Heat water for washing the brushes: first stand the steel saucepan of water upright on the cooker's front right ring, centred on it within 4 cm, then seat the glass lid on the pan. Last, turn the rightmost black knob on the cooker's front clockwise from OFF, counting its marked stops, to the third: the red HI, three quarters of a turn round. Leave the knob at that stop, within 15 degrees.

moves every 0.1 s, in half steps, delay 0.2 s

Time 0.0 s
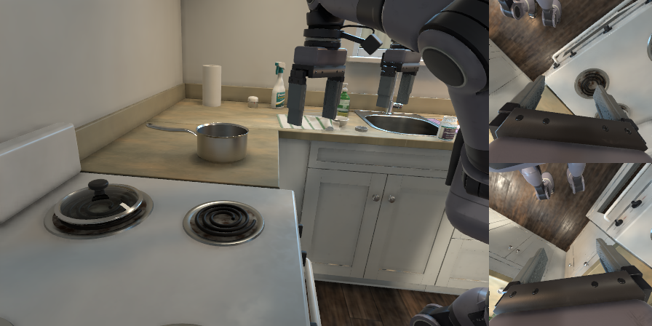C522 R594533448500600500422500437094e653502482 L532534397500600500422500437094e554495330

hold
L496502505510504500500
L492504513527512499500
L489506521543520500500
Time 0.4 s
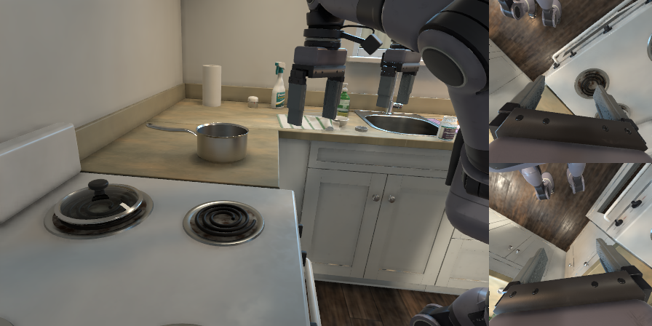C522 R594533448500600500422500437094e653502482 L532534397500600501422501437094e554495330

L487508530556524500500
L487508535562526503500
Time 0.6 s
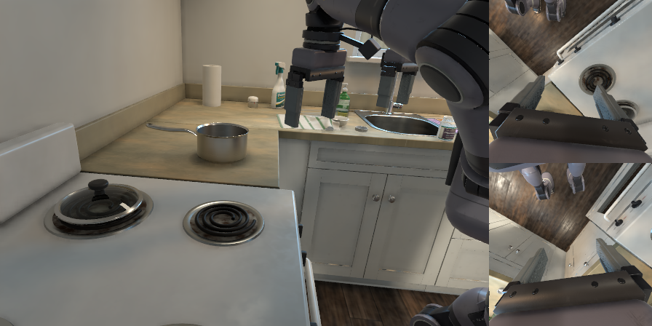C522 R594533448500600500422500437094e653502482 L531535399501599513419508442094e552499327

L485506536565528503500
L483504538565528503500
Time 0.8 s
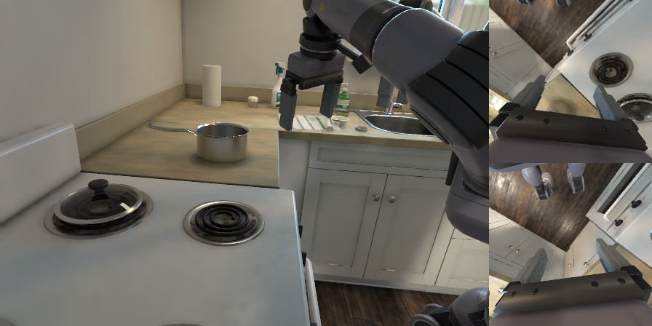C522 R594533448500600500422500437094e653502482 L530535402503594533414519453094e549508321

L483504538565528503500
L483504541565528506500
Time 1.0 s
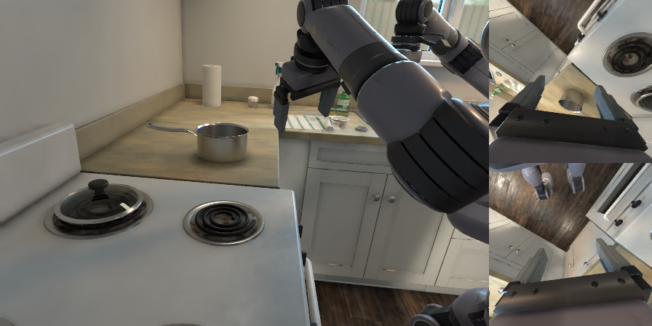C522 R594533448500600500422500437094e653502482 L528536406506584555410528468094e546522317

L483502541564528509500
L481504547564530512500e497626540
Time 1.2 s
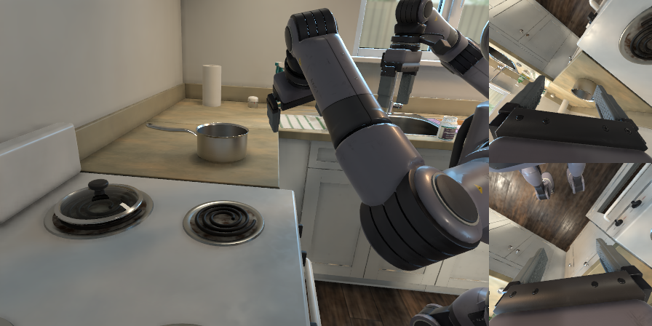C522 R594533448500600500422500437094e653502482 L526536411513564576406532489094e541547318

L477508555565530516500e502608546
L472514569550528522500e493566553
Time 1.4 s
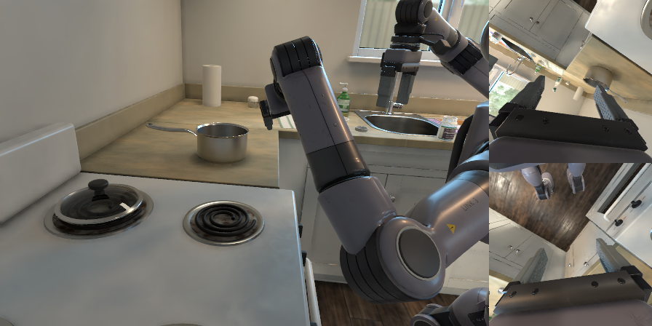C522 R594533448500600500422500437094e653502482 L525536414518550585405530502094e540554320

L468520580526524531500
L470522583502518536500
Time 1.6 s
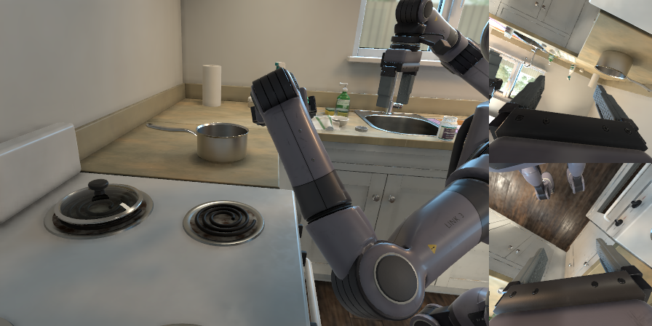C522 R594533448500600500422500437094e653502482 L522537421525532592404522518094e541566325

L477528573480512533500e461480585
L484530562464508532500e464476595
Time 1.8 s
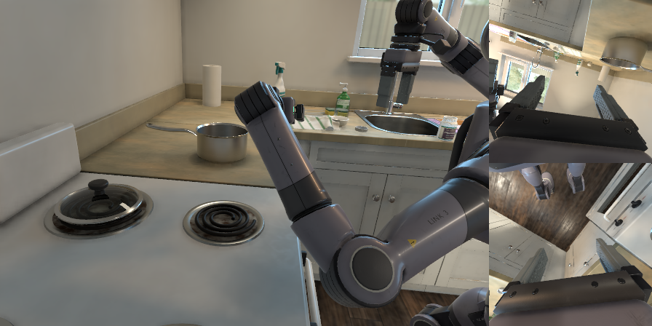C522 R594533448500600500422500437094e653502482 L519540430529529591404509528094e538568332

L487532562451508532500
L490532566444508535500
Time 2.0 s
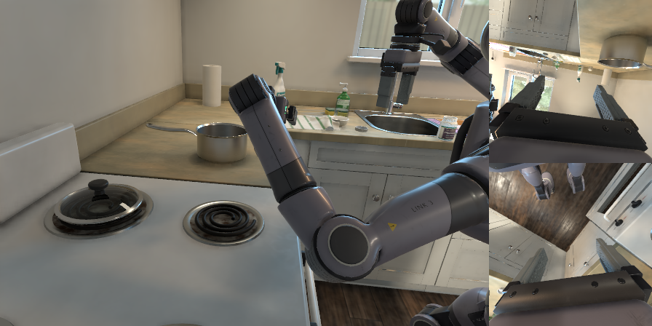C522 R594533448500600500422500437094e653502482 L517543437529540587405500532094e534566340

L489534568442512536500
L490536570441514538500
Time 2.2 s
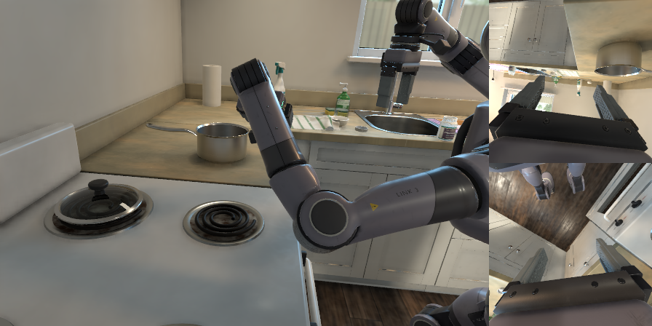C522 R594533448500600500422500437094e653502482 L516546444526559577407495535094e530562351

L489538578445518540500
L488538590450520543500
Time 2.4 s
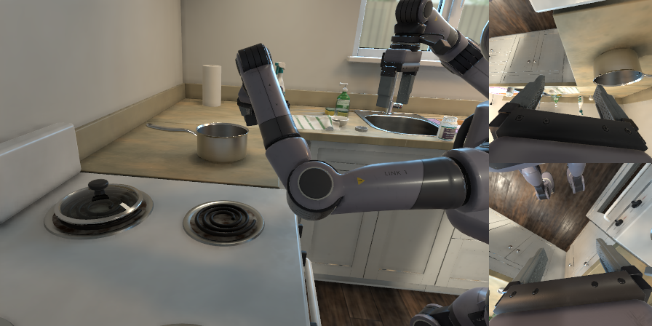C522 R594533448500600500422500437094e653502482 L514551453519580557411490544094e529552371

L482542599458518547500
L479540601466512548500
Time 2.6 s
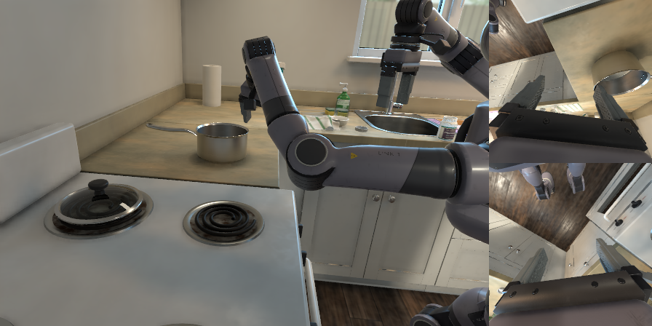C522 R594533448500600500422500437094e653502482 L514554460513589544415487551094e530548378

L479532584473506543500
L481522557479500536500
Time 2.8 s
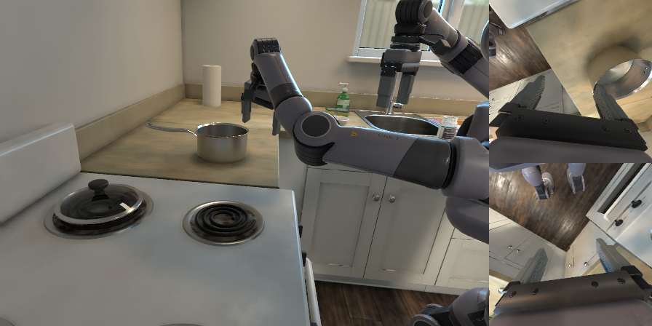C522 R594533448500600500422500437094e653502482 L512558471499595530421481558094e534541392

L487512530489498521500
L493508510496498508500
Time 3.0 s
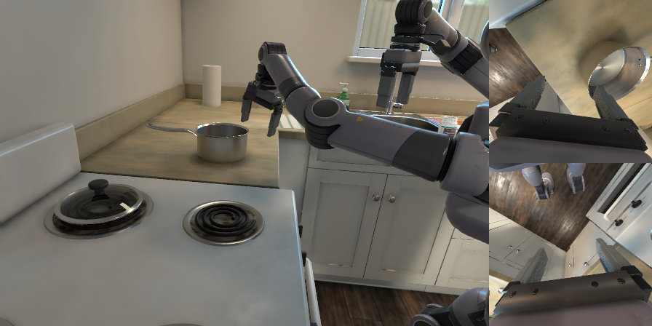C522 R594533448500600500422500437094e653502482 L510560479486597521425476562094e541536404

hold
hold
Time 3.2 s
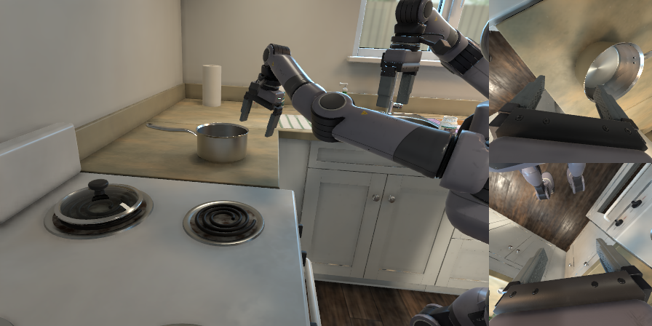C522 R594533448500600500422500437094e653502482 L509561481479596517427473562094e545534409

hold
L500500500
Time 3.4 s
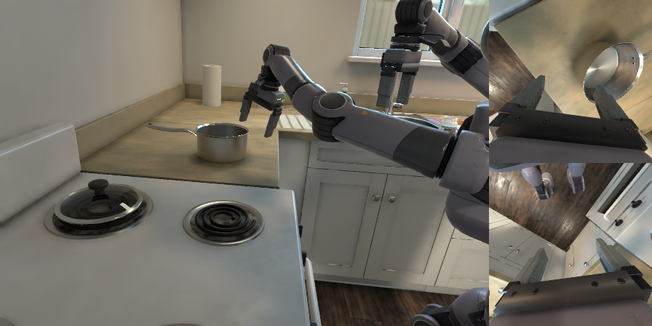C522 R594533448500600500422500437094e653502482 L509562481479596517427473562094e546534409

L497510500
L489536496498500497500
L482560496495500494500
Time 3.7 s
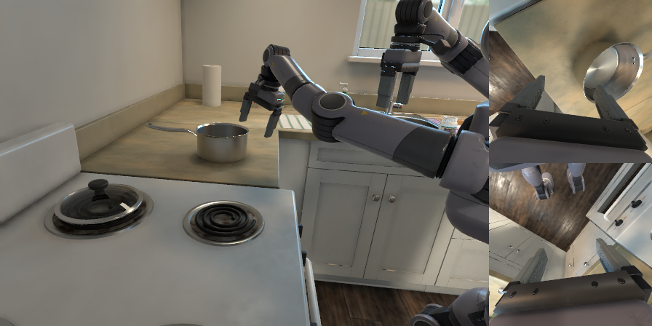C522 R594533448500600500422500437094e653502482 L509562481479596518427473562094e546534409

L481570502
L494560502496500495500
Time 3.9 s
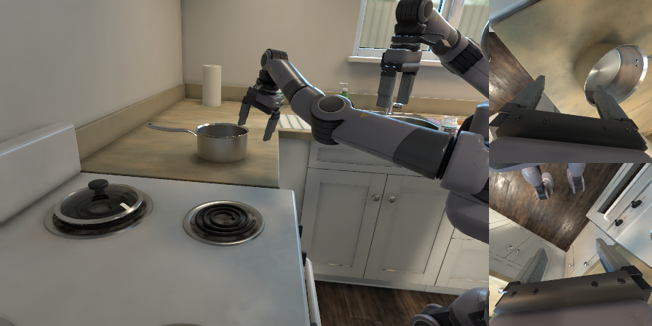C522 R594533448500600500422500437094e653502482 L507566481480597516426475562094e545536409

L518534487490500490500
L530514477486500485500
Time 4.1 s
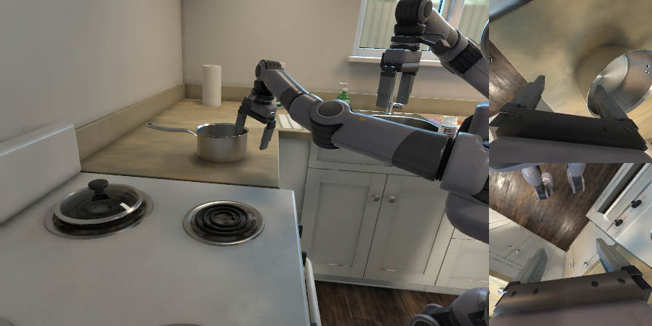C522 R594533448500600500422500437094e653502482 L506574481482597515426477563094e546538410

L529520478489500486500
L518534487492500489500
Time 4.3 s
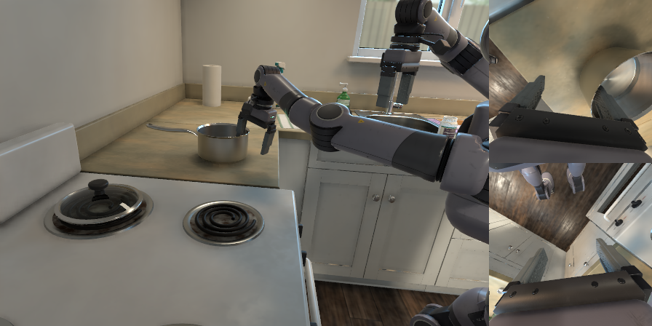C522 R594533448500600500422500437094e653502482 L508576480486598511425482564094e546540410

L504544495
L497550500
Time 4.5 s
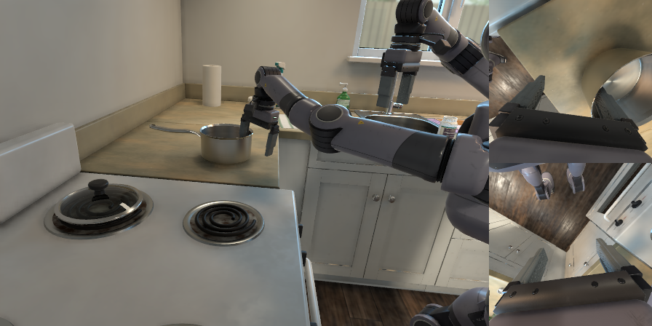C522 R594533448500600500422500437094e653502482 L510578478490599509424487564094e546541410

L497542500
hold
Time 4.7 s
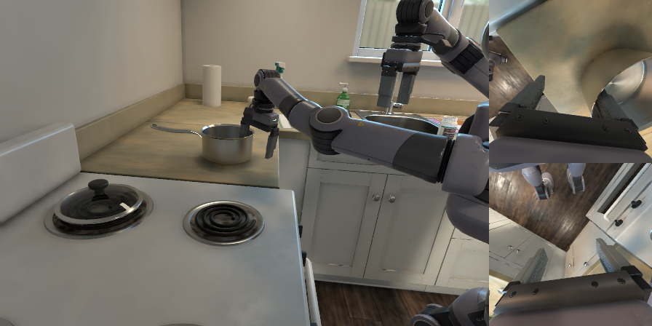C522 R595533448500600500422500437094e653502482 L510581478491599508424488564094e546542410

hold
hold
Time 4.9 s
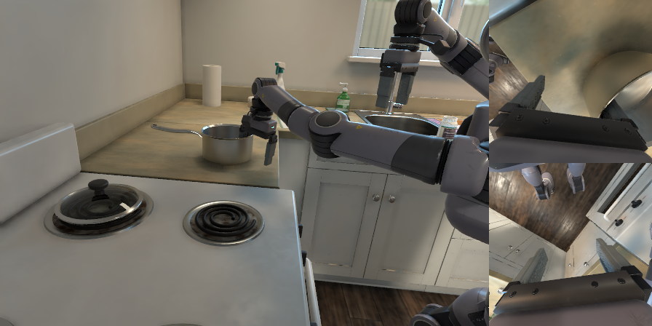C522 R594533448500600500422500437094e653502482 L510585478492599507424490564094e547544411

hold
L500500500500500500460
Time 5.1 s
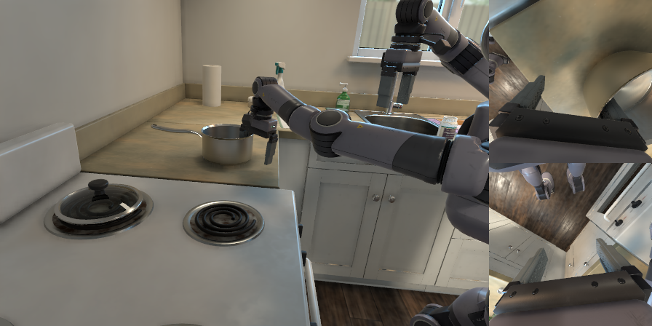C522 R595533448500600500422500437094e653502482 L510584478492599507424490564094e547543411

L500498500500500500460
L500500500500500500460
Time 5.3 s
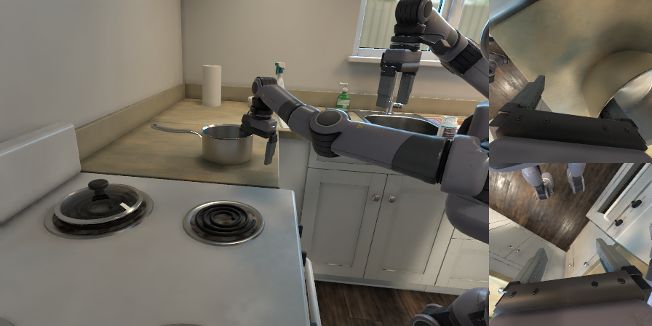C522 R594533448500600500422500437094e653502482 L510584478492599507424490564094e547543411

hold
L502502499500500500460
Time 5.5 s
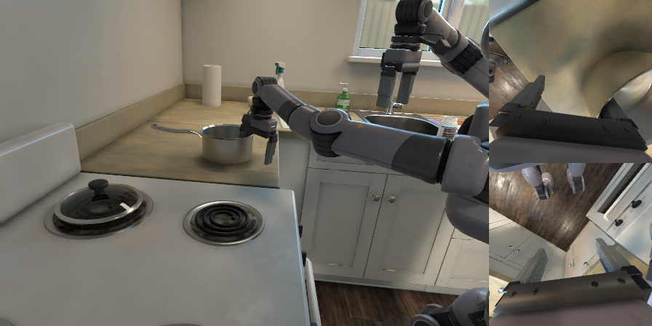C522 R594533448500600500422500437094e653502482 L509584478492599507424489564083e547543411

L502502499500500500460
L500500500500500500460
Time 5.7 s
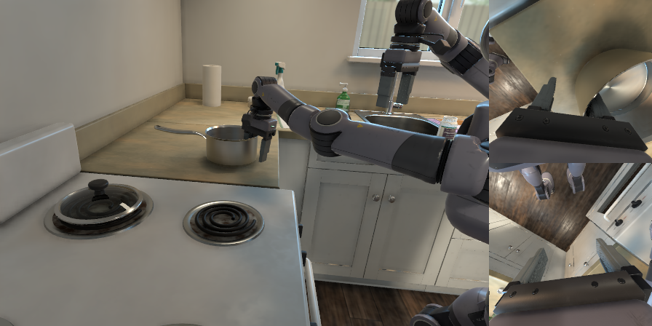C522 R594533448500600500422500437094e653502482 L510584478492599506424490564054e547543411

L500500500500500500460
L500498500500500500460
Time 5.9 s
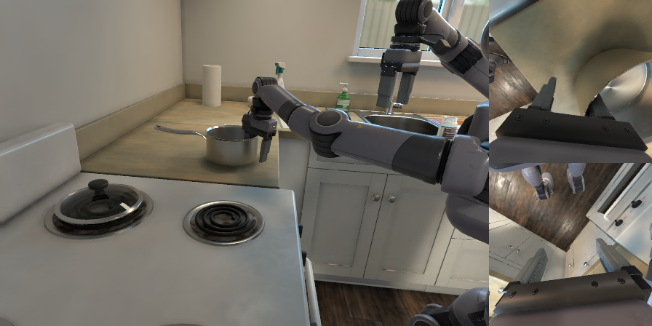C522 R594533448500600500422500437094e653502482 L510585478492599507424490564053e547543411

L500500500500500500479
hold
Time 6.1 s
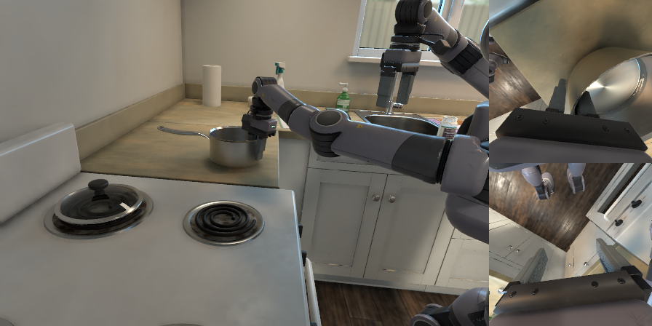C522 R594533448500600500422500437094e653502482 L510584478492599506424490564014e547543411

hold
L500500500
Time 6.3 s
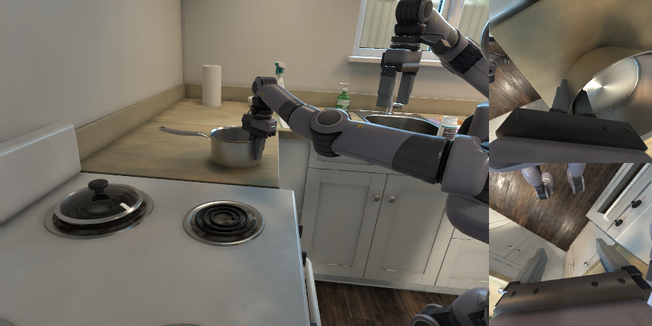C522 R594533448500600500422500437094e653502482 L510584478492599506424490564011e547543411

L502494499
L503484498
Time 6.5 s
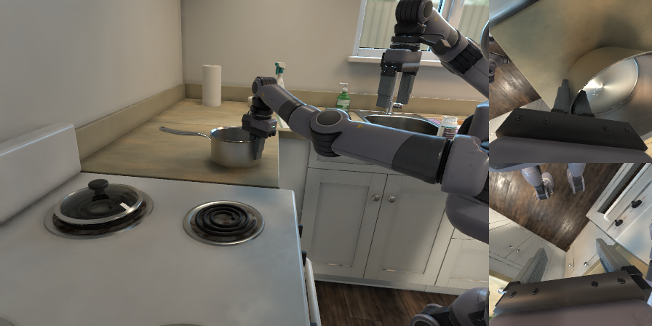C522 R594533448500600500422500437094e653502482 L510584478492599507424490564011e547543411

L505468494
L505452494e492478489
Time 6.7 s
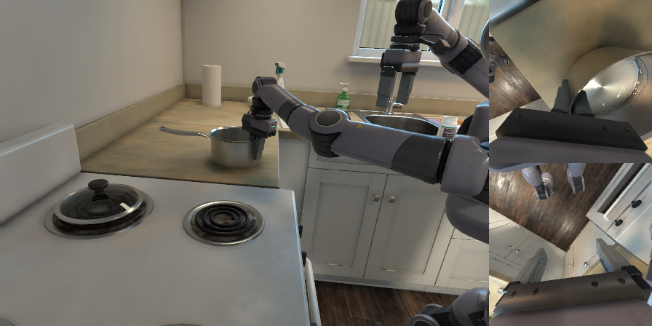C522 R594533448500600500422500437094e653502482 L510584478493600506424490564011e547543411

L502444496e488478484
L503444498e490478487
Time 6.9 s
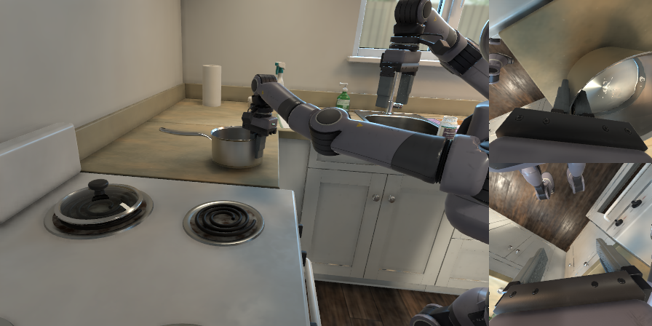C522 R594533448500600500422500437094e653502482 L511582476495600505424493564011e547542411

L503462500
L501480502
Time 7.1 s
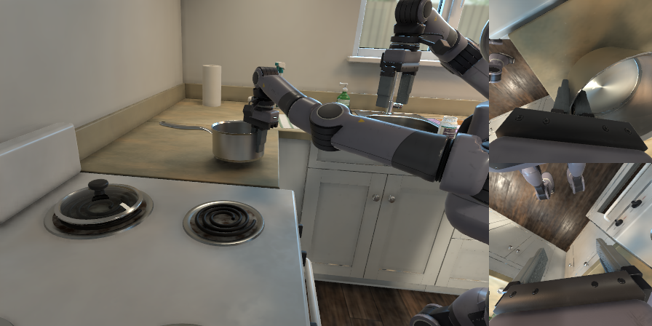C522 R594533448500600500422500437094e653502482 L511577476494600505424492564011e546540410

hold
L497492502505500506500
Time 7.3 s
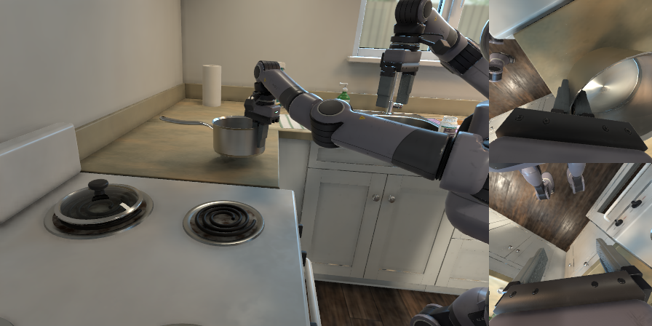C522 R594533448500600500422500437094e653502482 L512574475494600505424492564011e546538410

hold
L498492504506500508500
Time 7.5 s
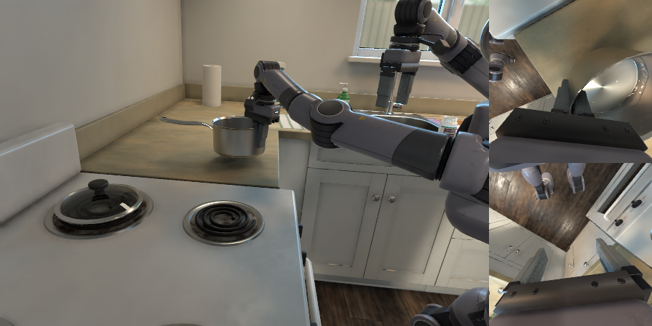C522 R594533448500600500422500437094e653502482 L512574475494600505424492564011e546538410

hold
hold
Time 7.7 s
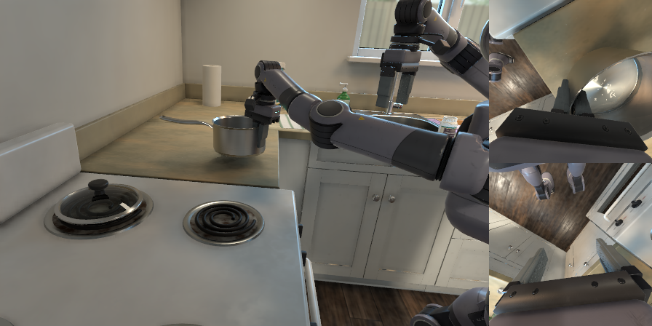C522 R594533448500600500422500437094e653502482 L512574475493600506424491564011e545538409

L498492501
hold
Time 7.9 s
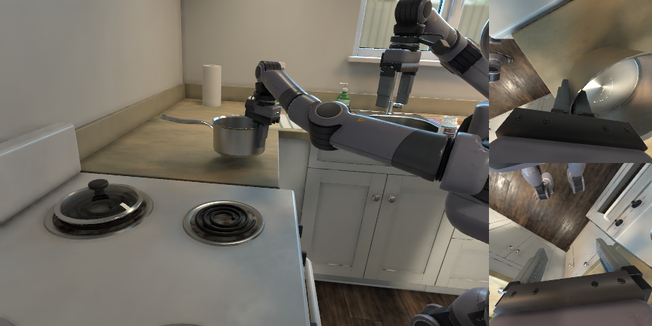C522 R594533448500600500422500437094e653502482 L512574476493600506424490564011e545539409

hold
hold
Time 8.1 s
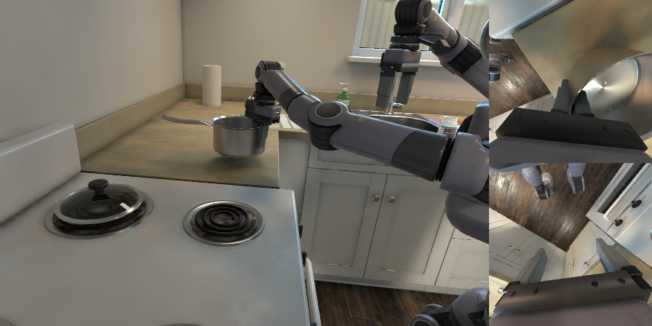C522 R594533448500600500422500437094e653502482 L512574476493600506424490564011e545539409

hold
hold
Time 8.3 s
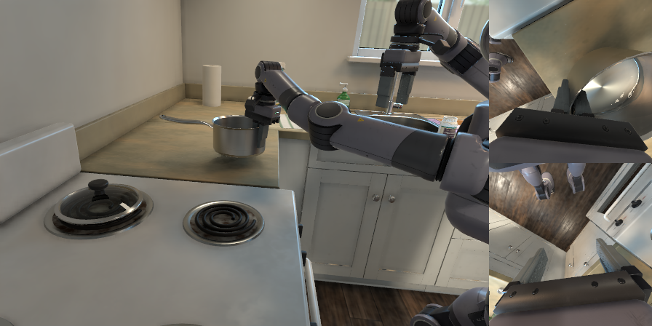C522 R594533448500600500422500437094e653502482 L511574475493600506424490564011e545539409

hold
hold
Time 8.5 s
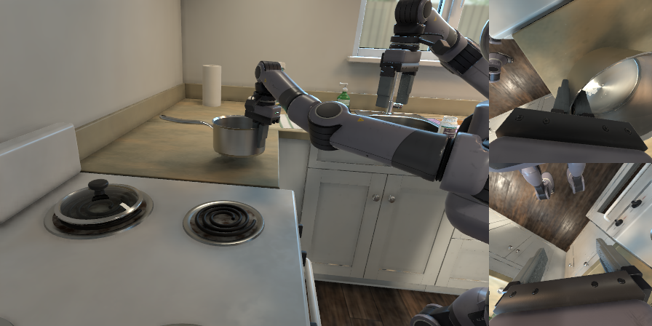C522 R594533448500600500422500437094e653502482 L512574475493600506424490564011e545539409

hold
hold
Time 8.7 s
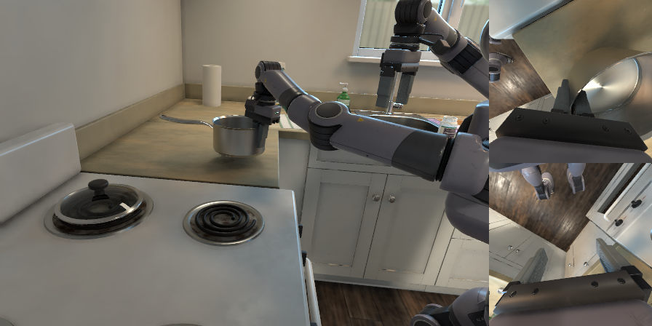C522 R594533448500600500422500437094e653502482 L512574475493600506424490564011e545539409

hold
hold
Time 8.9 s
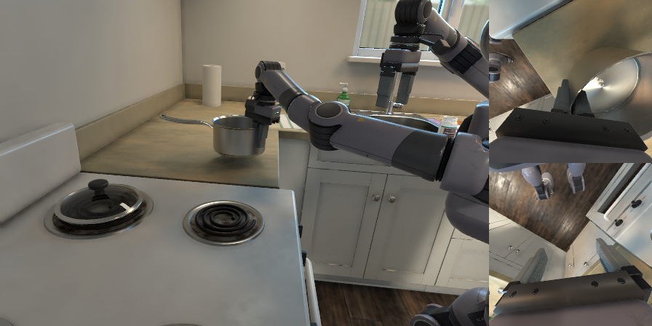C522 R594533448500600500422500437094e653502482 L512574475493600506424490564011e545539409

hold
hold
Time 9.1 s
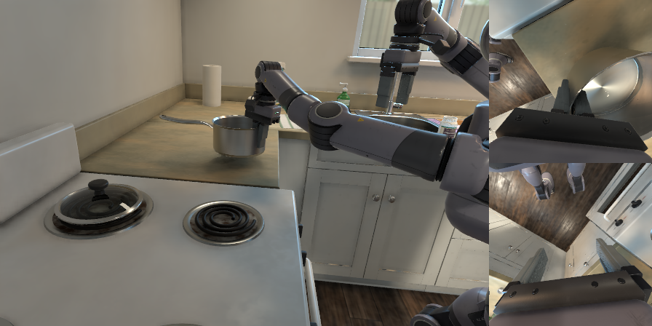C522 R594533448500600500422500437094e653502482 L512574475493600506424490564011e545539409

hold
hold
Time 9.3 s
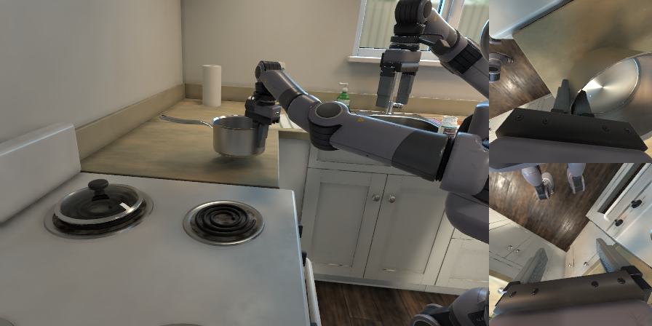C522 R594533448500600500422500437094e653502482 L512574475493600506424490564011e545539409

hold
hold
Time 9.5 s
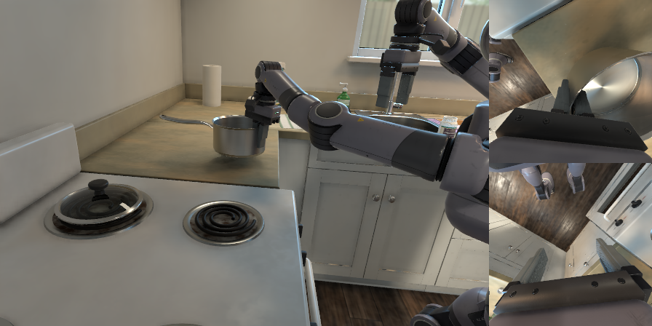C522 R594533448500600500422500437094e653502482 L512574475493600506424490564011e545539409

hold
hold
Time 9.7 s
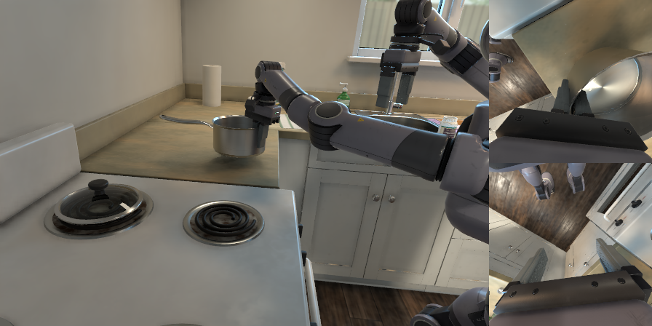C522 R594533448500600500422500437094e653502482 L512574476493600506424490564011e545539409

hold
hold
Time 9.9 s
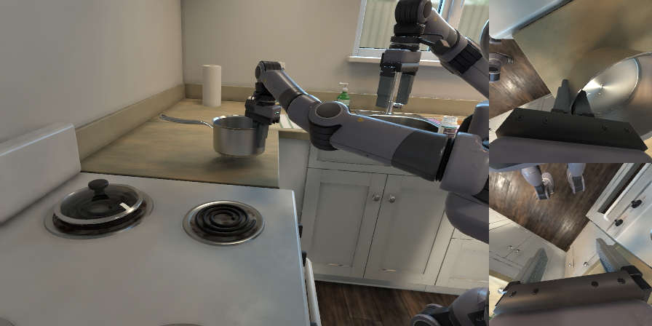C522 R594533448500600500422500437094e653502482 L512574475493600506424490564011e545539409

hold
hold
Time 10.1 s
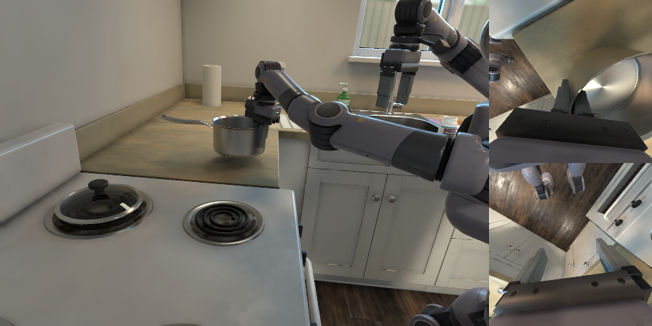C522 R594533448500600500422500437094e653502482 L512574475493600506424490564011e545539409

hold
hold
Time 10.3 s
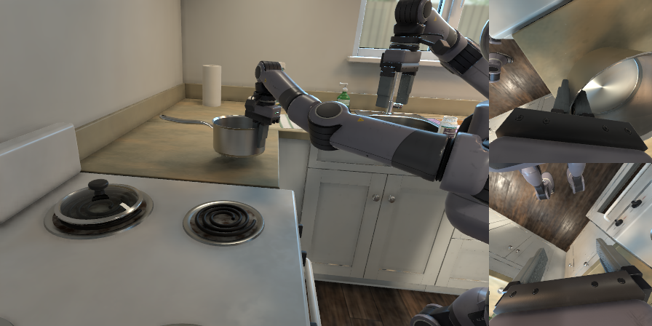C522 R594533448500600500422500437094e653502482 L512574476493600506424490564011e545539409

hold
L495490486505504506500
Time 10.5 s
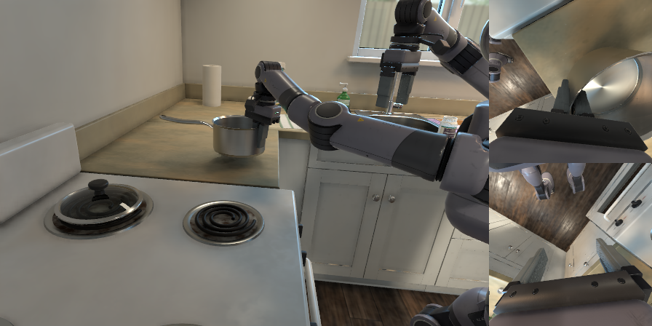C522 R594533448500600500422500437094e653502482 L512574475493600506424490564011e545539409

L487488467505510506500
L484488442504514505500
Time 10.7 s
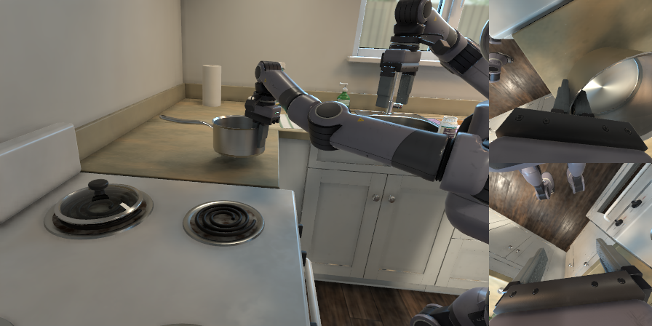C522 R594533448500600500422500437094e653502482 L512574475493600506424490564011e545539409

L483490425502518503500
L479492410502522503500
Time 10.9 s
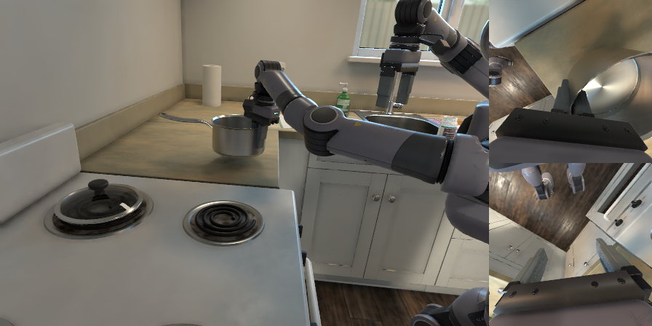C522 R594533448500600500422500437094e653502482 L510573471492599507427489568011e541540404

L474494399502524503500e454512399
L474494397502526503500e461504396
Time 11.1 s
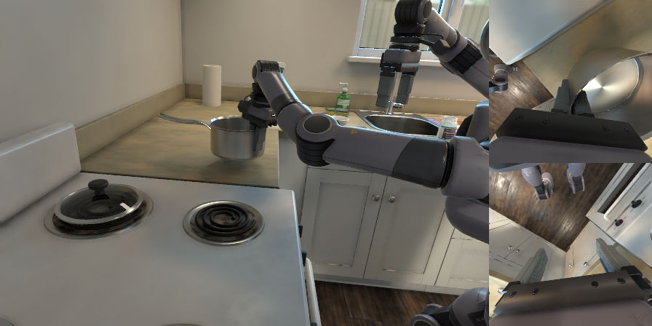C522 R594533448500600500422500437094e653502482 L508573462493599508432489573011e536543397

L477492397504526505500e470500395
L480494395504526505500e478494391
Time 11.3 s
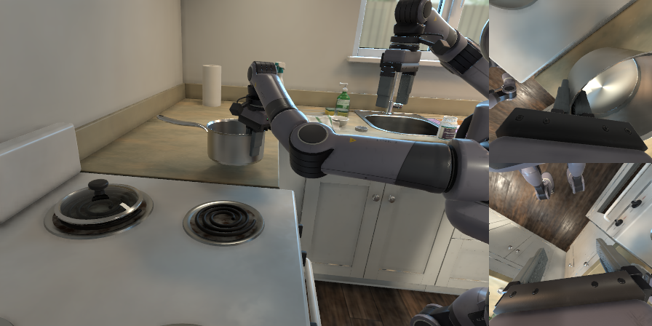C522 R594533448500600500422500437094e653502482 L505573452494599508439490579011e532545387

L478494391505526504500e487494390
L478496389504526502500e494496396
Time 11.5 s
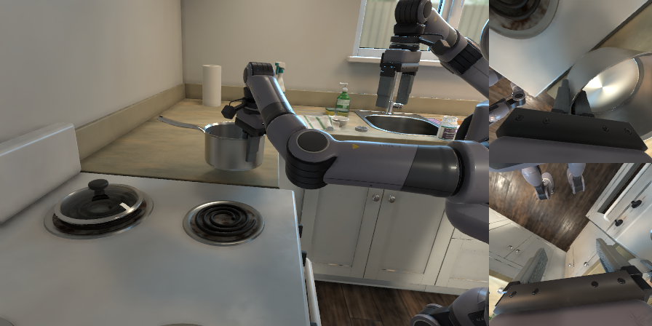C522 R594533448500600500422500437094e653502482 L503573441494599508448490585011e529546376

L478496391504526502500e504500399
L480494395505526504500e508498408
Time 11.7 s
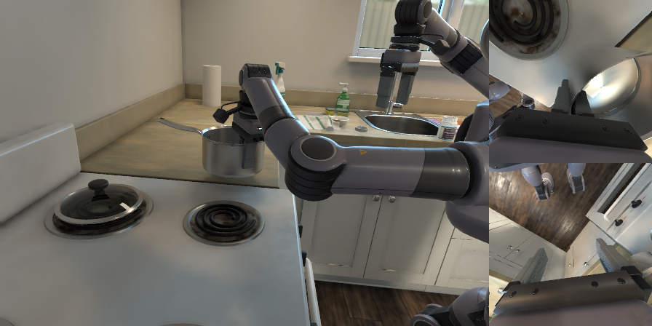C522 R594533448500600500422500437094e653502483 L501573429495599509456490589011e527545364

L481490396505526504500e513492412
L481490399505526504500e518492418
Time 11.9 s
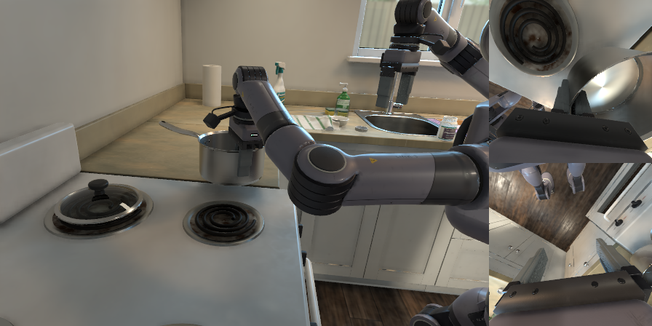C522 R594533448500600500422500437094e653502482 L499574418496600509466490593011e528545354

L479492400505526504500e522492426
L480492397504526502500e526490425
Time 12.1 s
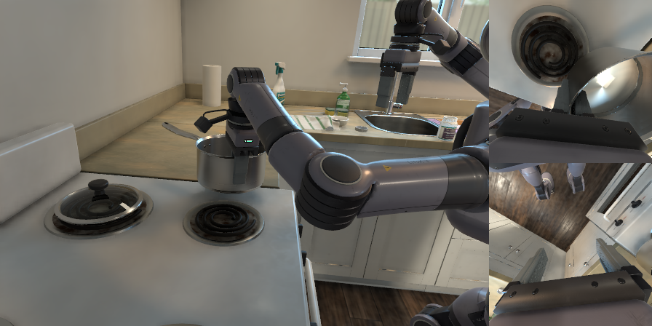C522 R594533448500600500422500437094e653502482 L497573407496600509475491596011e529545344

L481494396504524502500e531486429
L483502408507520502500e531488439
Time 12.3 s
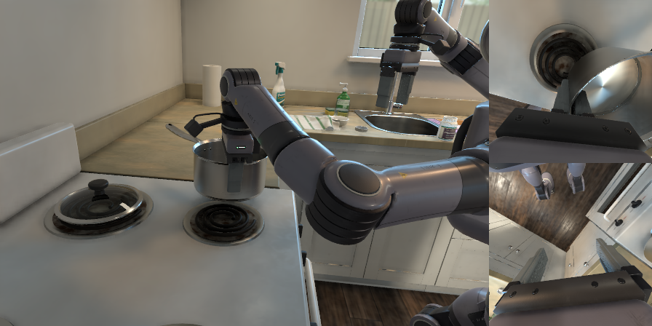C522 R594533448500600500422500437094e653502482 L494573393497600509488491599011e533544332

L487514427506516501500e527490452
L491526459506510501500
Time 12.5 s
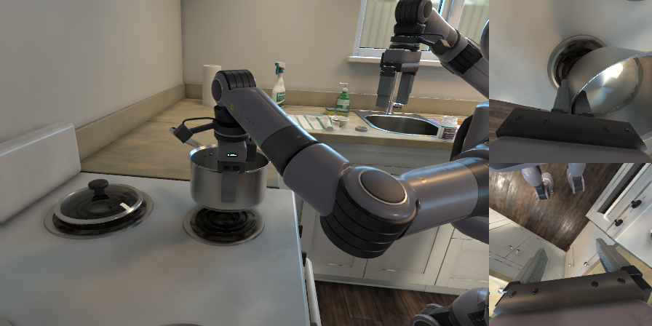C522 R594533448500600500422500437094e653502482 L492573385498600509494491599011e535544329

L496534485
L499528498
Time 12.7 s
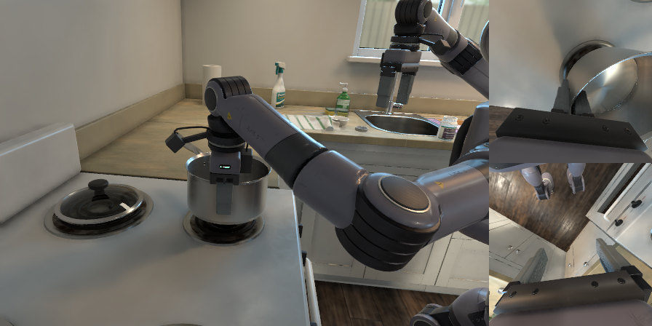C522 R594533448500600500422500437094e653502482 L491576378499600510500490600011e538543323

L500514500
hold
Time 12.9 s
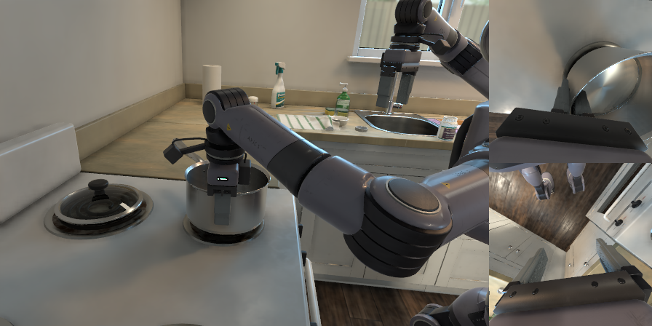C522 R594533448500600500422500437094e653502482 L491580377498600510501490600011e539543321

L500500500
hold
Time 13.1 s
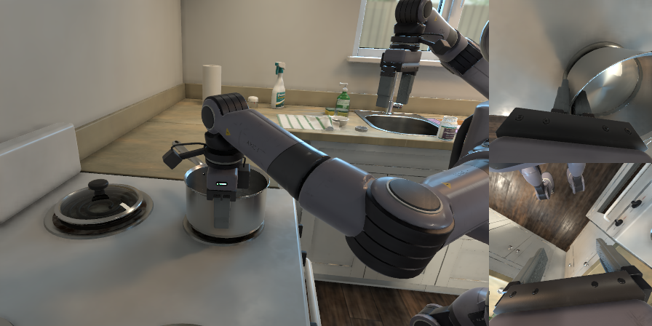C522 R594533448500600500422500437094e653502482 L491581377499599511500489599011e540543320

hold
L500504503499500498540
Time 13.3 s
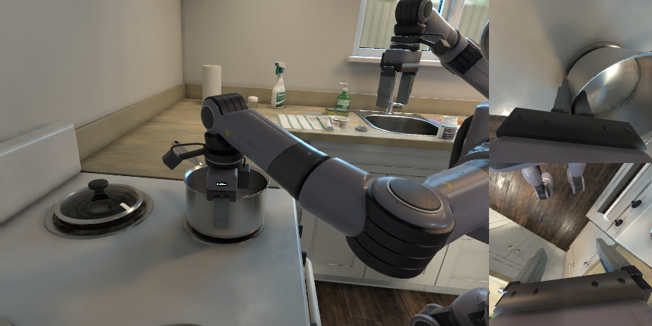C522 R594533448500600500422500437094e653502482 L491581377499599511500489599011e540543320

L500504503499500498540
L501504502500500500540
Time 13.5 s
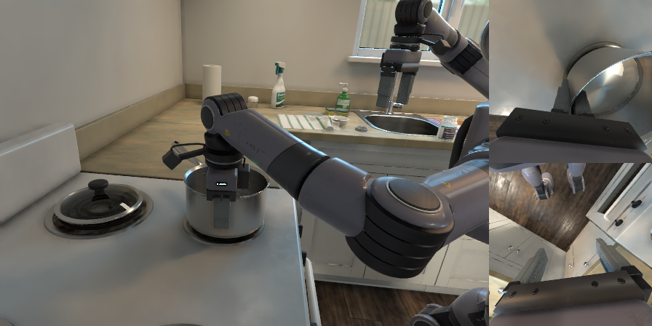C522 R594533448500600500422500437094e653502482 L491581377499599511500489599011e539543320

L500504500501500502540
L500504500501500502540
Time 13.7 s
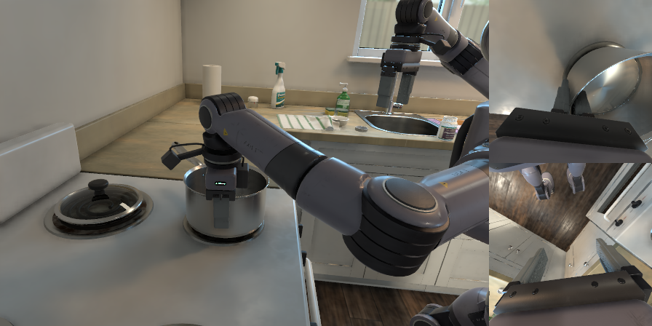C522 R594533448500600500422500437094e653502482 L491581377501599510500490599011e539543321

L500502500498500501530
hold
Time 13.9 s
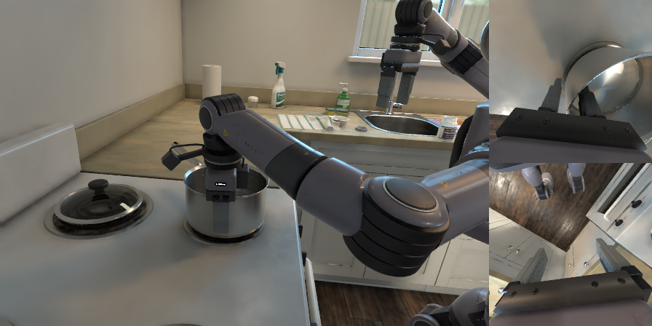C522 R594533448500600500422500437094e653502482 L491582378500599511500489599049e539543321

L500500500
hold
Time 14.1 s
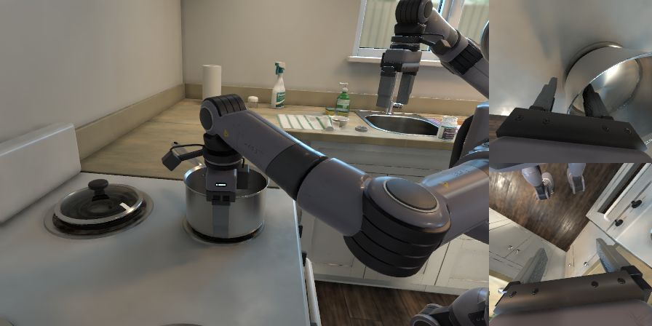C522 R594533448500600500422500437094e653502482 L491582378500600510500490600051e539543321

hold
L502488499502500506500
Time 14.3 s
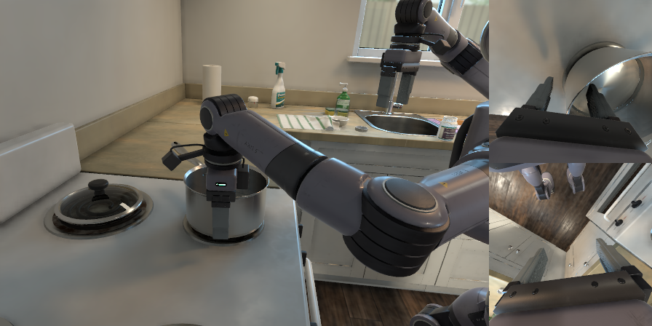C522 R594533448500600500422500437094e653502482 L491582378500600510500490600065e539543321

L500468497505500514500
L501442492507500522500
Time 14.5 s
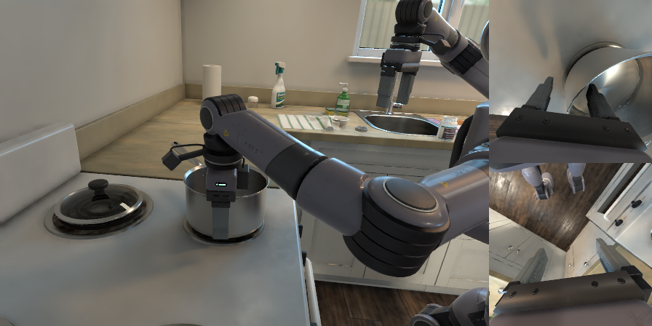C522 R594533448500600500422500437094e653502482 L491582378500600510500490600065e539543321

L503424488507500530500
L506414485507500535500
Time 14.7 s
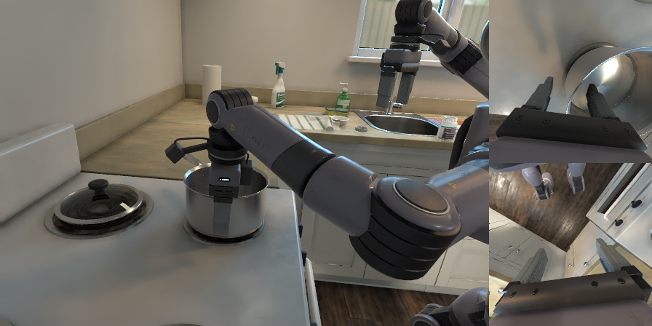C522 R594533448500600500422500437094e653502482 L491578377494599512501488599065e540542319

L510414487507500535500
L484426499507504535500
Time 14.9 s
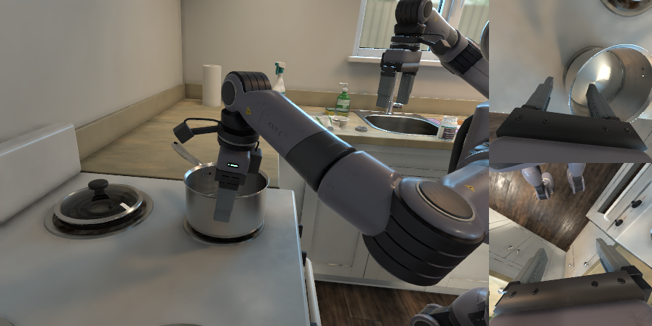C522 R594533448500600500422500437094e653502482 L491569376482597515502486599065e543541316

L436446518505508534500
L398468537503506530500
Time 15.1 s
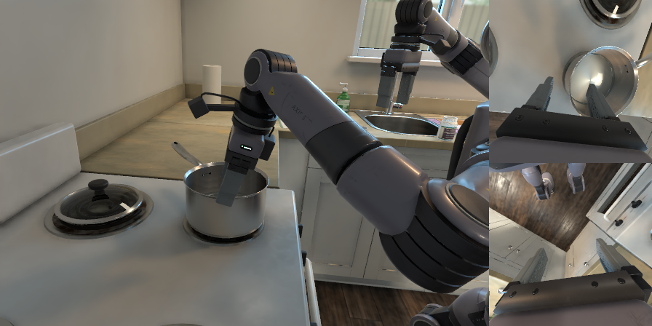C522 R594533448500600500422500437094e653502482 L492560374469594517505484599065e546540312

L383488548505498526500
L382504552508494524500
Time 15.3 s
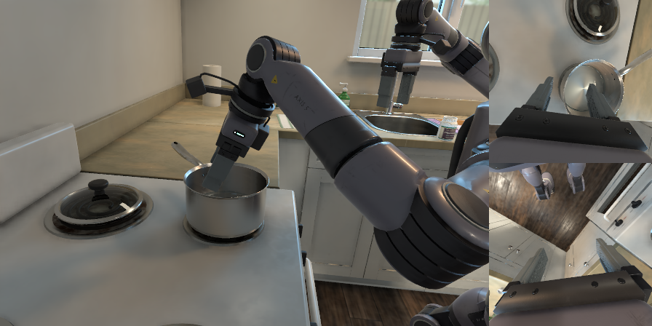C522 R595533448500600500422500437094e653502482 L483555377459589520510483598065e545540313

L382518552507494525500
L382530552502498526500
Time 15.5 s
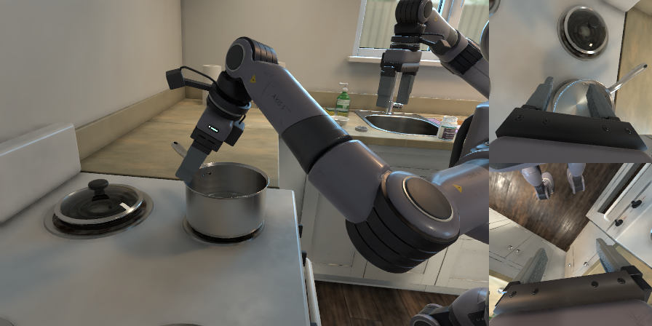C522 R594533448500600500422500437094e653502482 L471554382451584521510481598065e540541320

L384536556495504529500e469516569
L385540557488508534500e471514575
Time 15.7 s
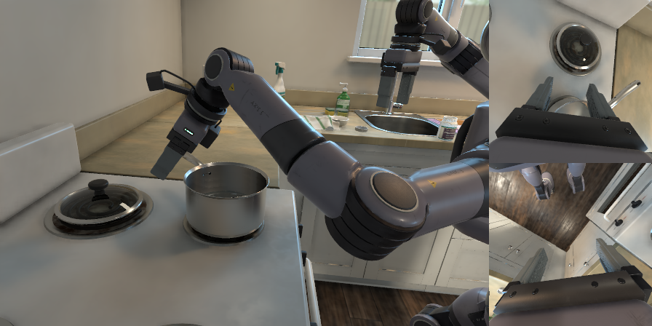C522 R594533448500600500422500437094e653502482 L459556388443579522510480598065e536543327

L384544556483512538500
L396540549483512533500
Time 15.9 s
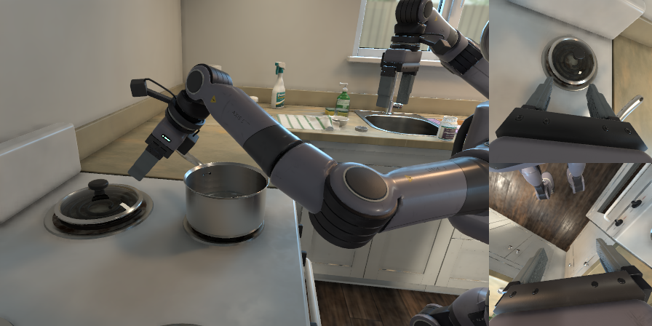C522 R594533448500600500422500437094e653502482 L447560394436574521514484598065e532545334

L419528536486508528500
L450512520490504520500
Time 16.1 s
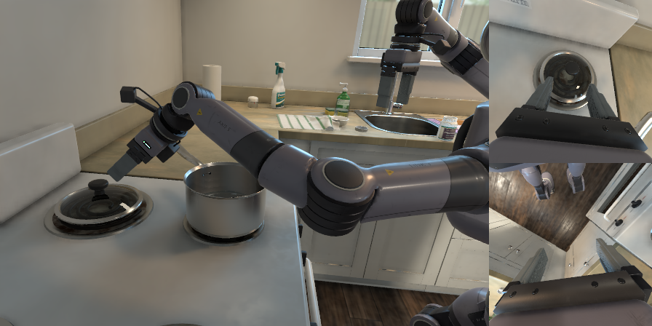C522 R594533448500600500422500437094e653502482 L435564399428566520520492598065e530546343

L479506509
L494504502
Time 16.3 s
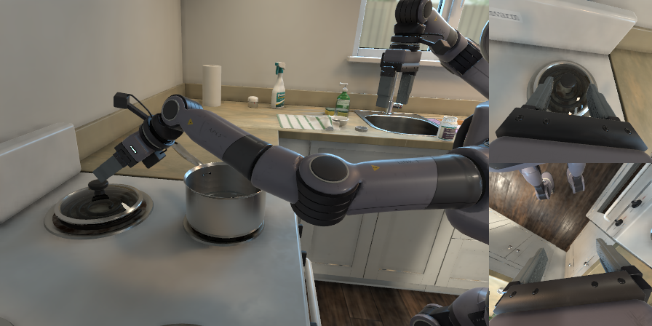C522 R594533448500600500422500437094e653502482 L427566403423561519523498597065e528548351

hold
hold
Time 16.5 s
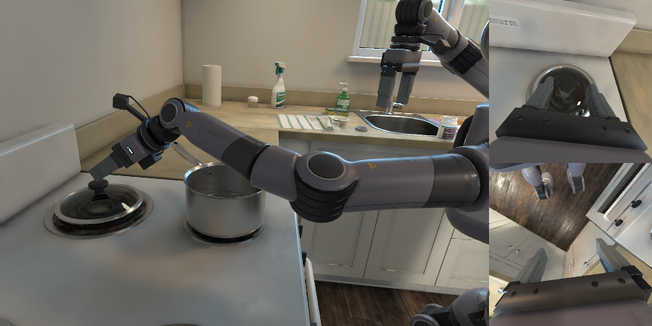C522 R594533448500600500422500437094e653502482 L426567403422559518523500597065e528548353

hold
L489516498
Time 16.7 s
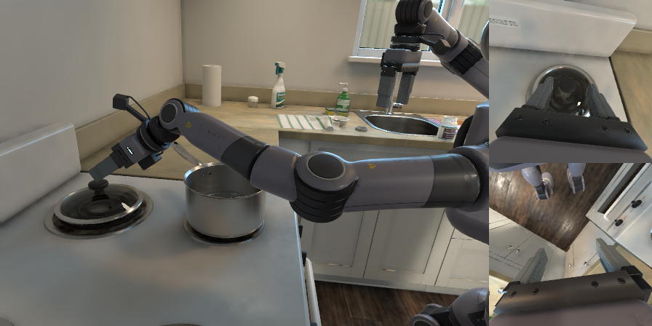C522 R594533448500600500422500437094e653502482 L426567403421559518523500597065e528548353

L477532500
L471544505
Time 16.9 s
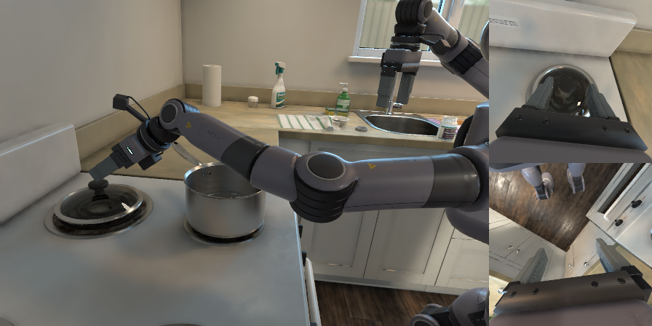C522 R594533448500600500422500437094e653502482 L426567403421559518523500597065e528548353

L471540505
L475530504
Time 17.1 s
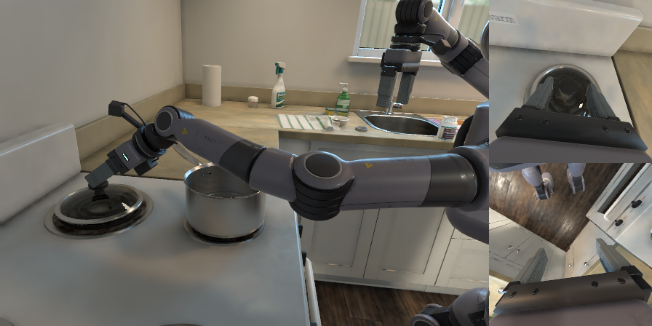C522 R594533448500600500422500437094e653502482 L423571403422559518523500597065e528549356

L481520502
L490510503
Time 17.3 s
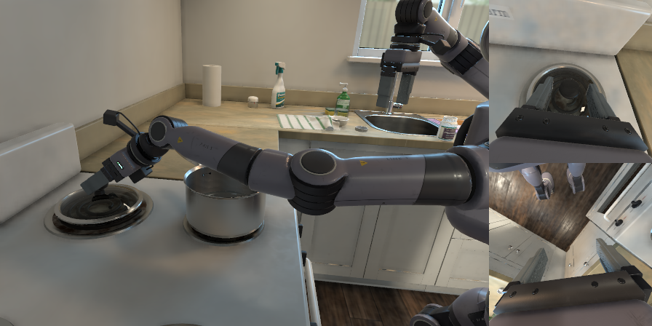C522 R594533448500600500422500437094e653502482 L420575404422559518523500597065e528550361

hold
L500500500
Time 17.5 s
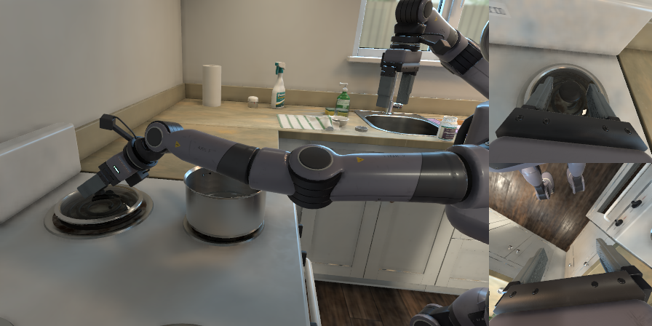C522 R594533448500600500422500437094e653502482 L418577404422559518523500597065e528549365

hold
hold
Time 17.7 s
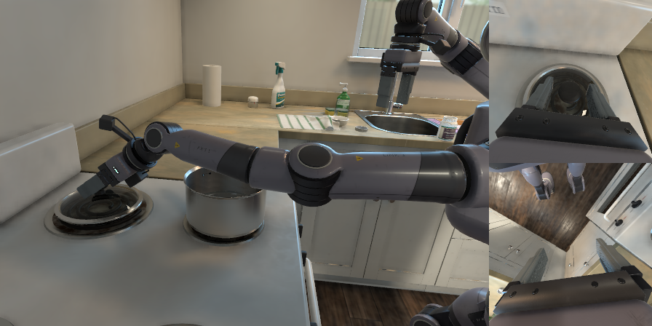C522 R594533448500600500422500437094e653502482 L418577404422559518523500597065e528549367

L500500500501500502460
L500498500501500502460
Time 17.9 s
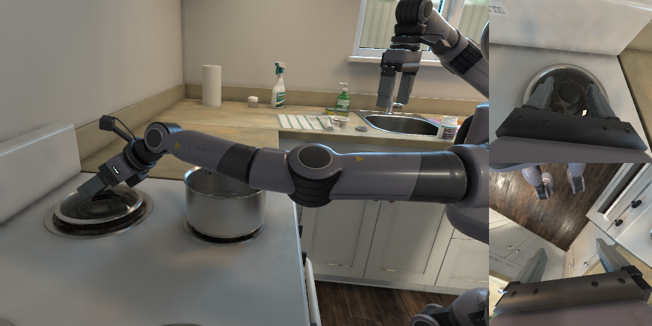C522 R594533448500600500422500437094e653502482 L418578404421559518523500597065e528549366

L499500498500500500460
L500500500
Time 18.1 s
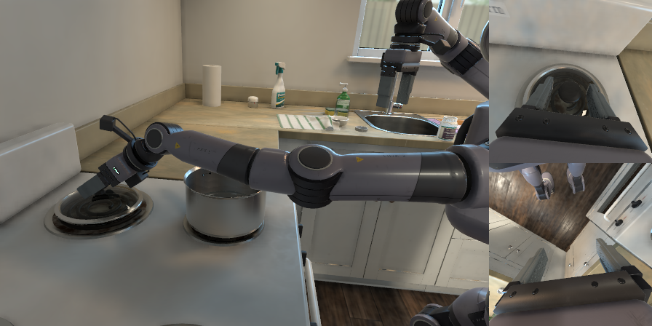C522 R594533448500600500422500437094e653502482 L418577404421558519523500597065e528550366

hold
L500500500500500500460
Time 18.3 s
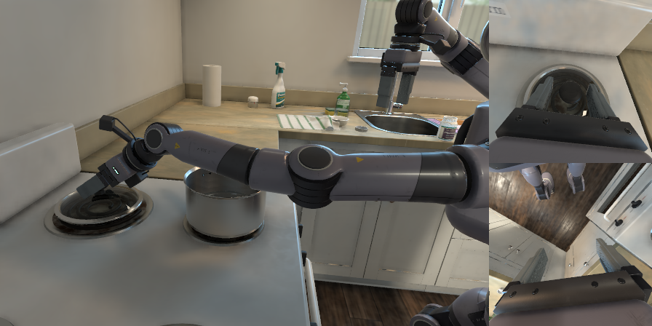C522 R594533448500600500422500437094e653502482 L418577404421559519523500597060e528549366

L500500500500500500490
L500500500500500500490
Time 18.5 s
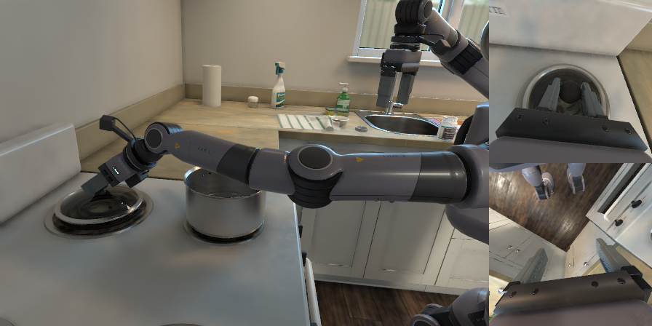C522 R594533448500600500422500437094e653502482 L418577404421559519523500597040e528549366

L500500500500500500490
hold
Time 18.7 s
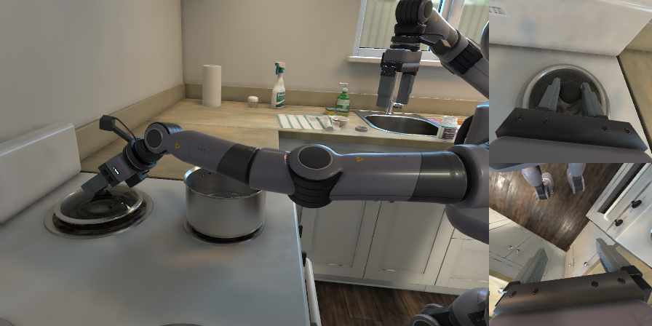C522 R594533448500600500422500437094e653502482 L418577404421559519523500597040e528549366

hold
hold
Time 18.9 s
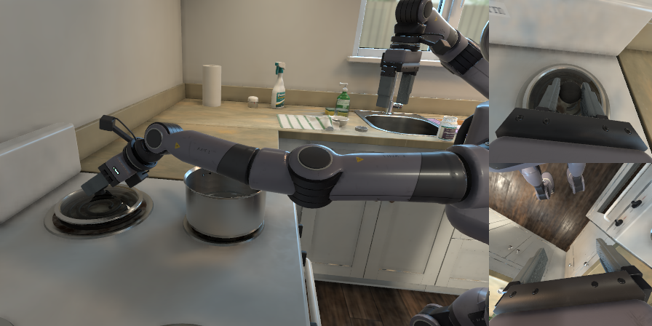C522 R594533448500600500422500437094e653502482 L418577404421559519523500597040e528549366

hold
hold
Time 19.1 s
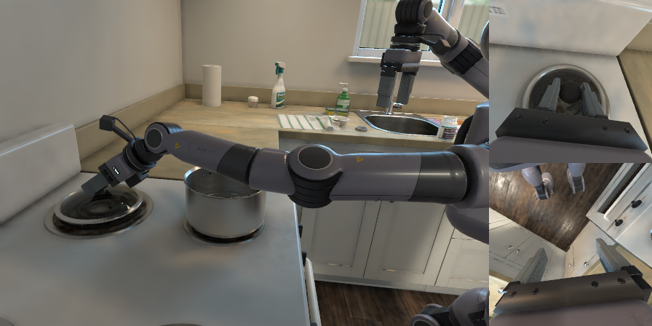C522 R594533448500600500422500437094e653502482 L418577404421559519523500597040e528549366

R500496500 L500496500
R500486500e500484500 L500486500e500484500
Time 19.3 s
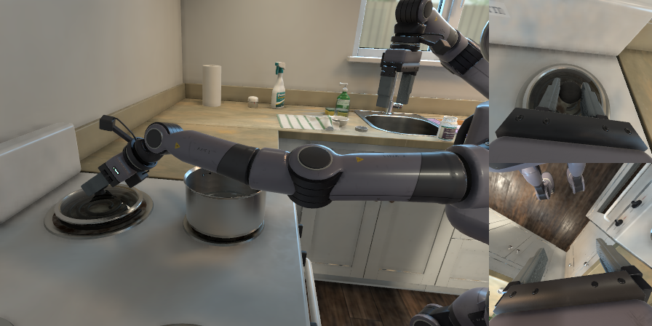C522 R594533448500600500422500437094e653502482 L418577404421559519523500597040e528549366

R500470500e500468500 L500468500e500466500
R502456499e500456500 L500450500e500456500
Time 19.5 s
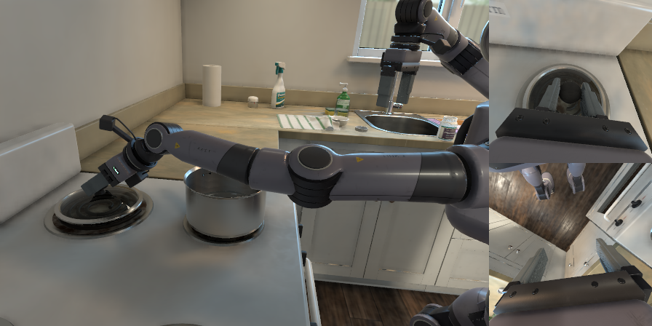C522 R594532448500600500422500437094e653502482 L418577404421559519523500597040e528549366

R503446500e500452497 L502440499e499452498
R500446500e500454497 L502444499e500452497
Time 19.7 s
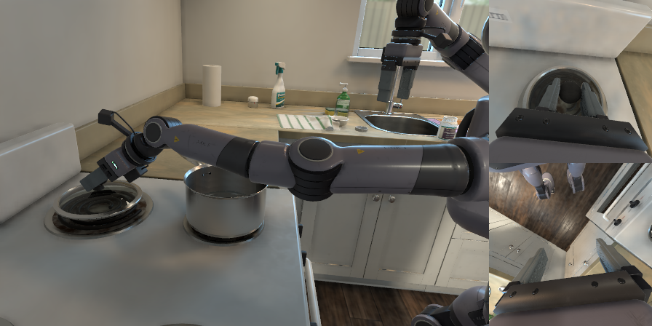C522 R594528448500600500422500437094e653499482 L418573404421559519523500597040e528546366

R500452500e499456498 L500450500e500454497
R500460500e500458500 L501458502e500456500
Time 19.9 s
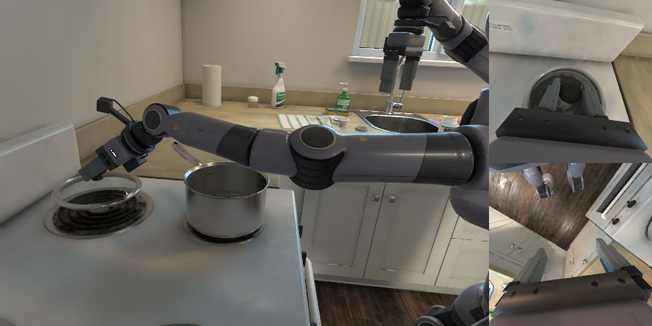C522 R594522448500600500422500437094e653494482 L418567404421559519523500597040e528541366

R500460500e500458500 L501458502e500458500
R502458499e500458500 L500456500e500458500
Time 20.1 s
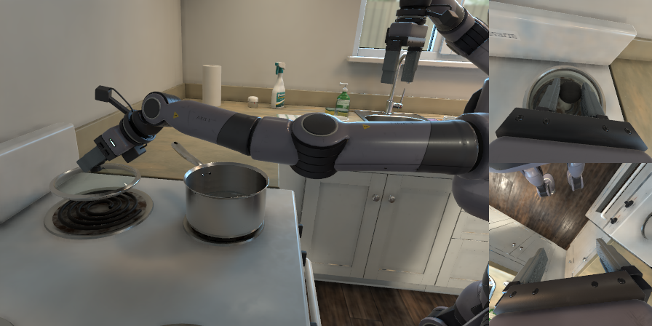C522 R594518448500600500422500437094e653489482 L418562404421559519523500597040e528536366

R502458499e500458500 L502456499e500458500
R502464499e500460503 L500462500e500460500
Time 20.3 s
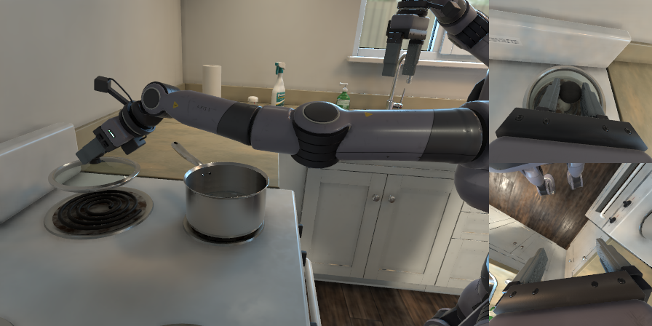C522 R594513448500600500422500437094e653485482 L418558404421559519523500597040e528532366

R500476500e499468506 L500474500e500468500
hold
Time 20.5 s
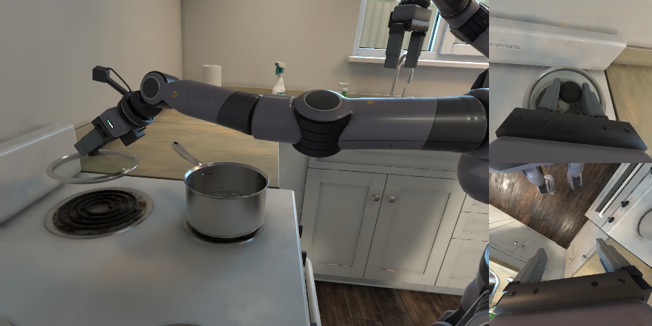C522 R594509448500600500422500437094e653480482 L418553404421559519523500597040e528527366

hold
R501500502
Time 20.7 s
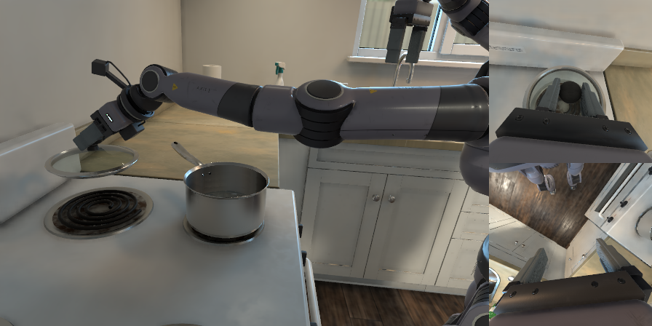C522 R594507448500600500422500437094e653476482 L418551404421559519523500597040e528523366

hold
hold
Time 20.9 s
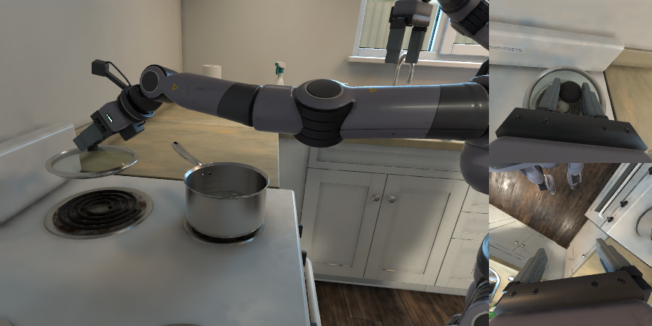C522 R594507448500600500422500437094e653476482 L418552404421559519523500597040e528523366

L516494498500502500500
L533492497500504500500
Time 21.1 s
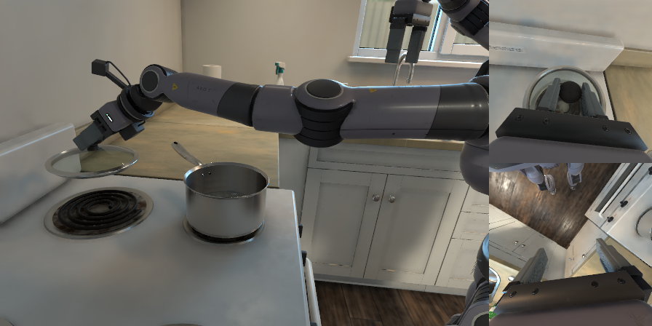C522 R594507448500600500422500437094e653476482 L418552404421559519523500597040e528523366

L557492492500506500500
L575492493500510500500
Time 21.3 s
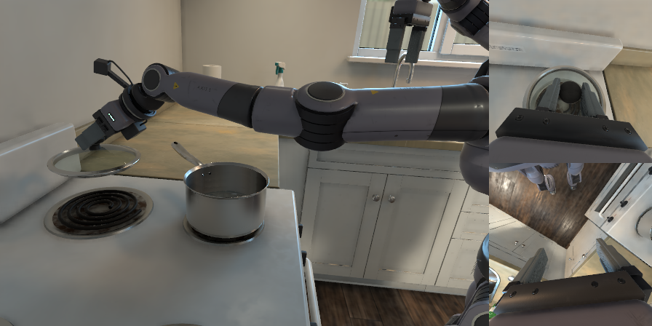C522 R594507448500600500422500437094e653476482 L420551404421559519524500597040e528524363

L591490491500514500500
L602490493500516500500
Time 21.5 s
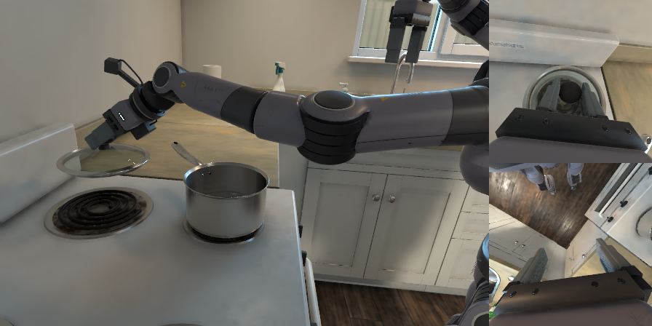C522 R594507448500600500422500437094e653476482 L426550403422559521526500597040e528526354

L610494492500518500500
L610500492500520500500
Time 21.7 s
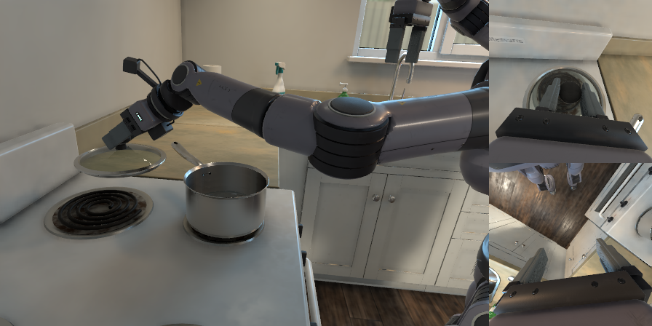C522 R594507448500600500422500437094e653476482 L436550402423559525531500595040e530526342

L607500492500520500500
L605500493502522499500
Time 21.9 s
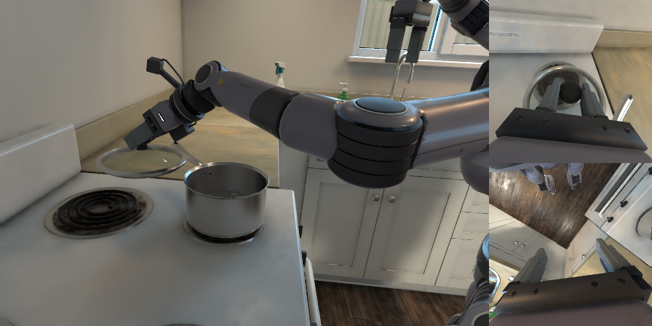C522 R594507448500600500422500437094e653476482 L450549401425558531539501592040e536522327

L606500497500522497500
L607500499499522498500
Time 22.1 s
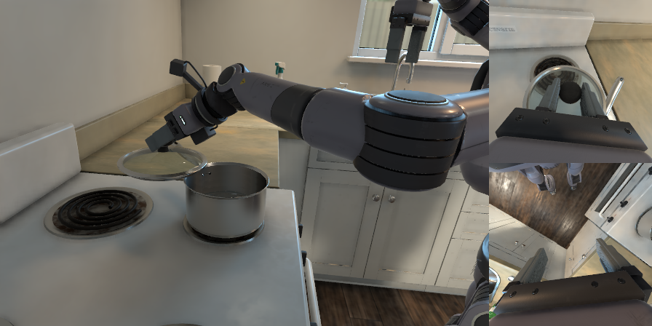C522 R594507448500600500422500437094e653476482 L458549401427558535544501590040e538520323

L602500498500520500500
L591500494500518500500
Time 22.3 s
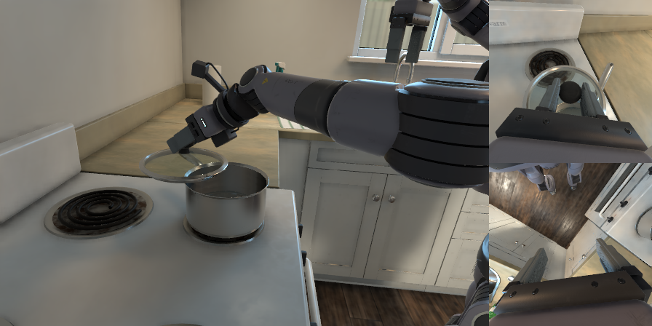C522 R594507448500600500422500437094e653476482 L472550400431559542553501585040e545514313

L569500495500514500500e533478470
L549500498500510500500e523490480
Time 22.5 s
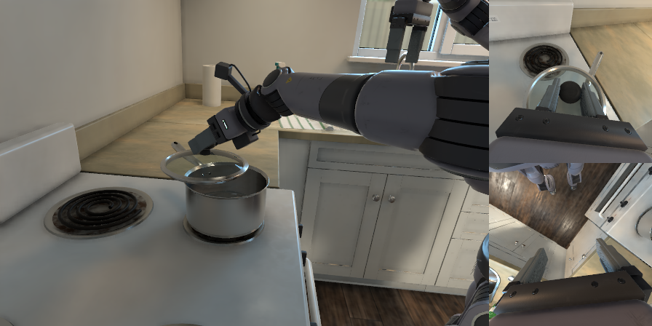C522 R594507448500600500422500437094e653476482 L480550400433558546557500582040e547512311

L526498501
L510498500
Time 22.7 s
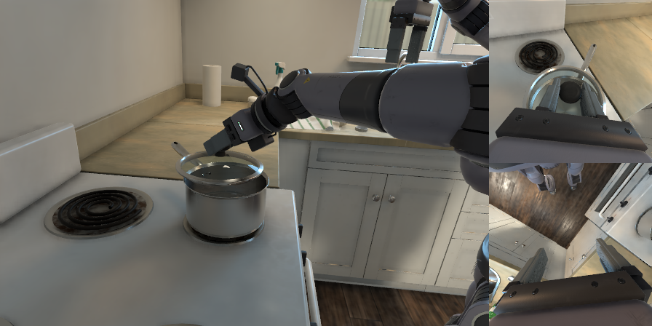C522 R594507448500600500422500437094e653476482 L486550399435559549561501580040e551509308

L502498499500502500500
hold
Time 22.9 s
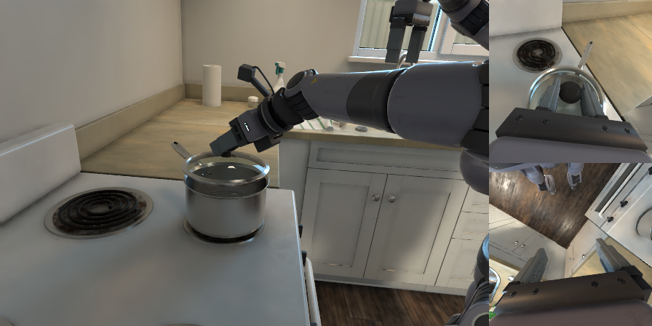C522 R594507448500600500422500437094e653476482 L489550400436559550562501579040e552509306

hold
L500506497
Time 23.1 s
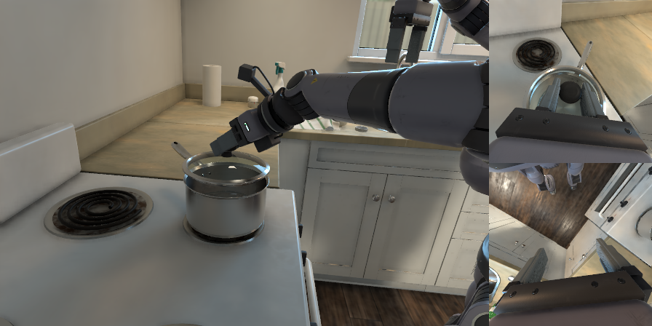C522 R594507448500600500422500437094e653476482 L489550399437559550562501578040e552509306

L501516494
L501520494
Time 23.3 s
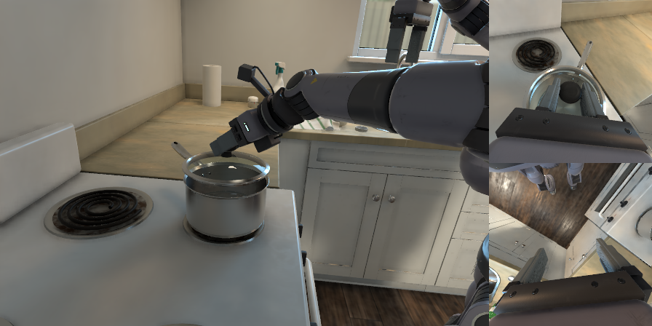C522 R594507448500600500422500437094e653476482 L489551399437559550562501578040e552508306

L500518497
L500516500
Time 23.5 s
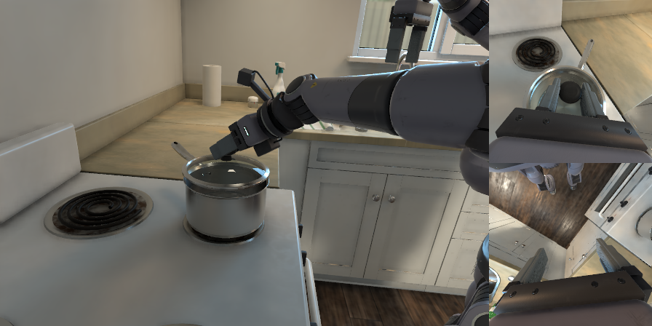C522 R594507448500600500422500437094e653476482 L488552399436559550562501578040e552508306

L500514500
L500508500
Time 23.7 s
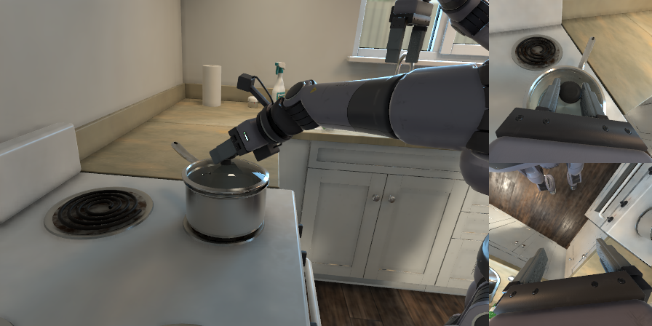C522 R594507448500600500422500437094e653476482 L488555399437559550562501578040e552508306

hold
hold
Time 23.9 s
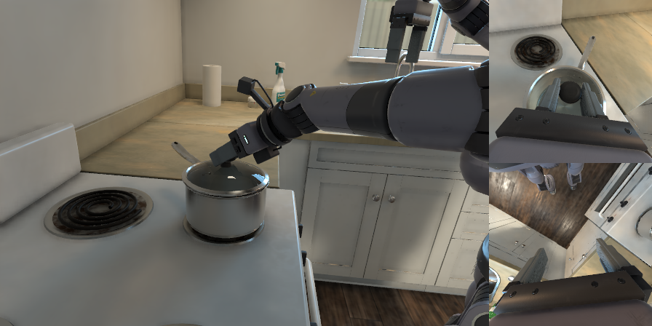C522 R595507448500600500422500437094e653476482 L489556399436559550562501578040e552508306

L499502498
L499502498500500500518
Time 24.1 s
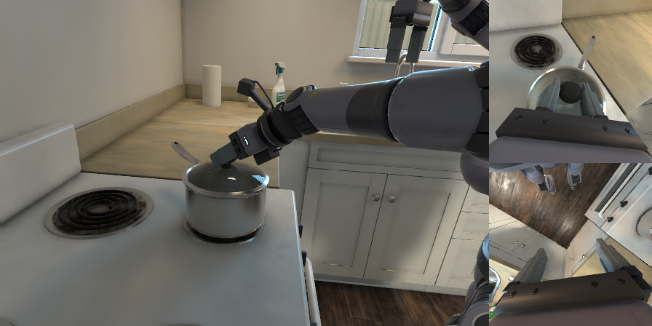C522 R594507448500600500422500437094e653476482 L489556399436559550562501578040e552509306

hold
hold
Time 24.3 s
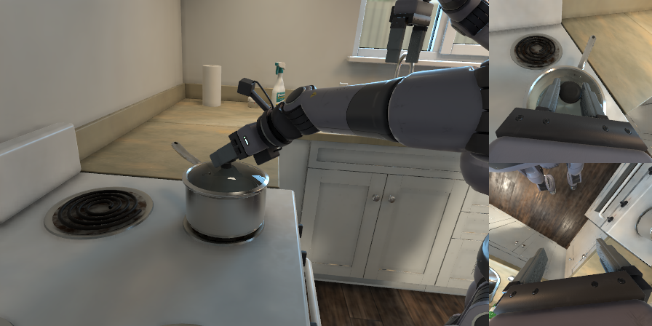C522 R595507448500600500422500437094e653476482 L489556399436558550562501578040e552508306

hold
hold
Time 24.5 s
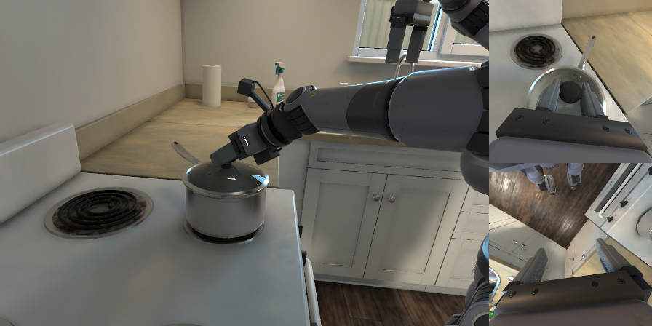C522 R595507448500600500422500437094e653476482 L489556399436558550562501578040e552508306

hold
L501498502
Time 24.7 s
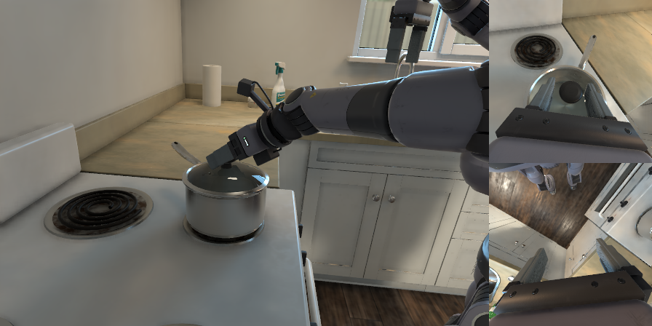C522 R594507448500600500422500437094e653476482 L488556398436559550562501578058e552508306

L505490496
L510478493500498500500
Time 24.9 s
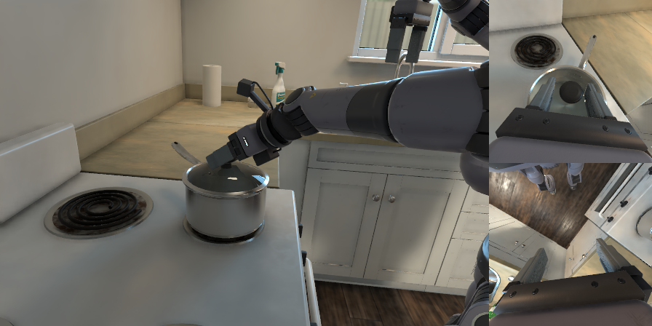C522 R594507448500600500422500437094e653476482 L488556398436559550562501578058e552508306

L518458487500492500500
L527448489497486500500
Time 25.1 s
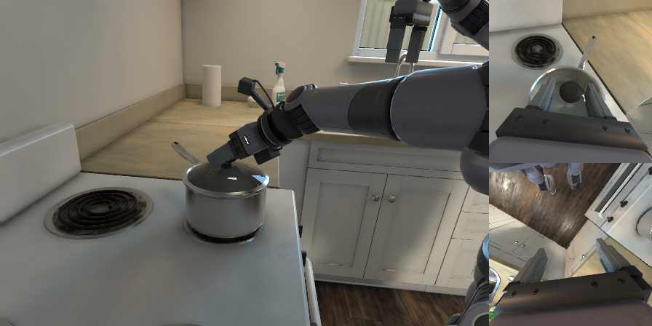C522 R594507448500600500422500437094e653476482 L489554398436559550562501579058e553508305

L542460513480492510500
L556482540467496520500
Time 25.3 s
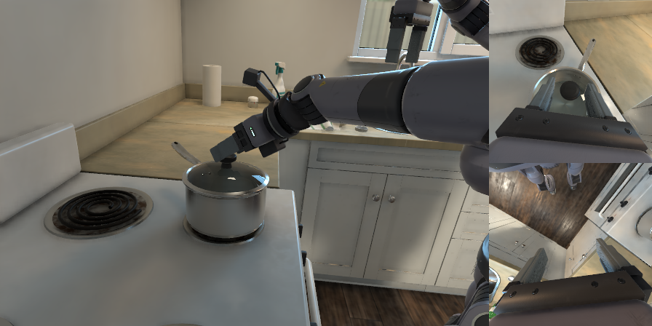C522 R594507448500600500422500437094e653476482 L491550396434559548559501581058e554507305

L568498566482484509500
L575504579510466493500
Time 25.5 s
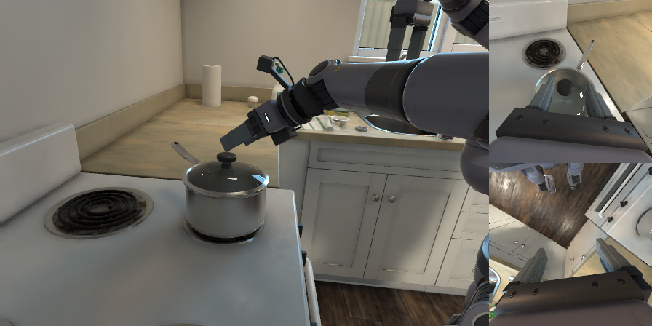C522 R595507448500600500422500437094e653476482 L498546400429559539557515581058e550509308

L575514579534454479500
L571524574552446473500e440568623
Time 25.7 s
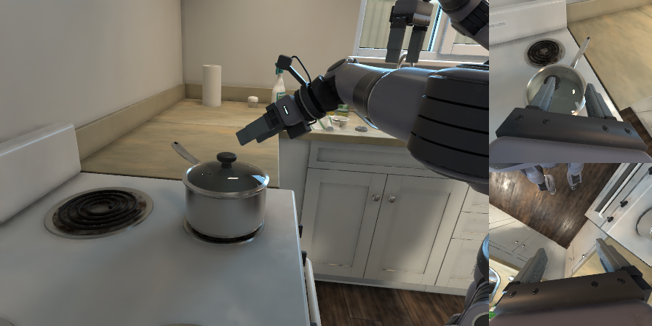C522 R594507448500600500422500437094e653476482 L504546406427560533550515585058e546513312

L564534564559444472500
L556538558563444474500
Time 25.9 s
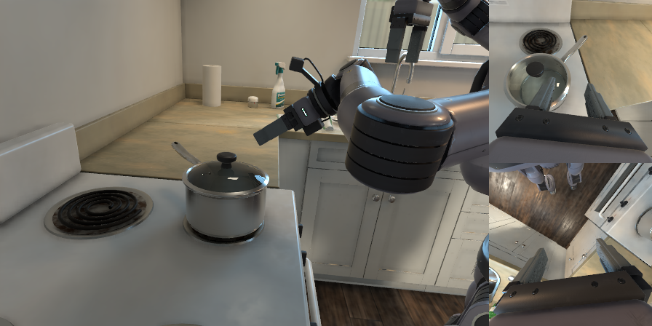C522 R594507448500600500422500437094e653476482 L511548414427561529535498594058e537522325

L552546548568444474500
L553550543573444477500
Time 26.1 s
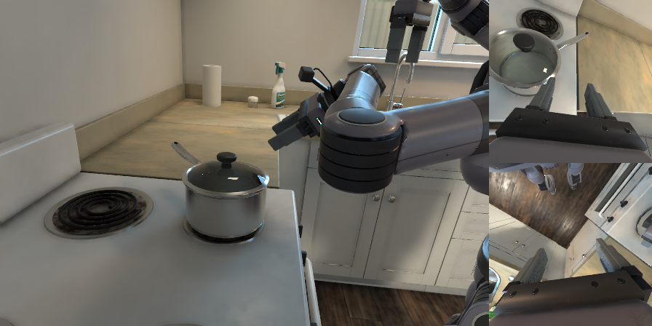C522 R594507448500600500422500437094e653476482 L518551421427562528514474596058e532528337

L554554534577446479500
L555556529580448480500
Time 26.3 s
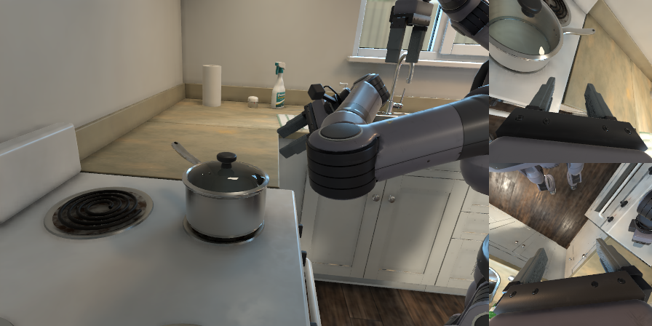C522 R594507448500600500422500437094e653476482 L523556425427562528492451587058e531535345

L554558522584448479500
L554560514587448479500
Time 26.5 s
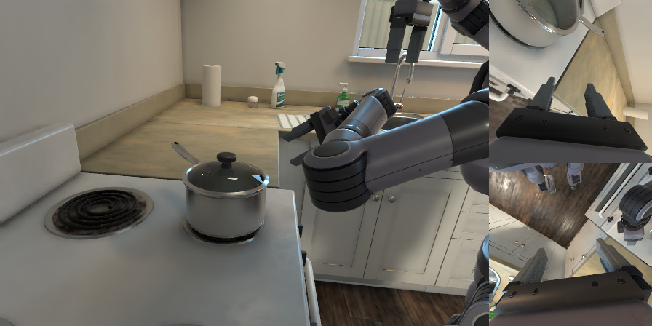C522 R594507448500600500422500437094e653476482 L529562429425559531472430566058e532542351

L546560505588448483500
L541562494588446486500
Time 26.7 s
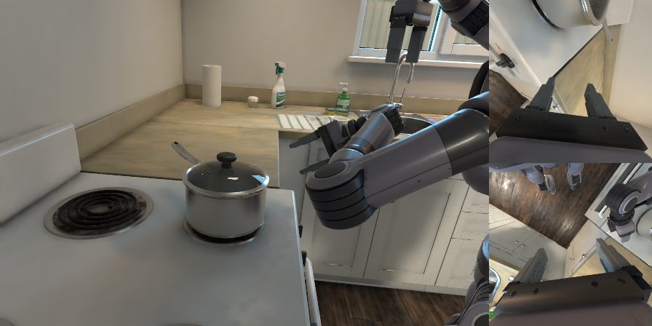C522 R594507448500600500422500437094e653476482 L535568431423554534457417535058e536551354

L536564488587446492500
L533570480584448499500e599588472
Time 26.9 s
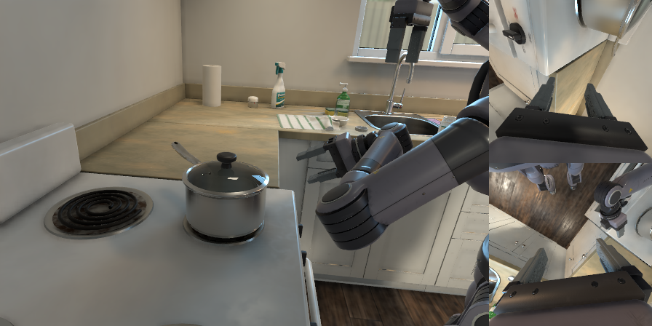C522 R594507448500600500422500437094e653476482 L540575431420548535448414499058e542560354

L523576475582452508500e625588453
L515580466576456515500e630572449
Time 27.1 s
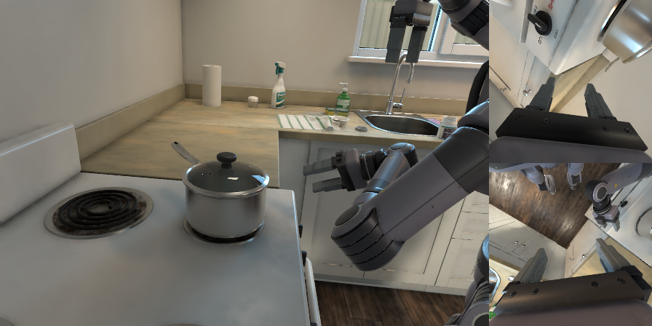C522 R594507448500600500422500437094e653476482 L543582430414539532450422463058e549569353

L505576464573464520500e597544466
L500570467570470520500
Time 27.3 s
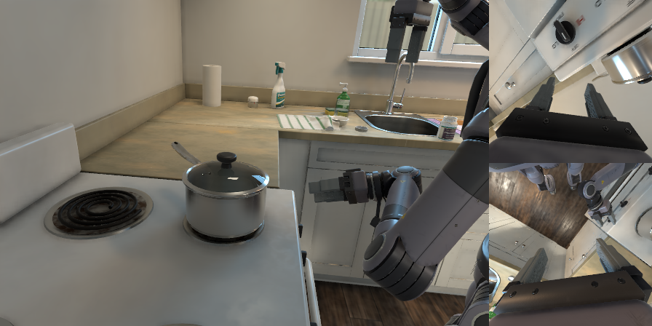C522 R594507448500600500422500437094e653476482 L546590427408528526462436434058e562579349

L497566472568478516500
L495562476567482512500
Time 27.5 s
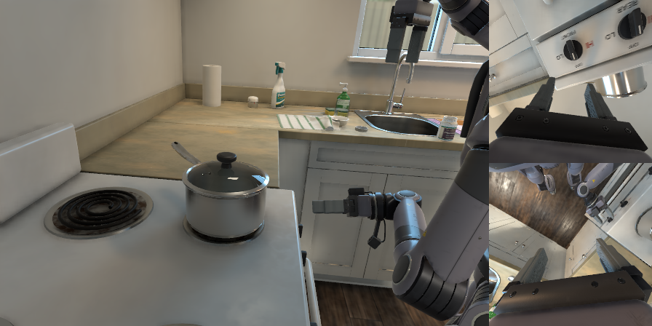C522 R594507448500600500422500437094e653476482 L546598423403515520475453415058e573584345

L497550482558488506500
L499534488544492502500
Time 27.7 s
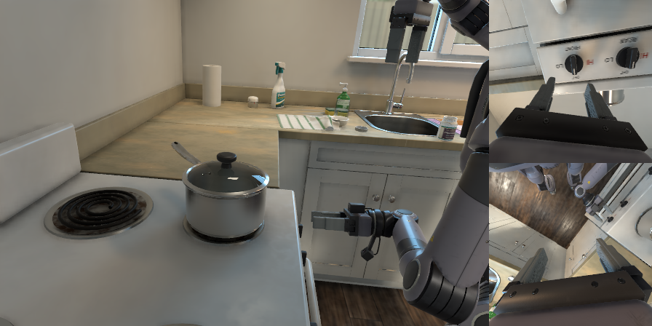C522 R594507448500600500422500437094e653476482 L546605420401505515484474405058e578586345

L498518494524496499500
hold
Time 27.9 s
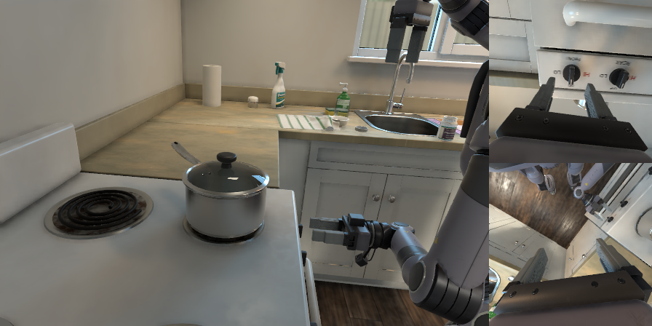C522 R594507448500600500422500437094e653476482 L545611418401500511489496401058e582587346

L500500500
hold
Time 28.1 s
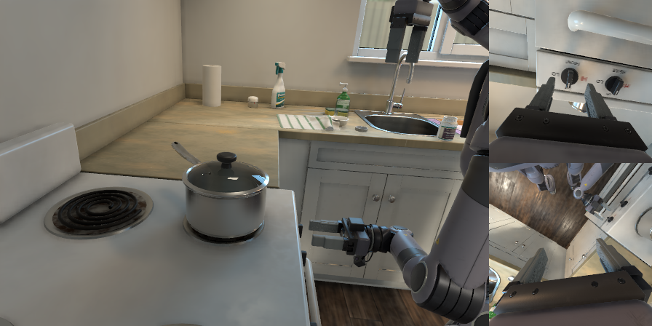C522 R594507448500600500422500437094e653476482 L545611418401500510490500401058e583588347

L497500500
L480500503
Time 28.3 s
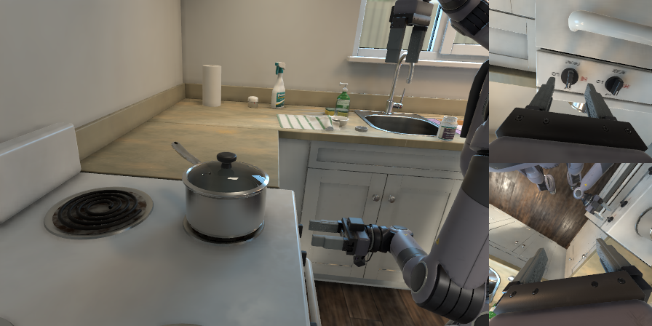C522 R594507448500600500422500437094e653476482 L545611418401500510490500401058e583588347

L460502507
L453502508
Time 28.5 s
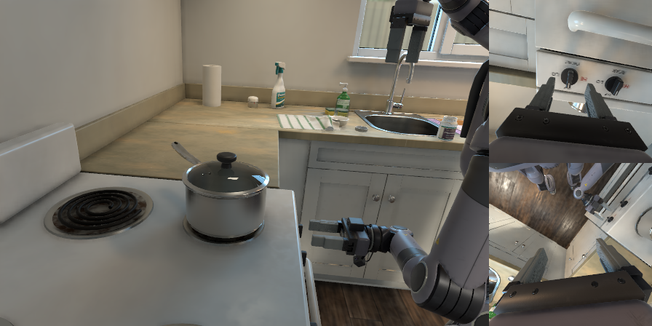C522 R594507448500600500422500437094e653476482 L545611418401500510490500401058e582588347

L459500506
L477500503
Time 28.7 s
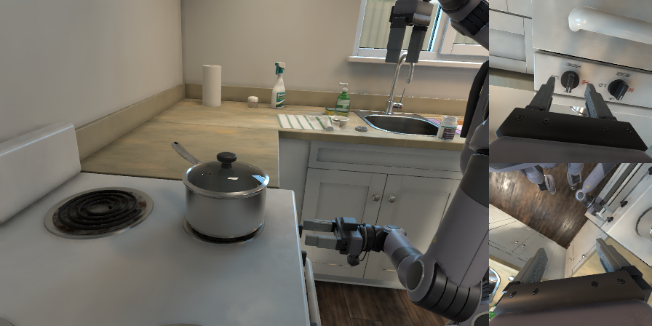C522 R594507448500600500422500437094e653476482 L540612419401500510490500401058e581587347

hold
hold
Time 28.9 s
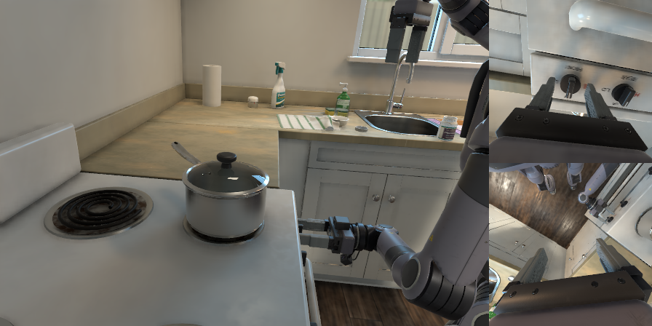C522 R594507448500600500422500437094e653476482 L536612419401500510490500401058e579587347

hold
L500498500500500500460
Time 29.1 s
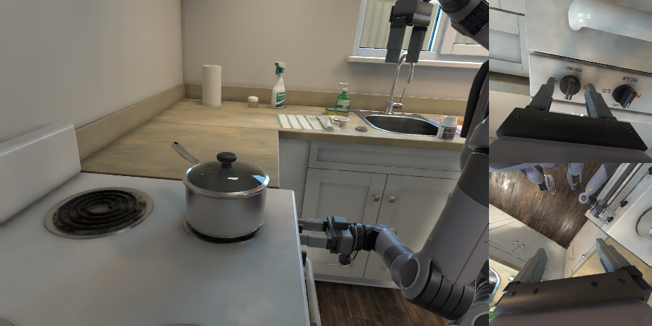C522 R594507448500600500422500437094e653476482 L536612419401500510490500401058e578586347

L500498500500500500460
L500500500500500500460
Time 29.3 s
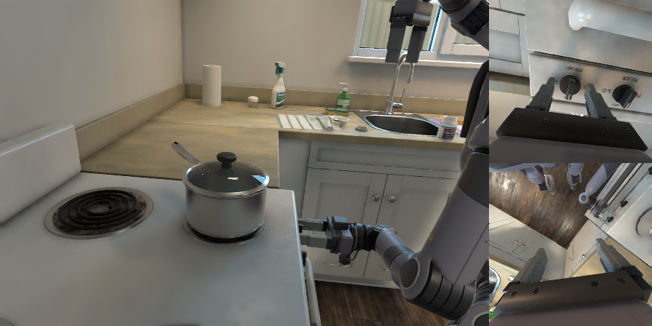C522 R594507448500600500422500437094e653476482 L536612419401500510490500401058e578586347

hold
L499500498500500500461
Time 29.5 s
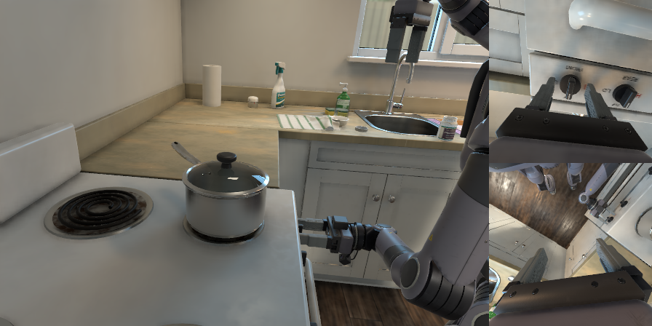C522 R594507448500600500422500437094e653476482 L536611419401500510490500401046e578586347

hold
L500500500486500501500
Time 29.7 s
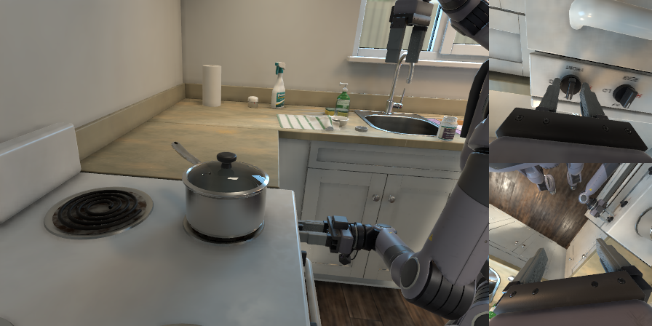C522 R594507448500600500422500437094e653476482 L536611419401500510490500401040e578586347

L502500499462500503500e490498503
L502500499435500507500
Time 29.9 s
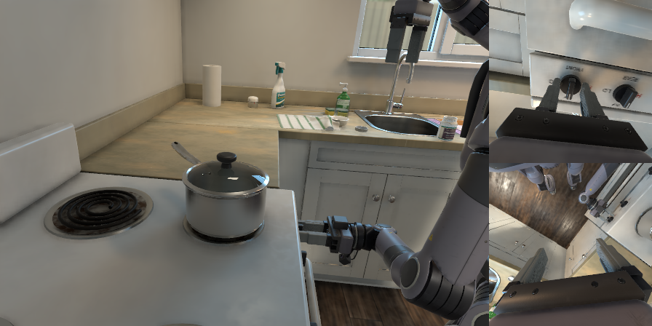C522 R594507448500600500422500437094e653476482 L536611419401500510490499401040e578586347

L502500499409500509500
L502500499393500511500
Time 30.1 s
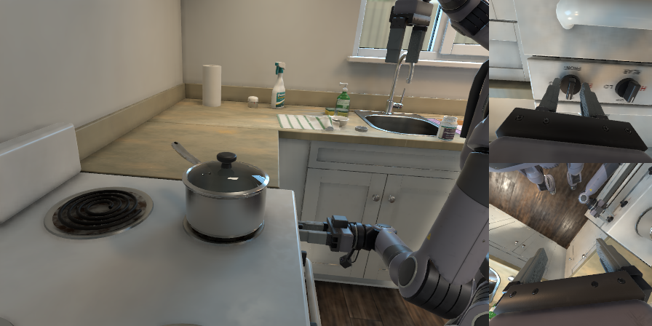C522 R594507448500600500422500437094e653476482 L536611419401500510490482402040e578586347

L503500498387500510500
L503500498386500512500e479492509
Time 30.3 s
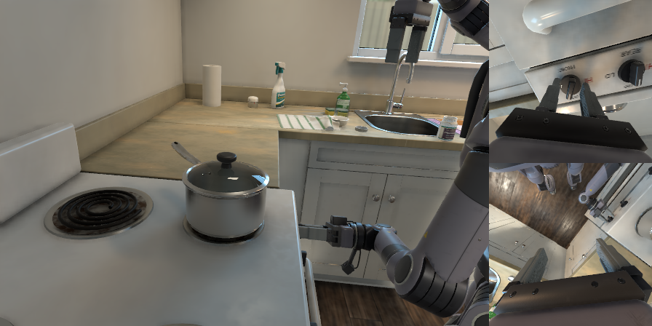C522 R594507448500600500422500437094e653476482 L536611420401500510491448415040e576586348

L503500498386500512500e491496502
L502498496386500512500
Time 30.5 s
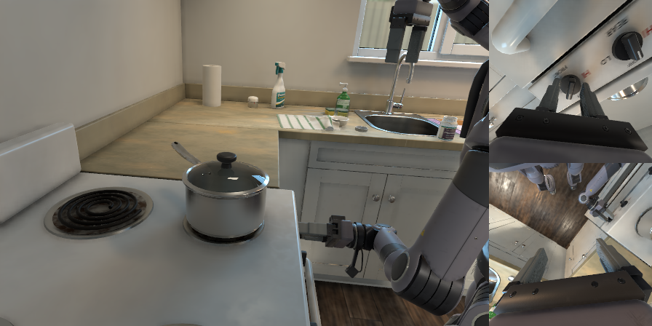C522 R594507448500600500422500437094e653476482 L536611420401500510494418443040e575585348

L503498498388500512500
L503498498388498512500e504502499
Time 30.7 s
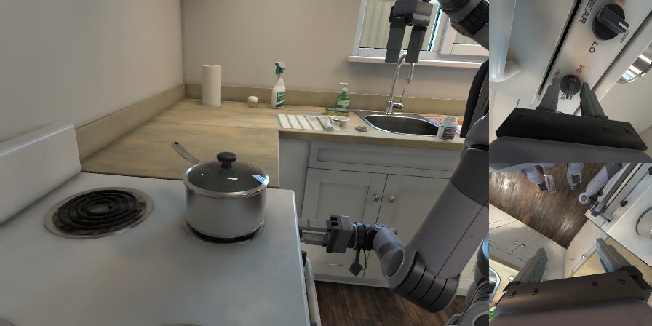C522 R594507448500600500422500437094e653476482 L536612420401500510498402481040e573585349

L505498496387498513500
L505498496386500512500e502500499
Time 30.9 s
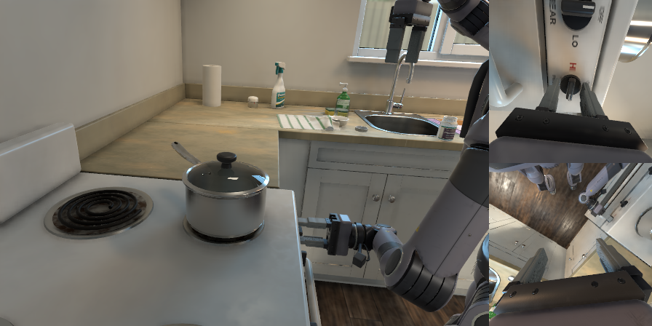C522 R594507448500600500422500437094e653476482 L536612420401501511502402521040e572584349

L503496498387500513500e508502497
L503496498387500513500
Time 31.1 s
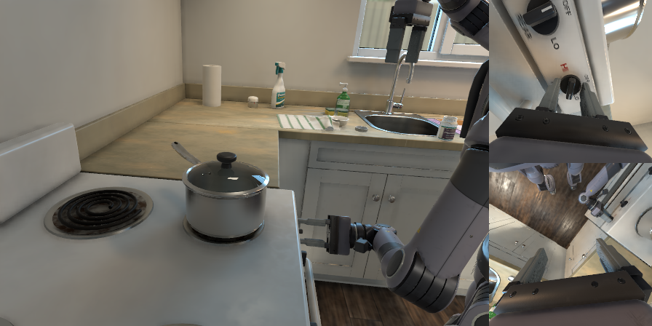C522 R594507448500600500422500437094e653476482 L536612420401501510505419559040e573585349

L503496498387500513500
L503496498387500513500e504502499
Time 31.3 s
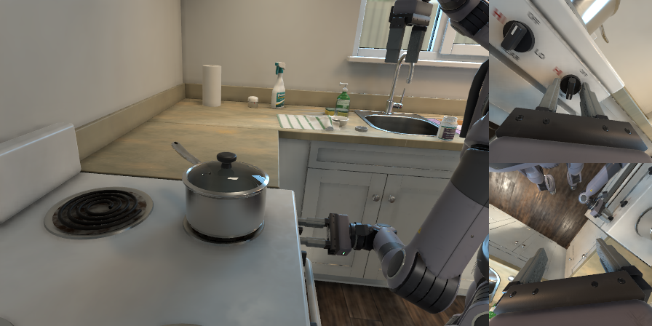C522 R594507448500600500422500437094e653476482 L536612420401501510509459591040e573585349

L503496498387500513500
L503496498387502513500
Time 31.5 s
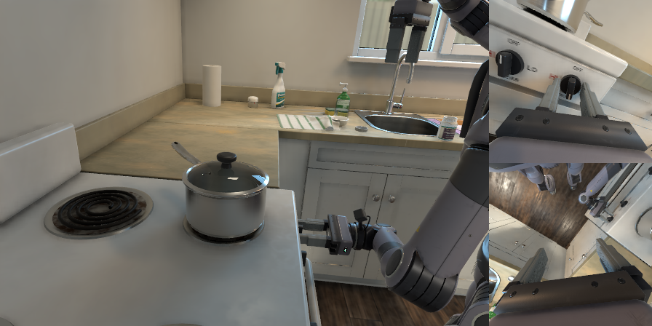C522 R594507448500600500422500437094e653476482 L536612420400501510510489599040e573585349

L504496499387502513500e503500498
L504496499387502513500
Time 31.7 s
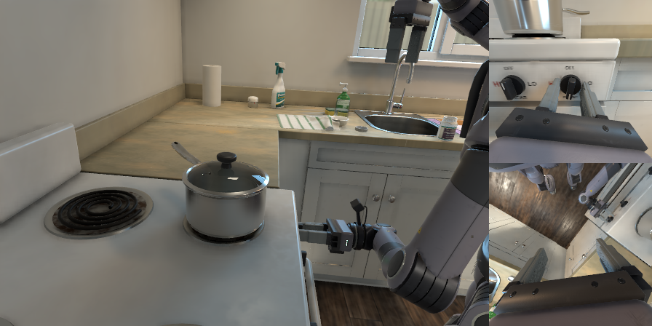C522 R594507448500600500422500437094e653476482 L536612419400501509509530595040e573585349

L504496499387502513500
L504496499397502510500
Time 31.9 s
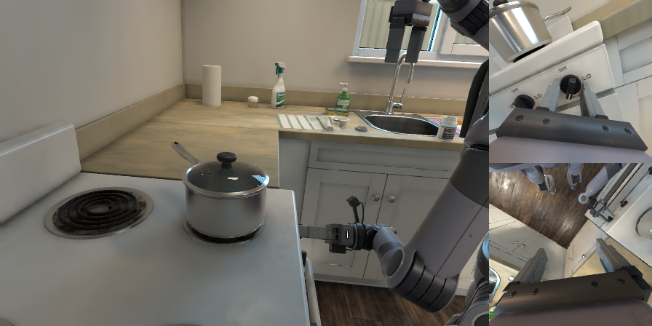C522 R594507448500600500422500437094e653476482 L536612419400500509507566575040e573585349

L504498499416502509500
L503498500436500506500
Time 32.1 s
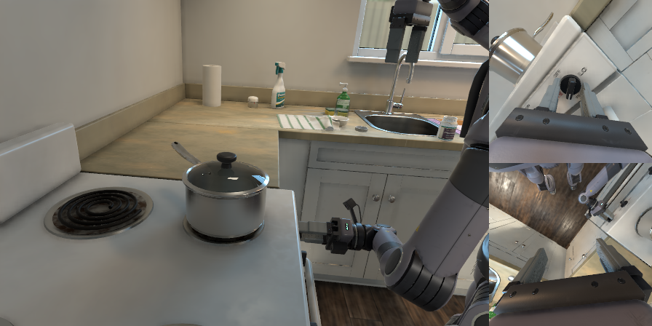C522 R594507448500600500422500437094e653476482 L536612419400500510504590543040e572584350

L503498500455500504500
L503498500474500502500
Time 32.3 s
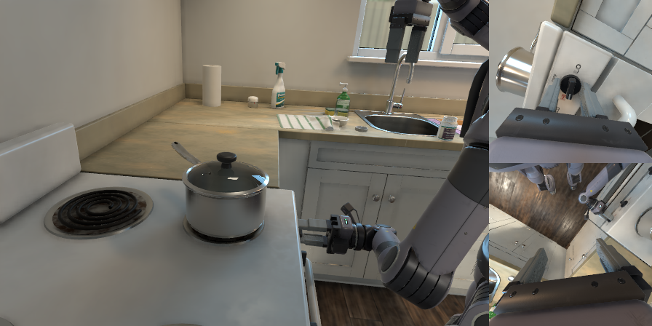C522 R594507448500600500422500437094e653476482 L536612419400500510501599516040e571584350

hold
L503498500497500500500
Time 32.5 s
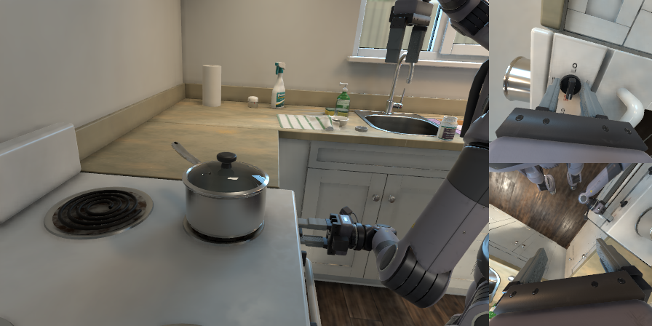C522 R594507448500600500422500437094e653476482 L536612419400500510500600502040e570584351

hold
hold
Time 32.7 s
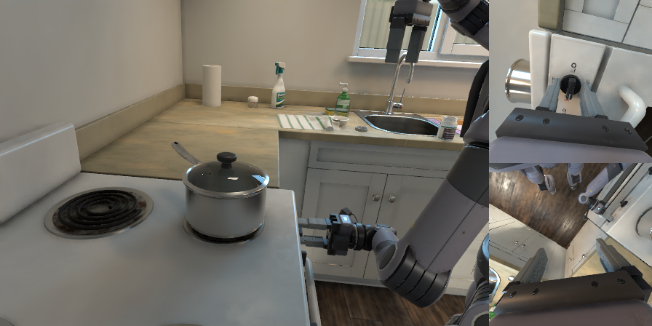C522 R594507448500600500422500437094e653476482 L536612419400500510500600500040e570584351

L503498500500500500518
hold
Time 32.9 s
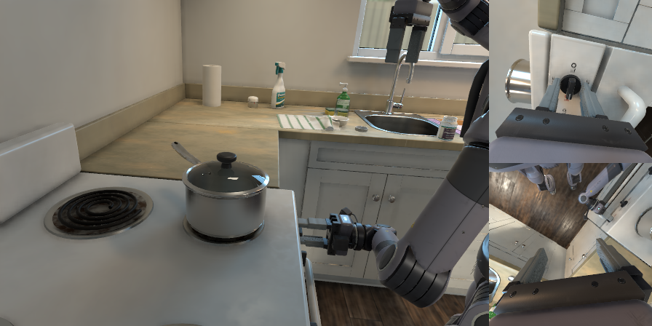C522 R594507448500600500422500437094e653476482 L536612419400500510500600500040e570584351

hold
hold
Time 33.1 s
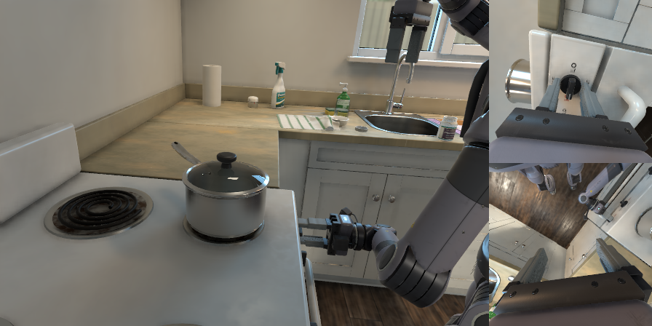C522 R594507448500600500422500437094e653476482 L536612419400500510500600500040e570584351

hold
hold
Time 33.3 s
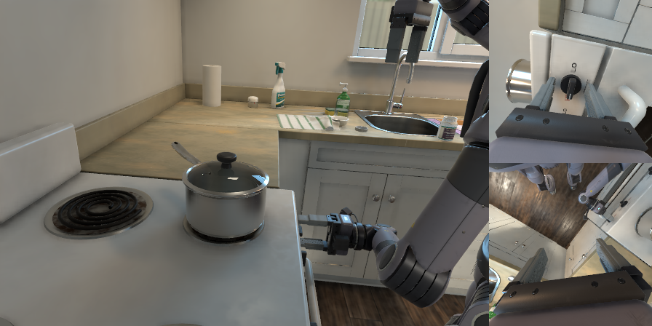C522 R594507448500600500422500437094e653476482 L536611419400500510500600500058e570584351

L512500499
L532498499
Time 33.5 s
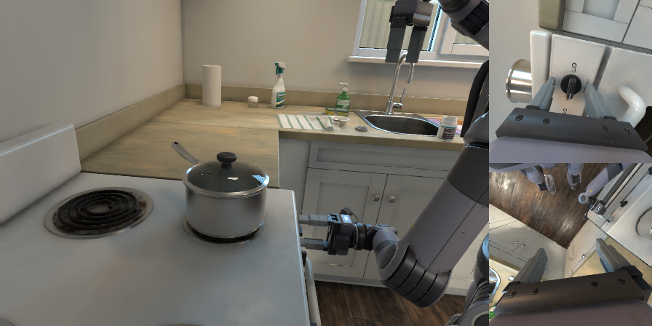C522 R594507448500600500422500437094e653476482 L536611419400500510500600500058e570584351

L552498496e529512495
L562498493e549518488
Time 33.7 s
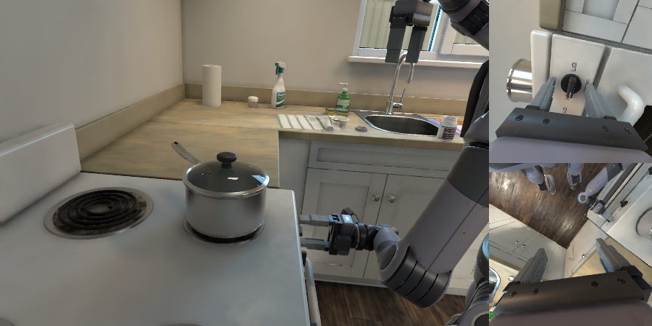C522 R594507448500600500422500437094e653476482 L538611419400500510500600500058e570584351

L558500491e558518484
L546500495e555514486
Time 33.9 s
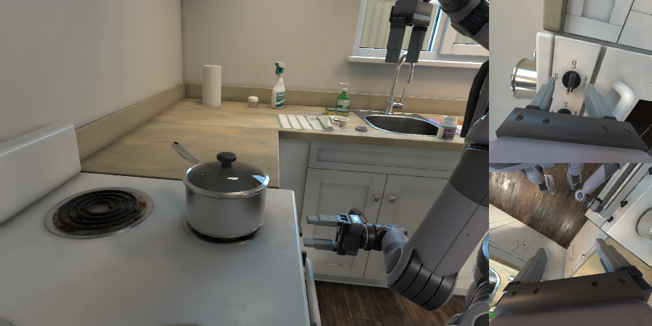C522 R594507448500600500422500437094e653476482 L544611419400500510500600500058e573585350

L529502498e538510491
hold
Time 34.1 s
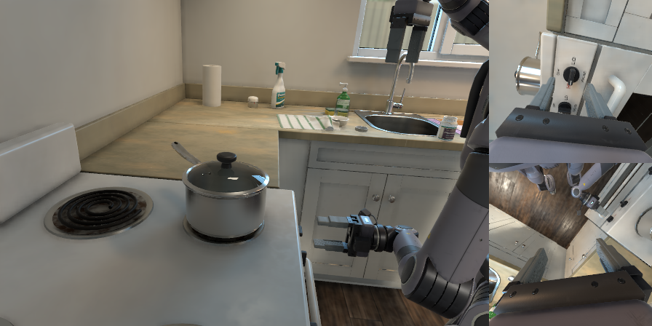C522 R594507448500600500422500437094e653476482 L550611418400500510500600500058e579587349

hold
hold
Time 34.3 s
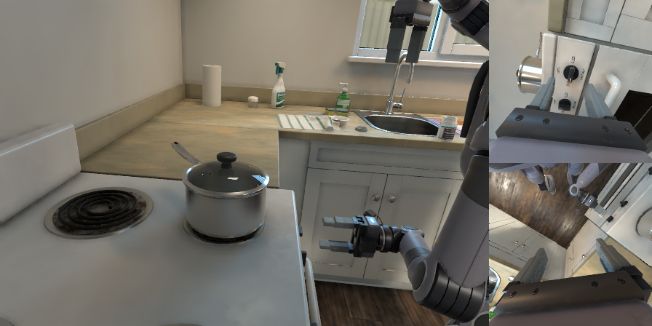C522 R594507448500600500422500437094e653476482 L552611417400500510500600500058e584588348

hold
hold
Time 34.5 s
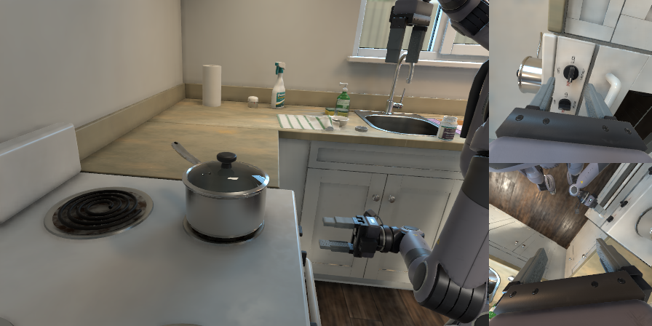C522 R594507448500600500422500437094e653476482 L552611417400500510500600500058e584588348

hold
hold
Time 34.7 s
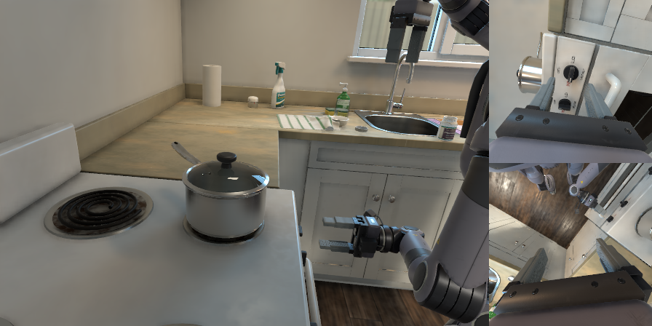C522 R594507448500600500422500437094e653476482 L552611417400500510500600500058e584588348

hold
hold
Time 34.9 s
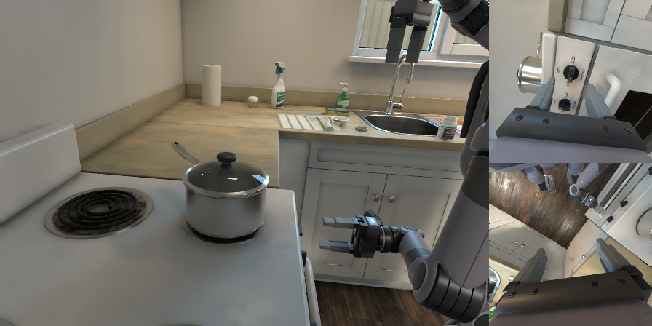C522 R594507448500600500422500437094e653476482 L552611417400500510500600500058e584588348

hold
hold
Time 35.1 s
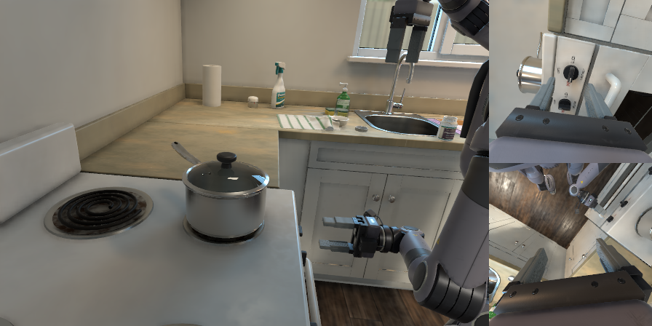C522 R594507448500600500422500437094e653476482 L552611417400500510500600500058e584588348

hold
hold
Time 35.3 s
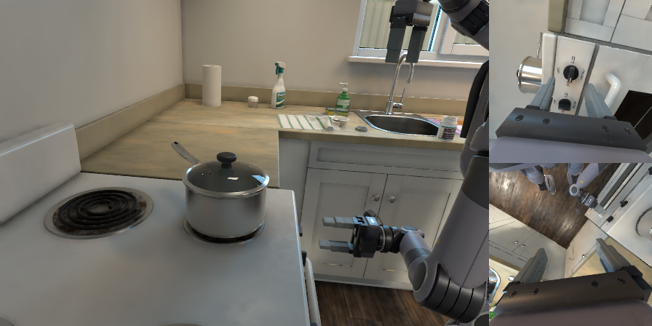C522 R594507448500600500422500437094e653476482 L552611417400500510500600500058e584588348

hold
hold
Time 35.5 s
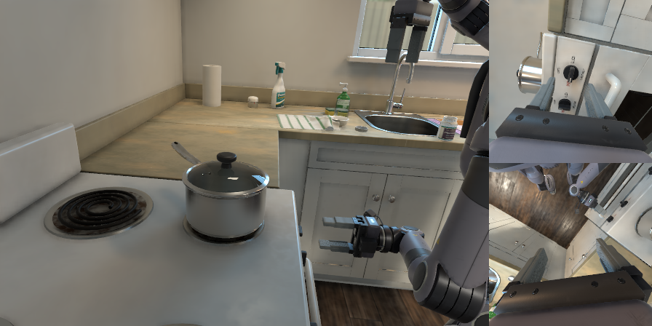C522 R594507448500600500422500437094e653476482 L552611417400500510500600500058e584588348

hold
hold
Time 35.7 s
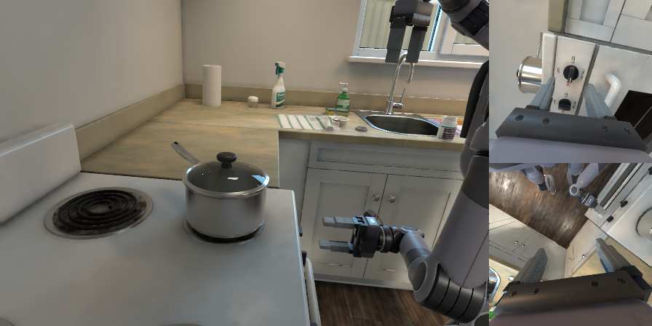C522 R594507448500600500422500437094e653476482 L552611417400500510500600500058e584588348

done
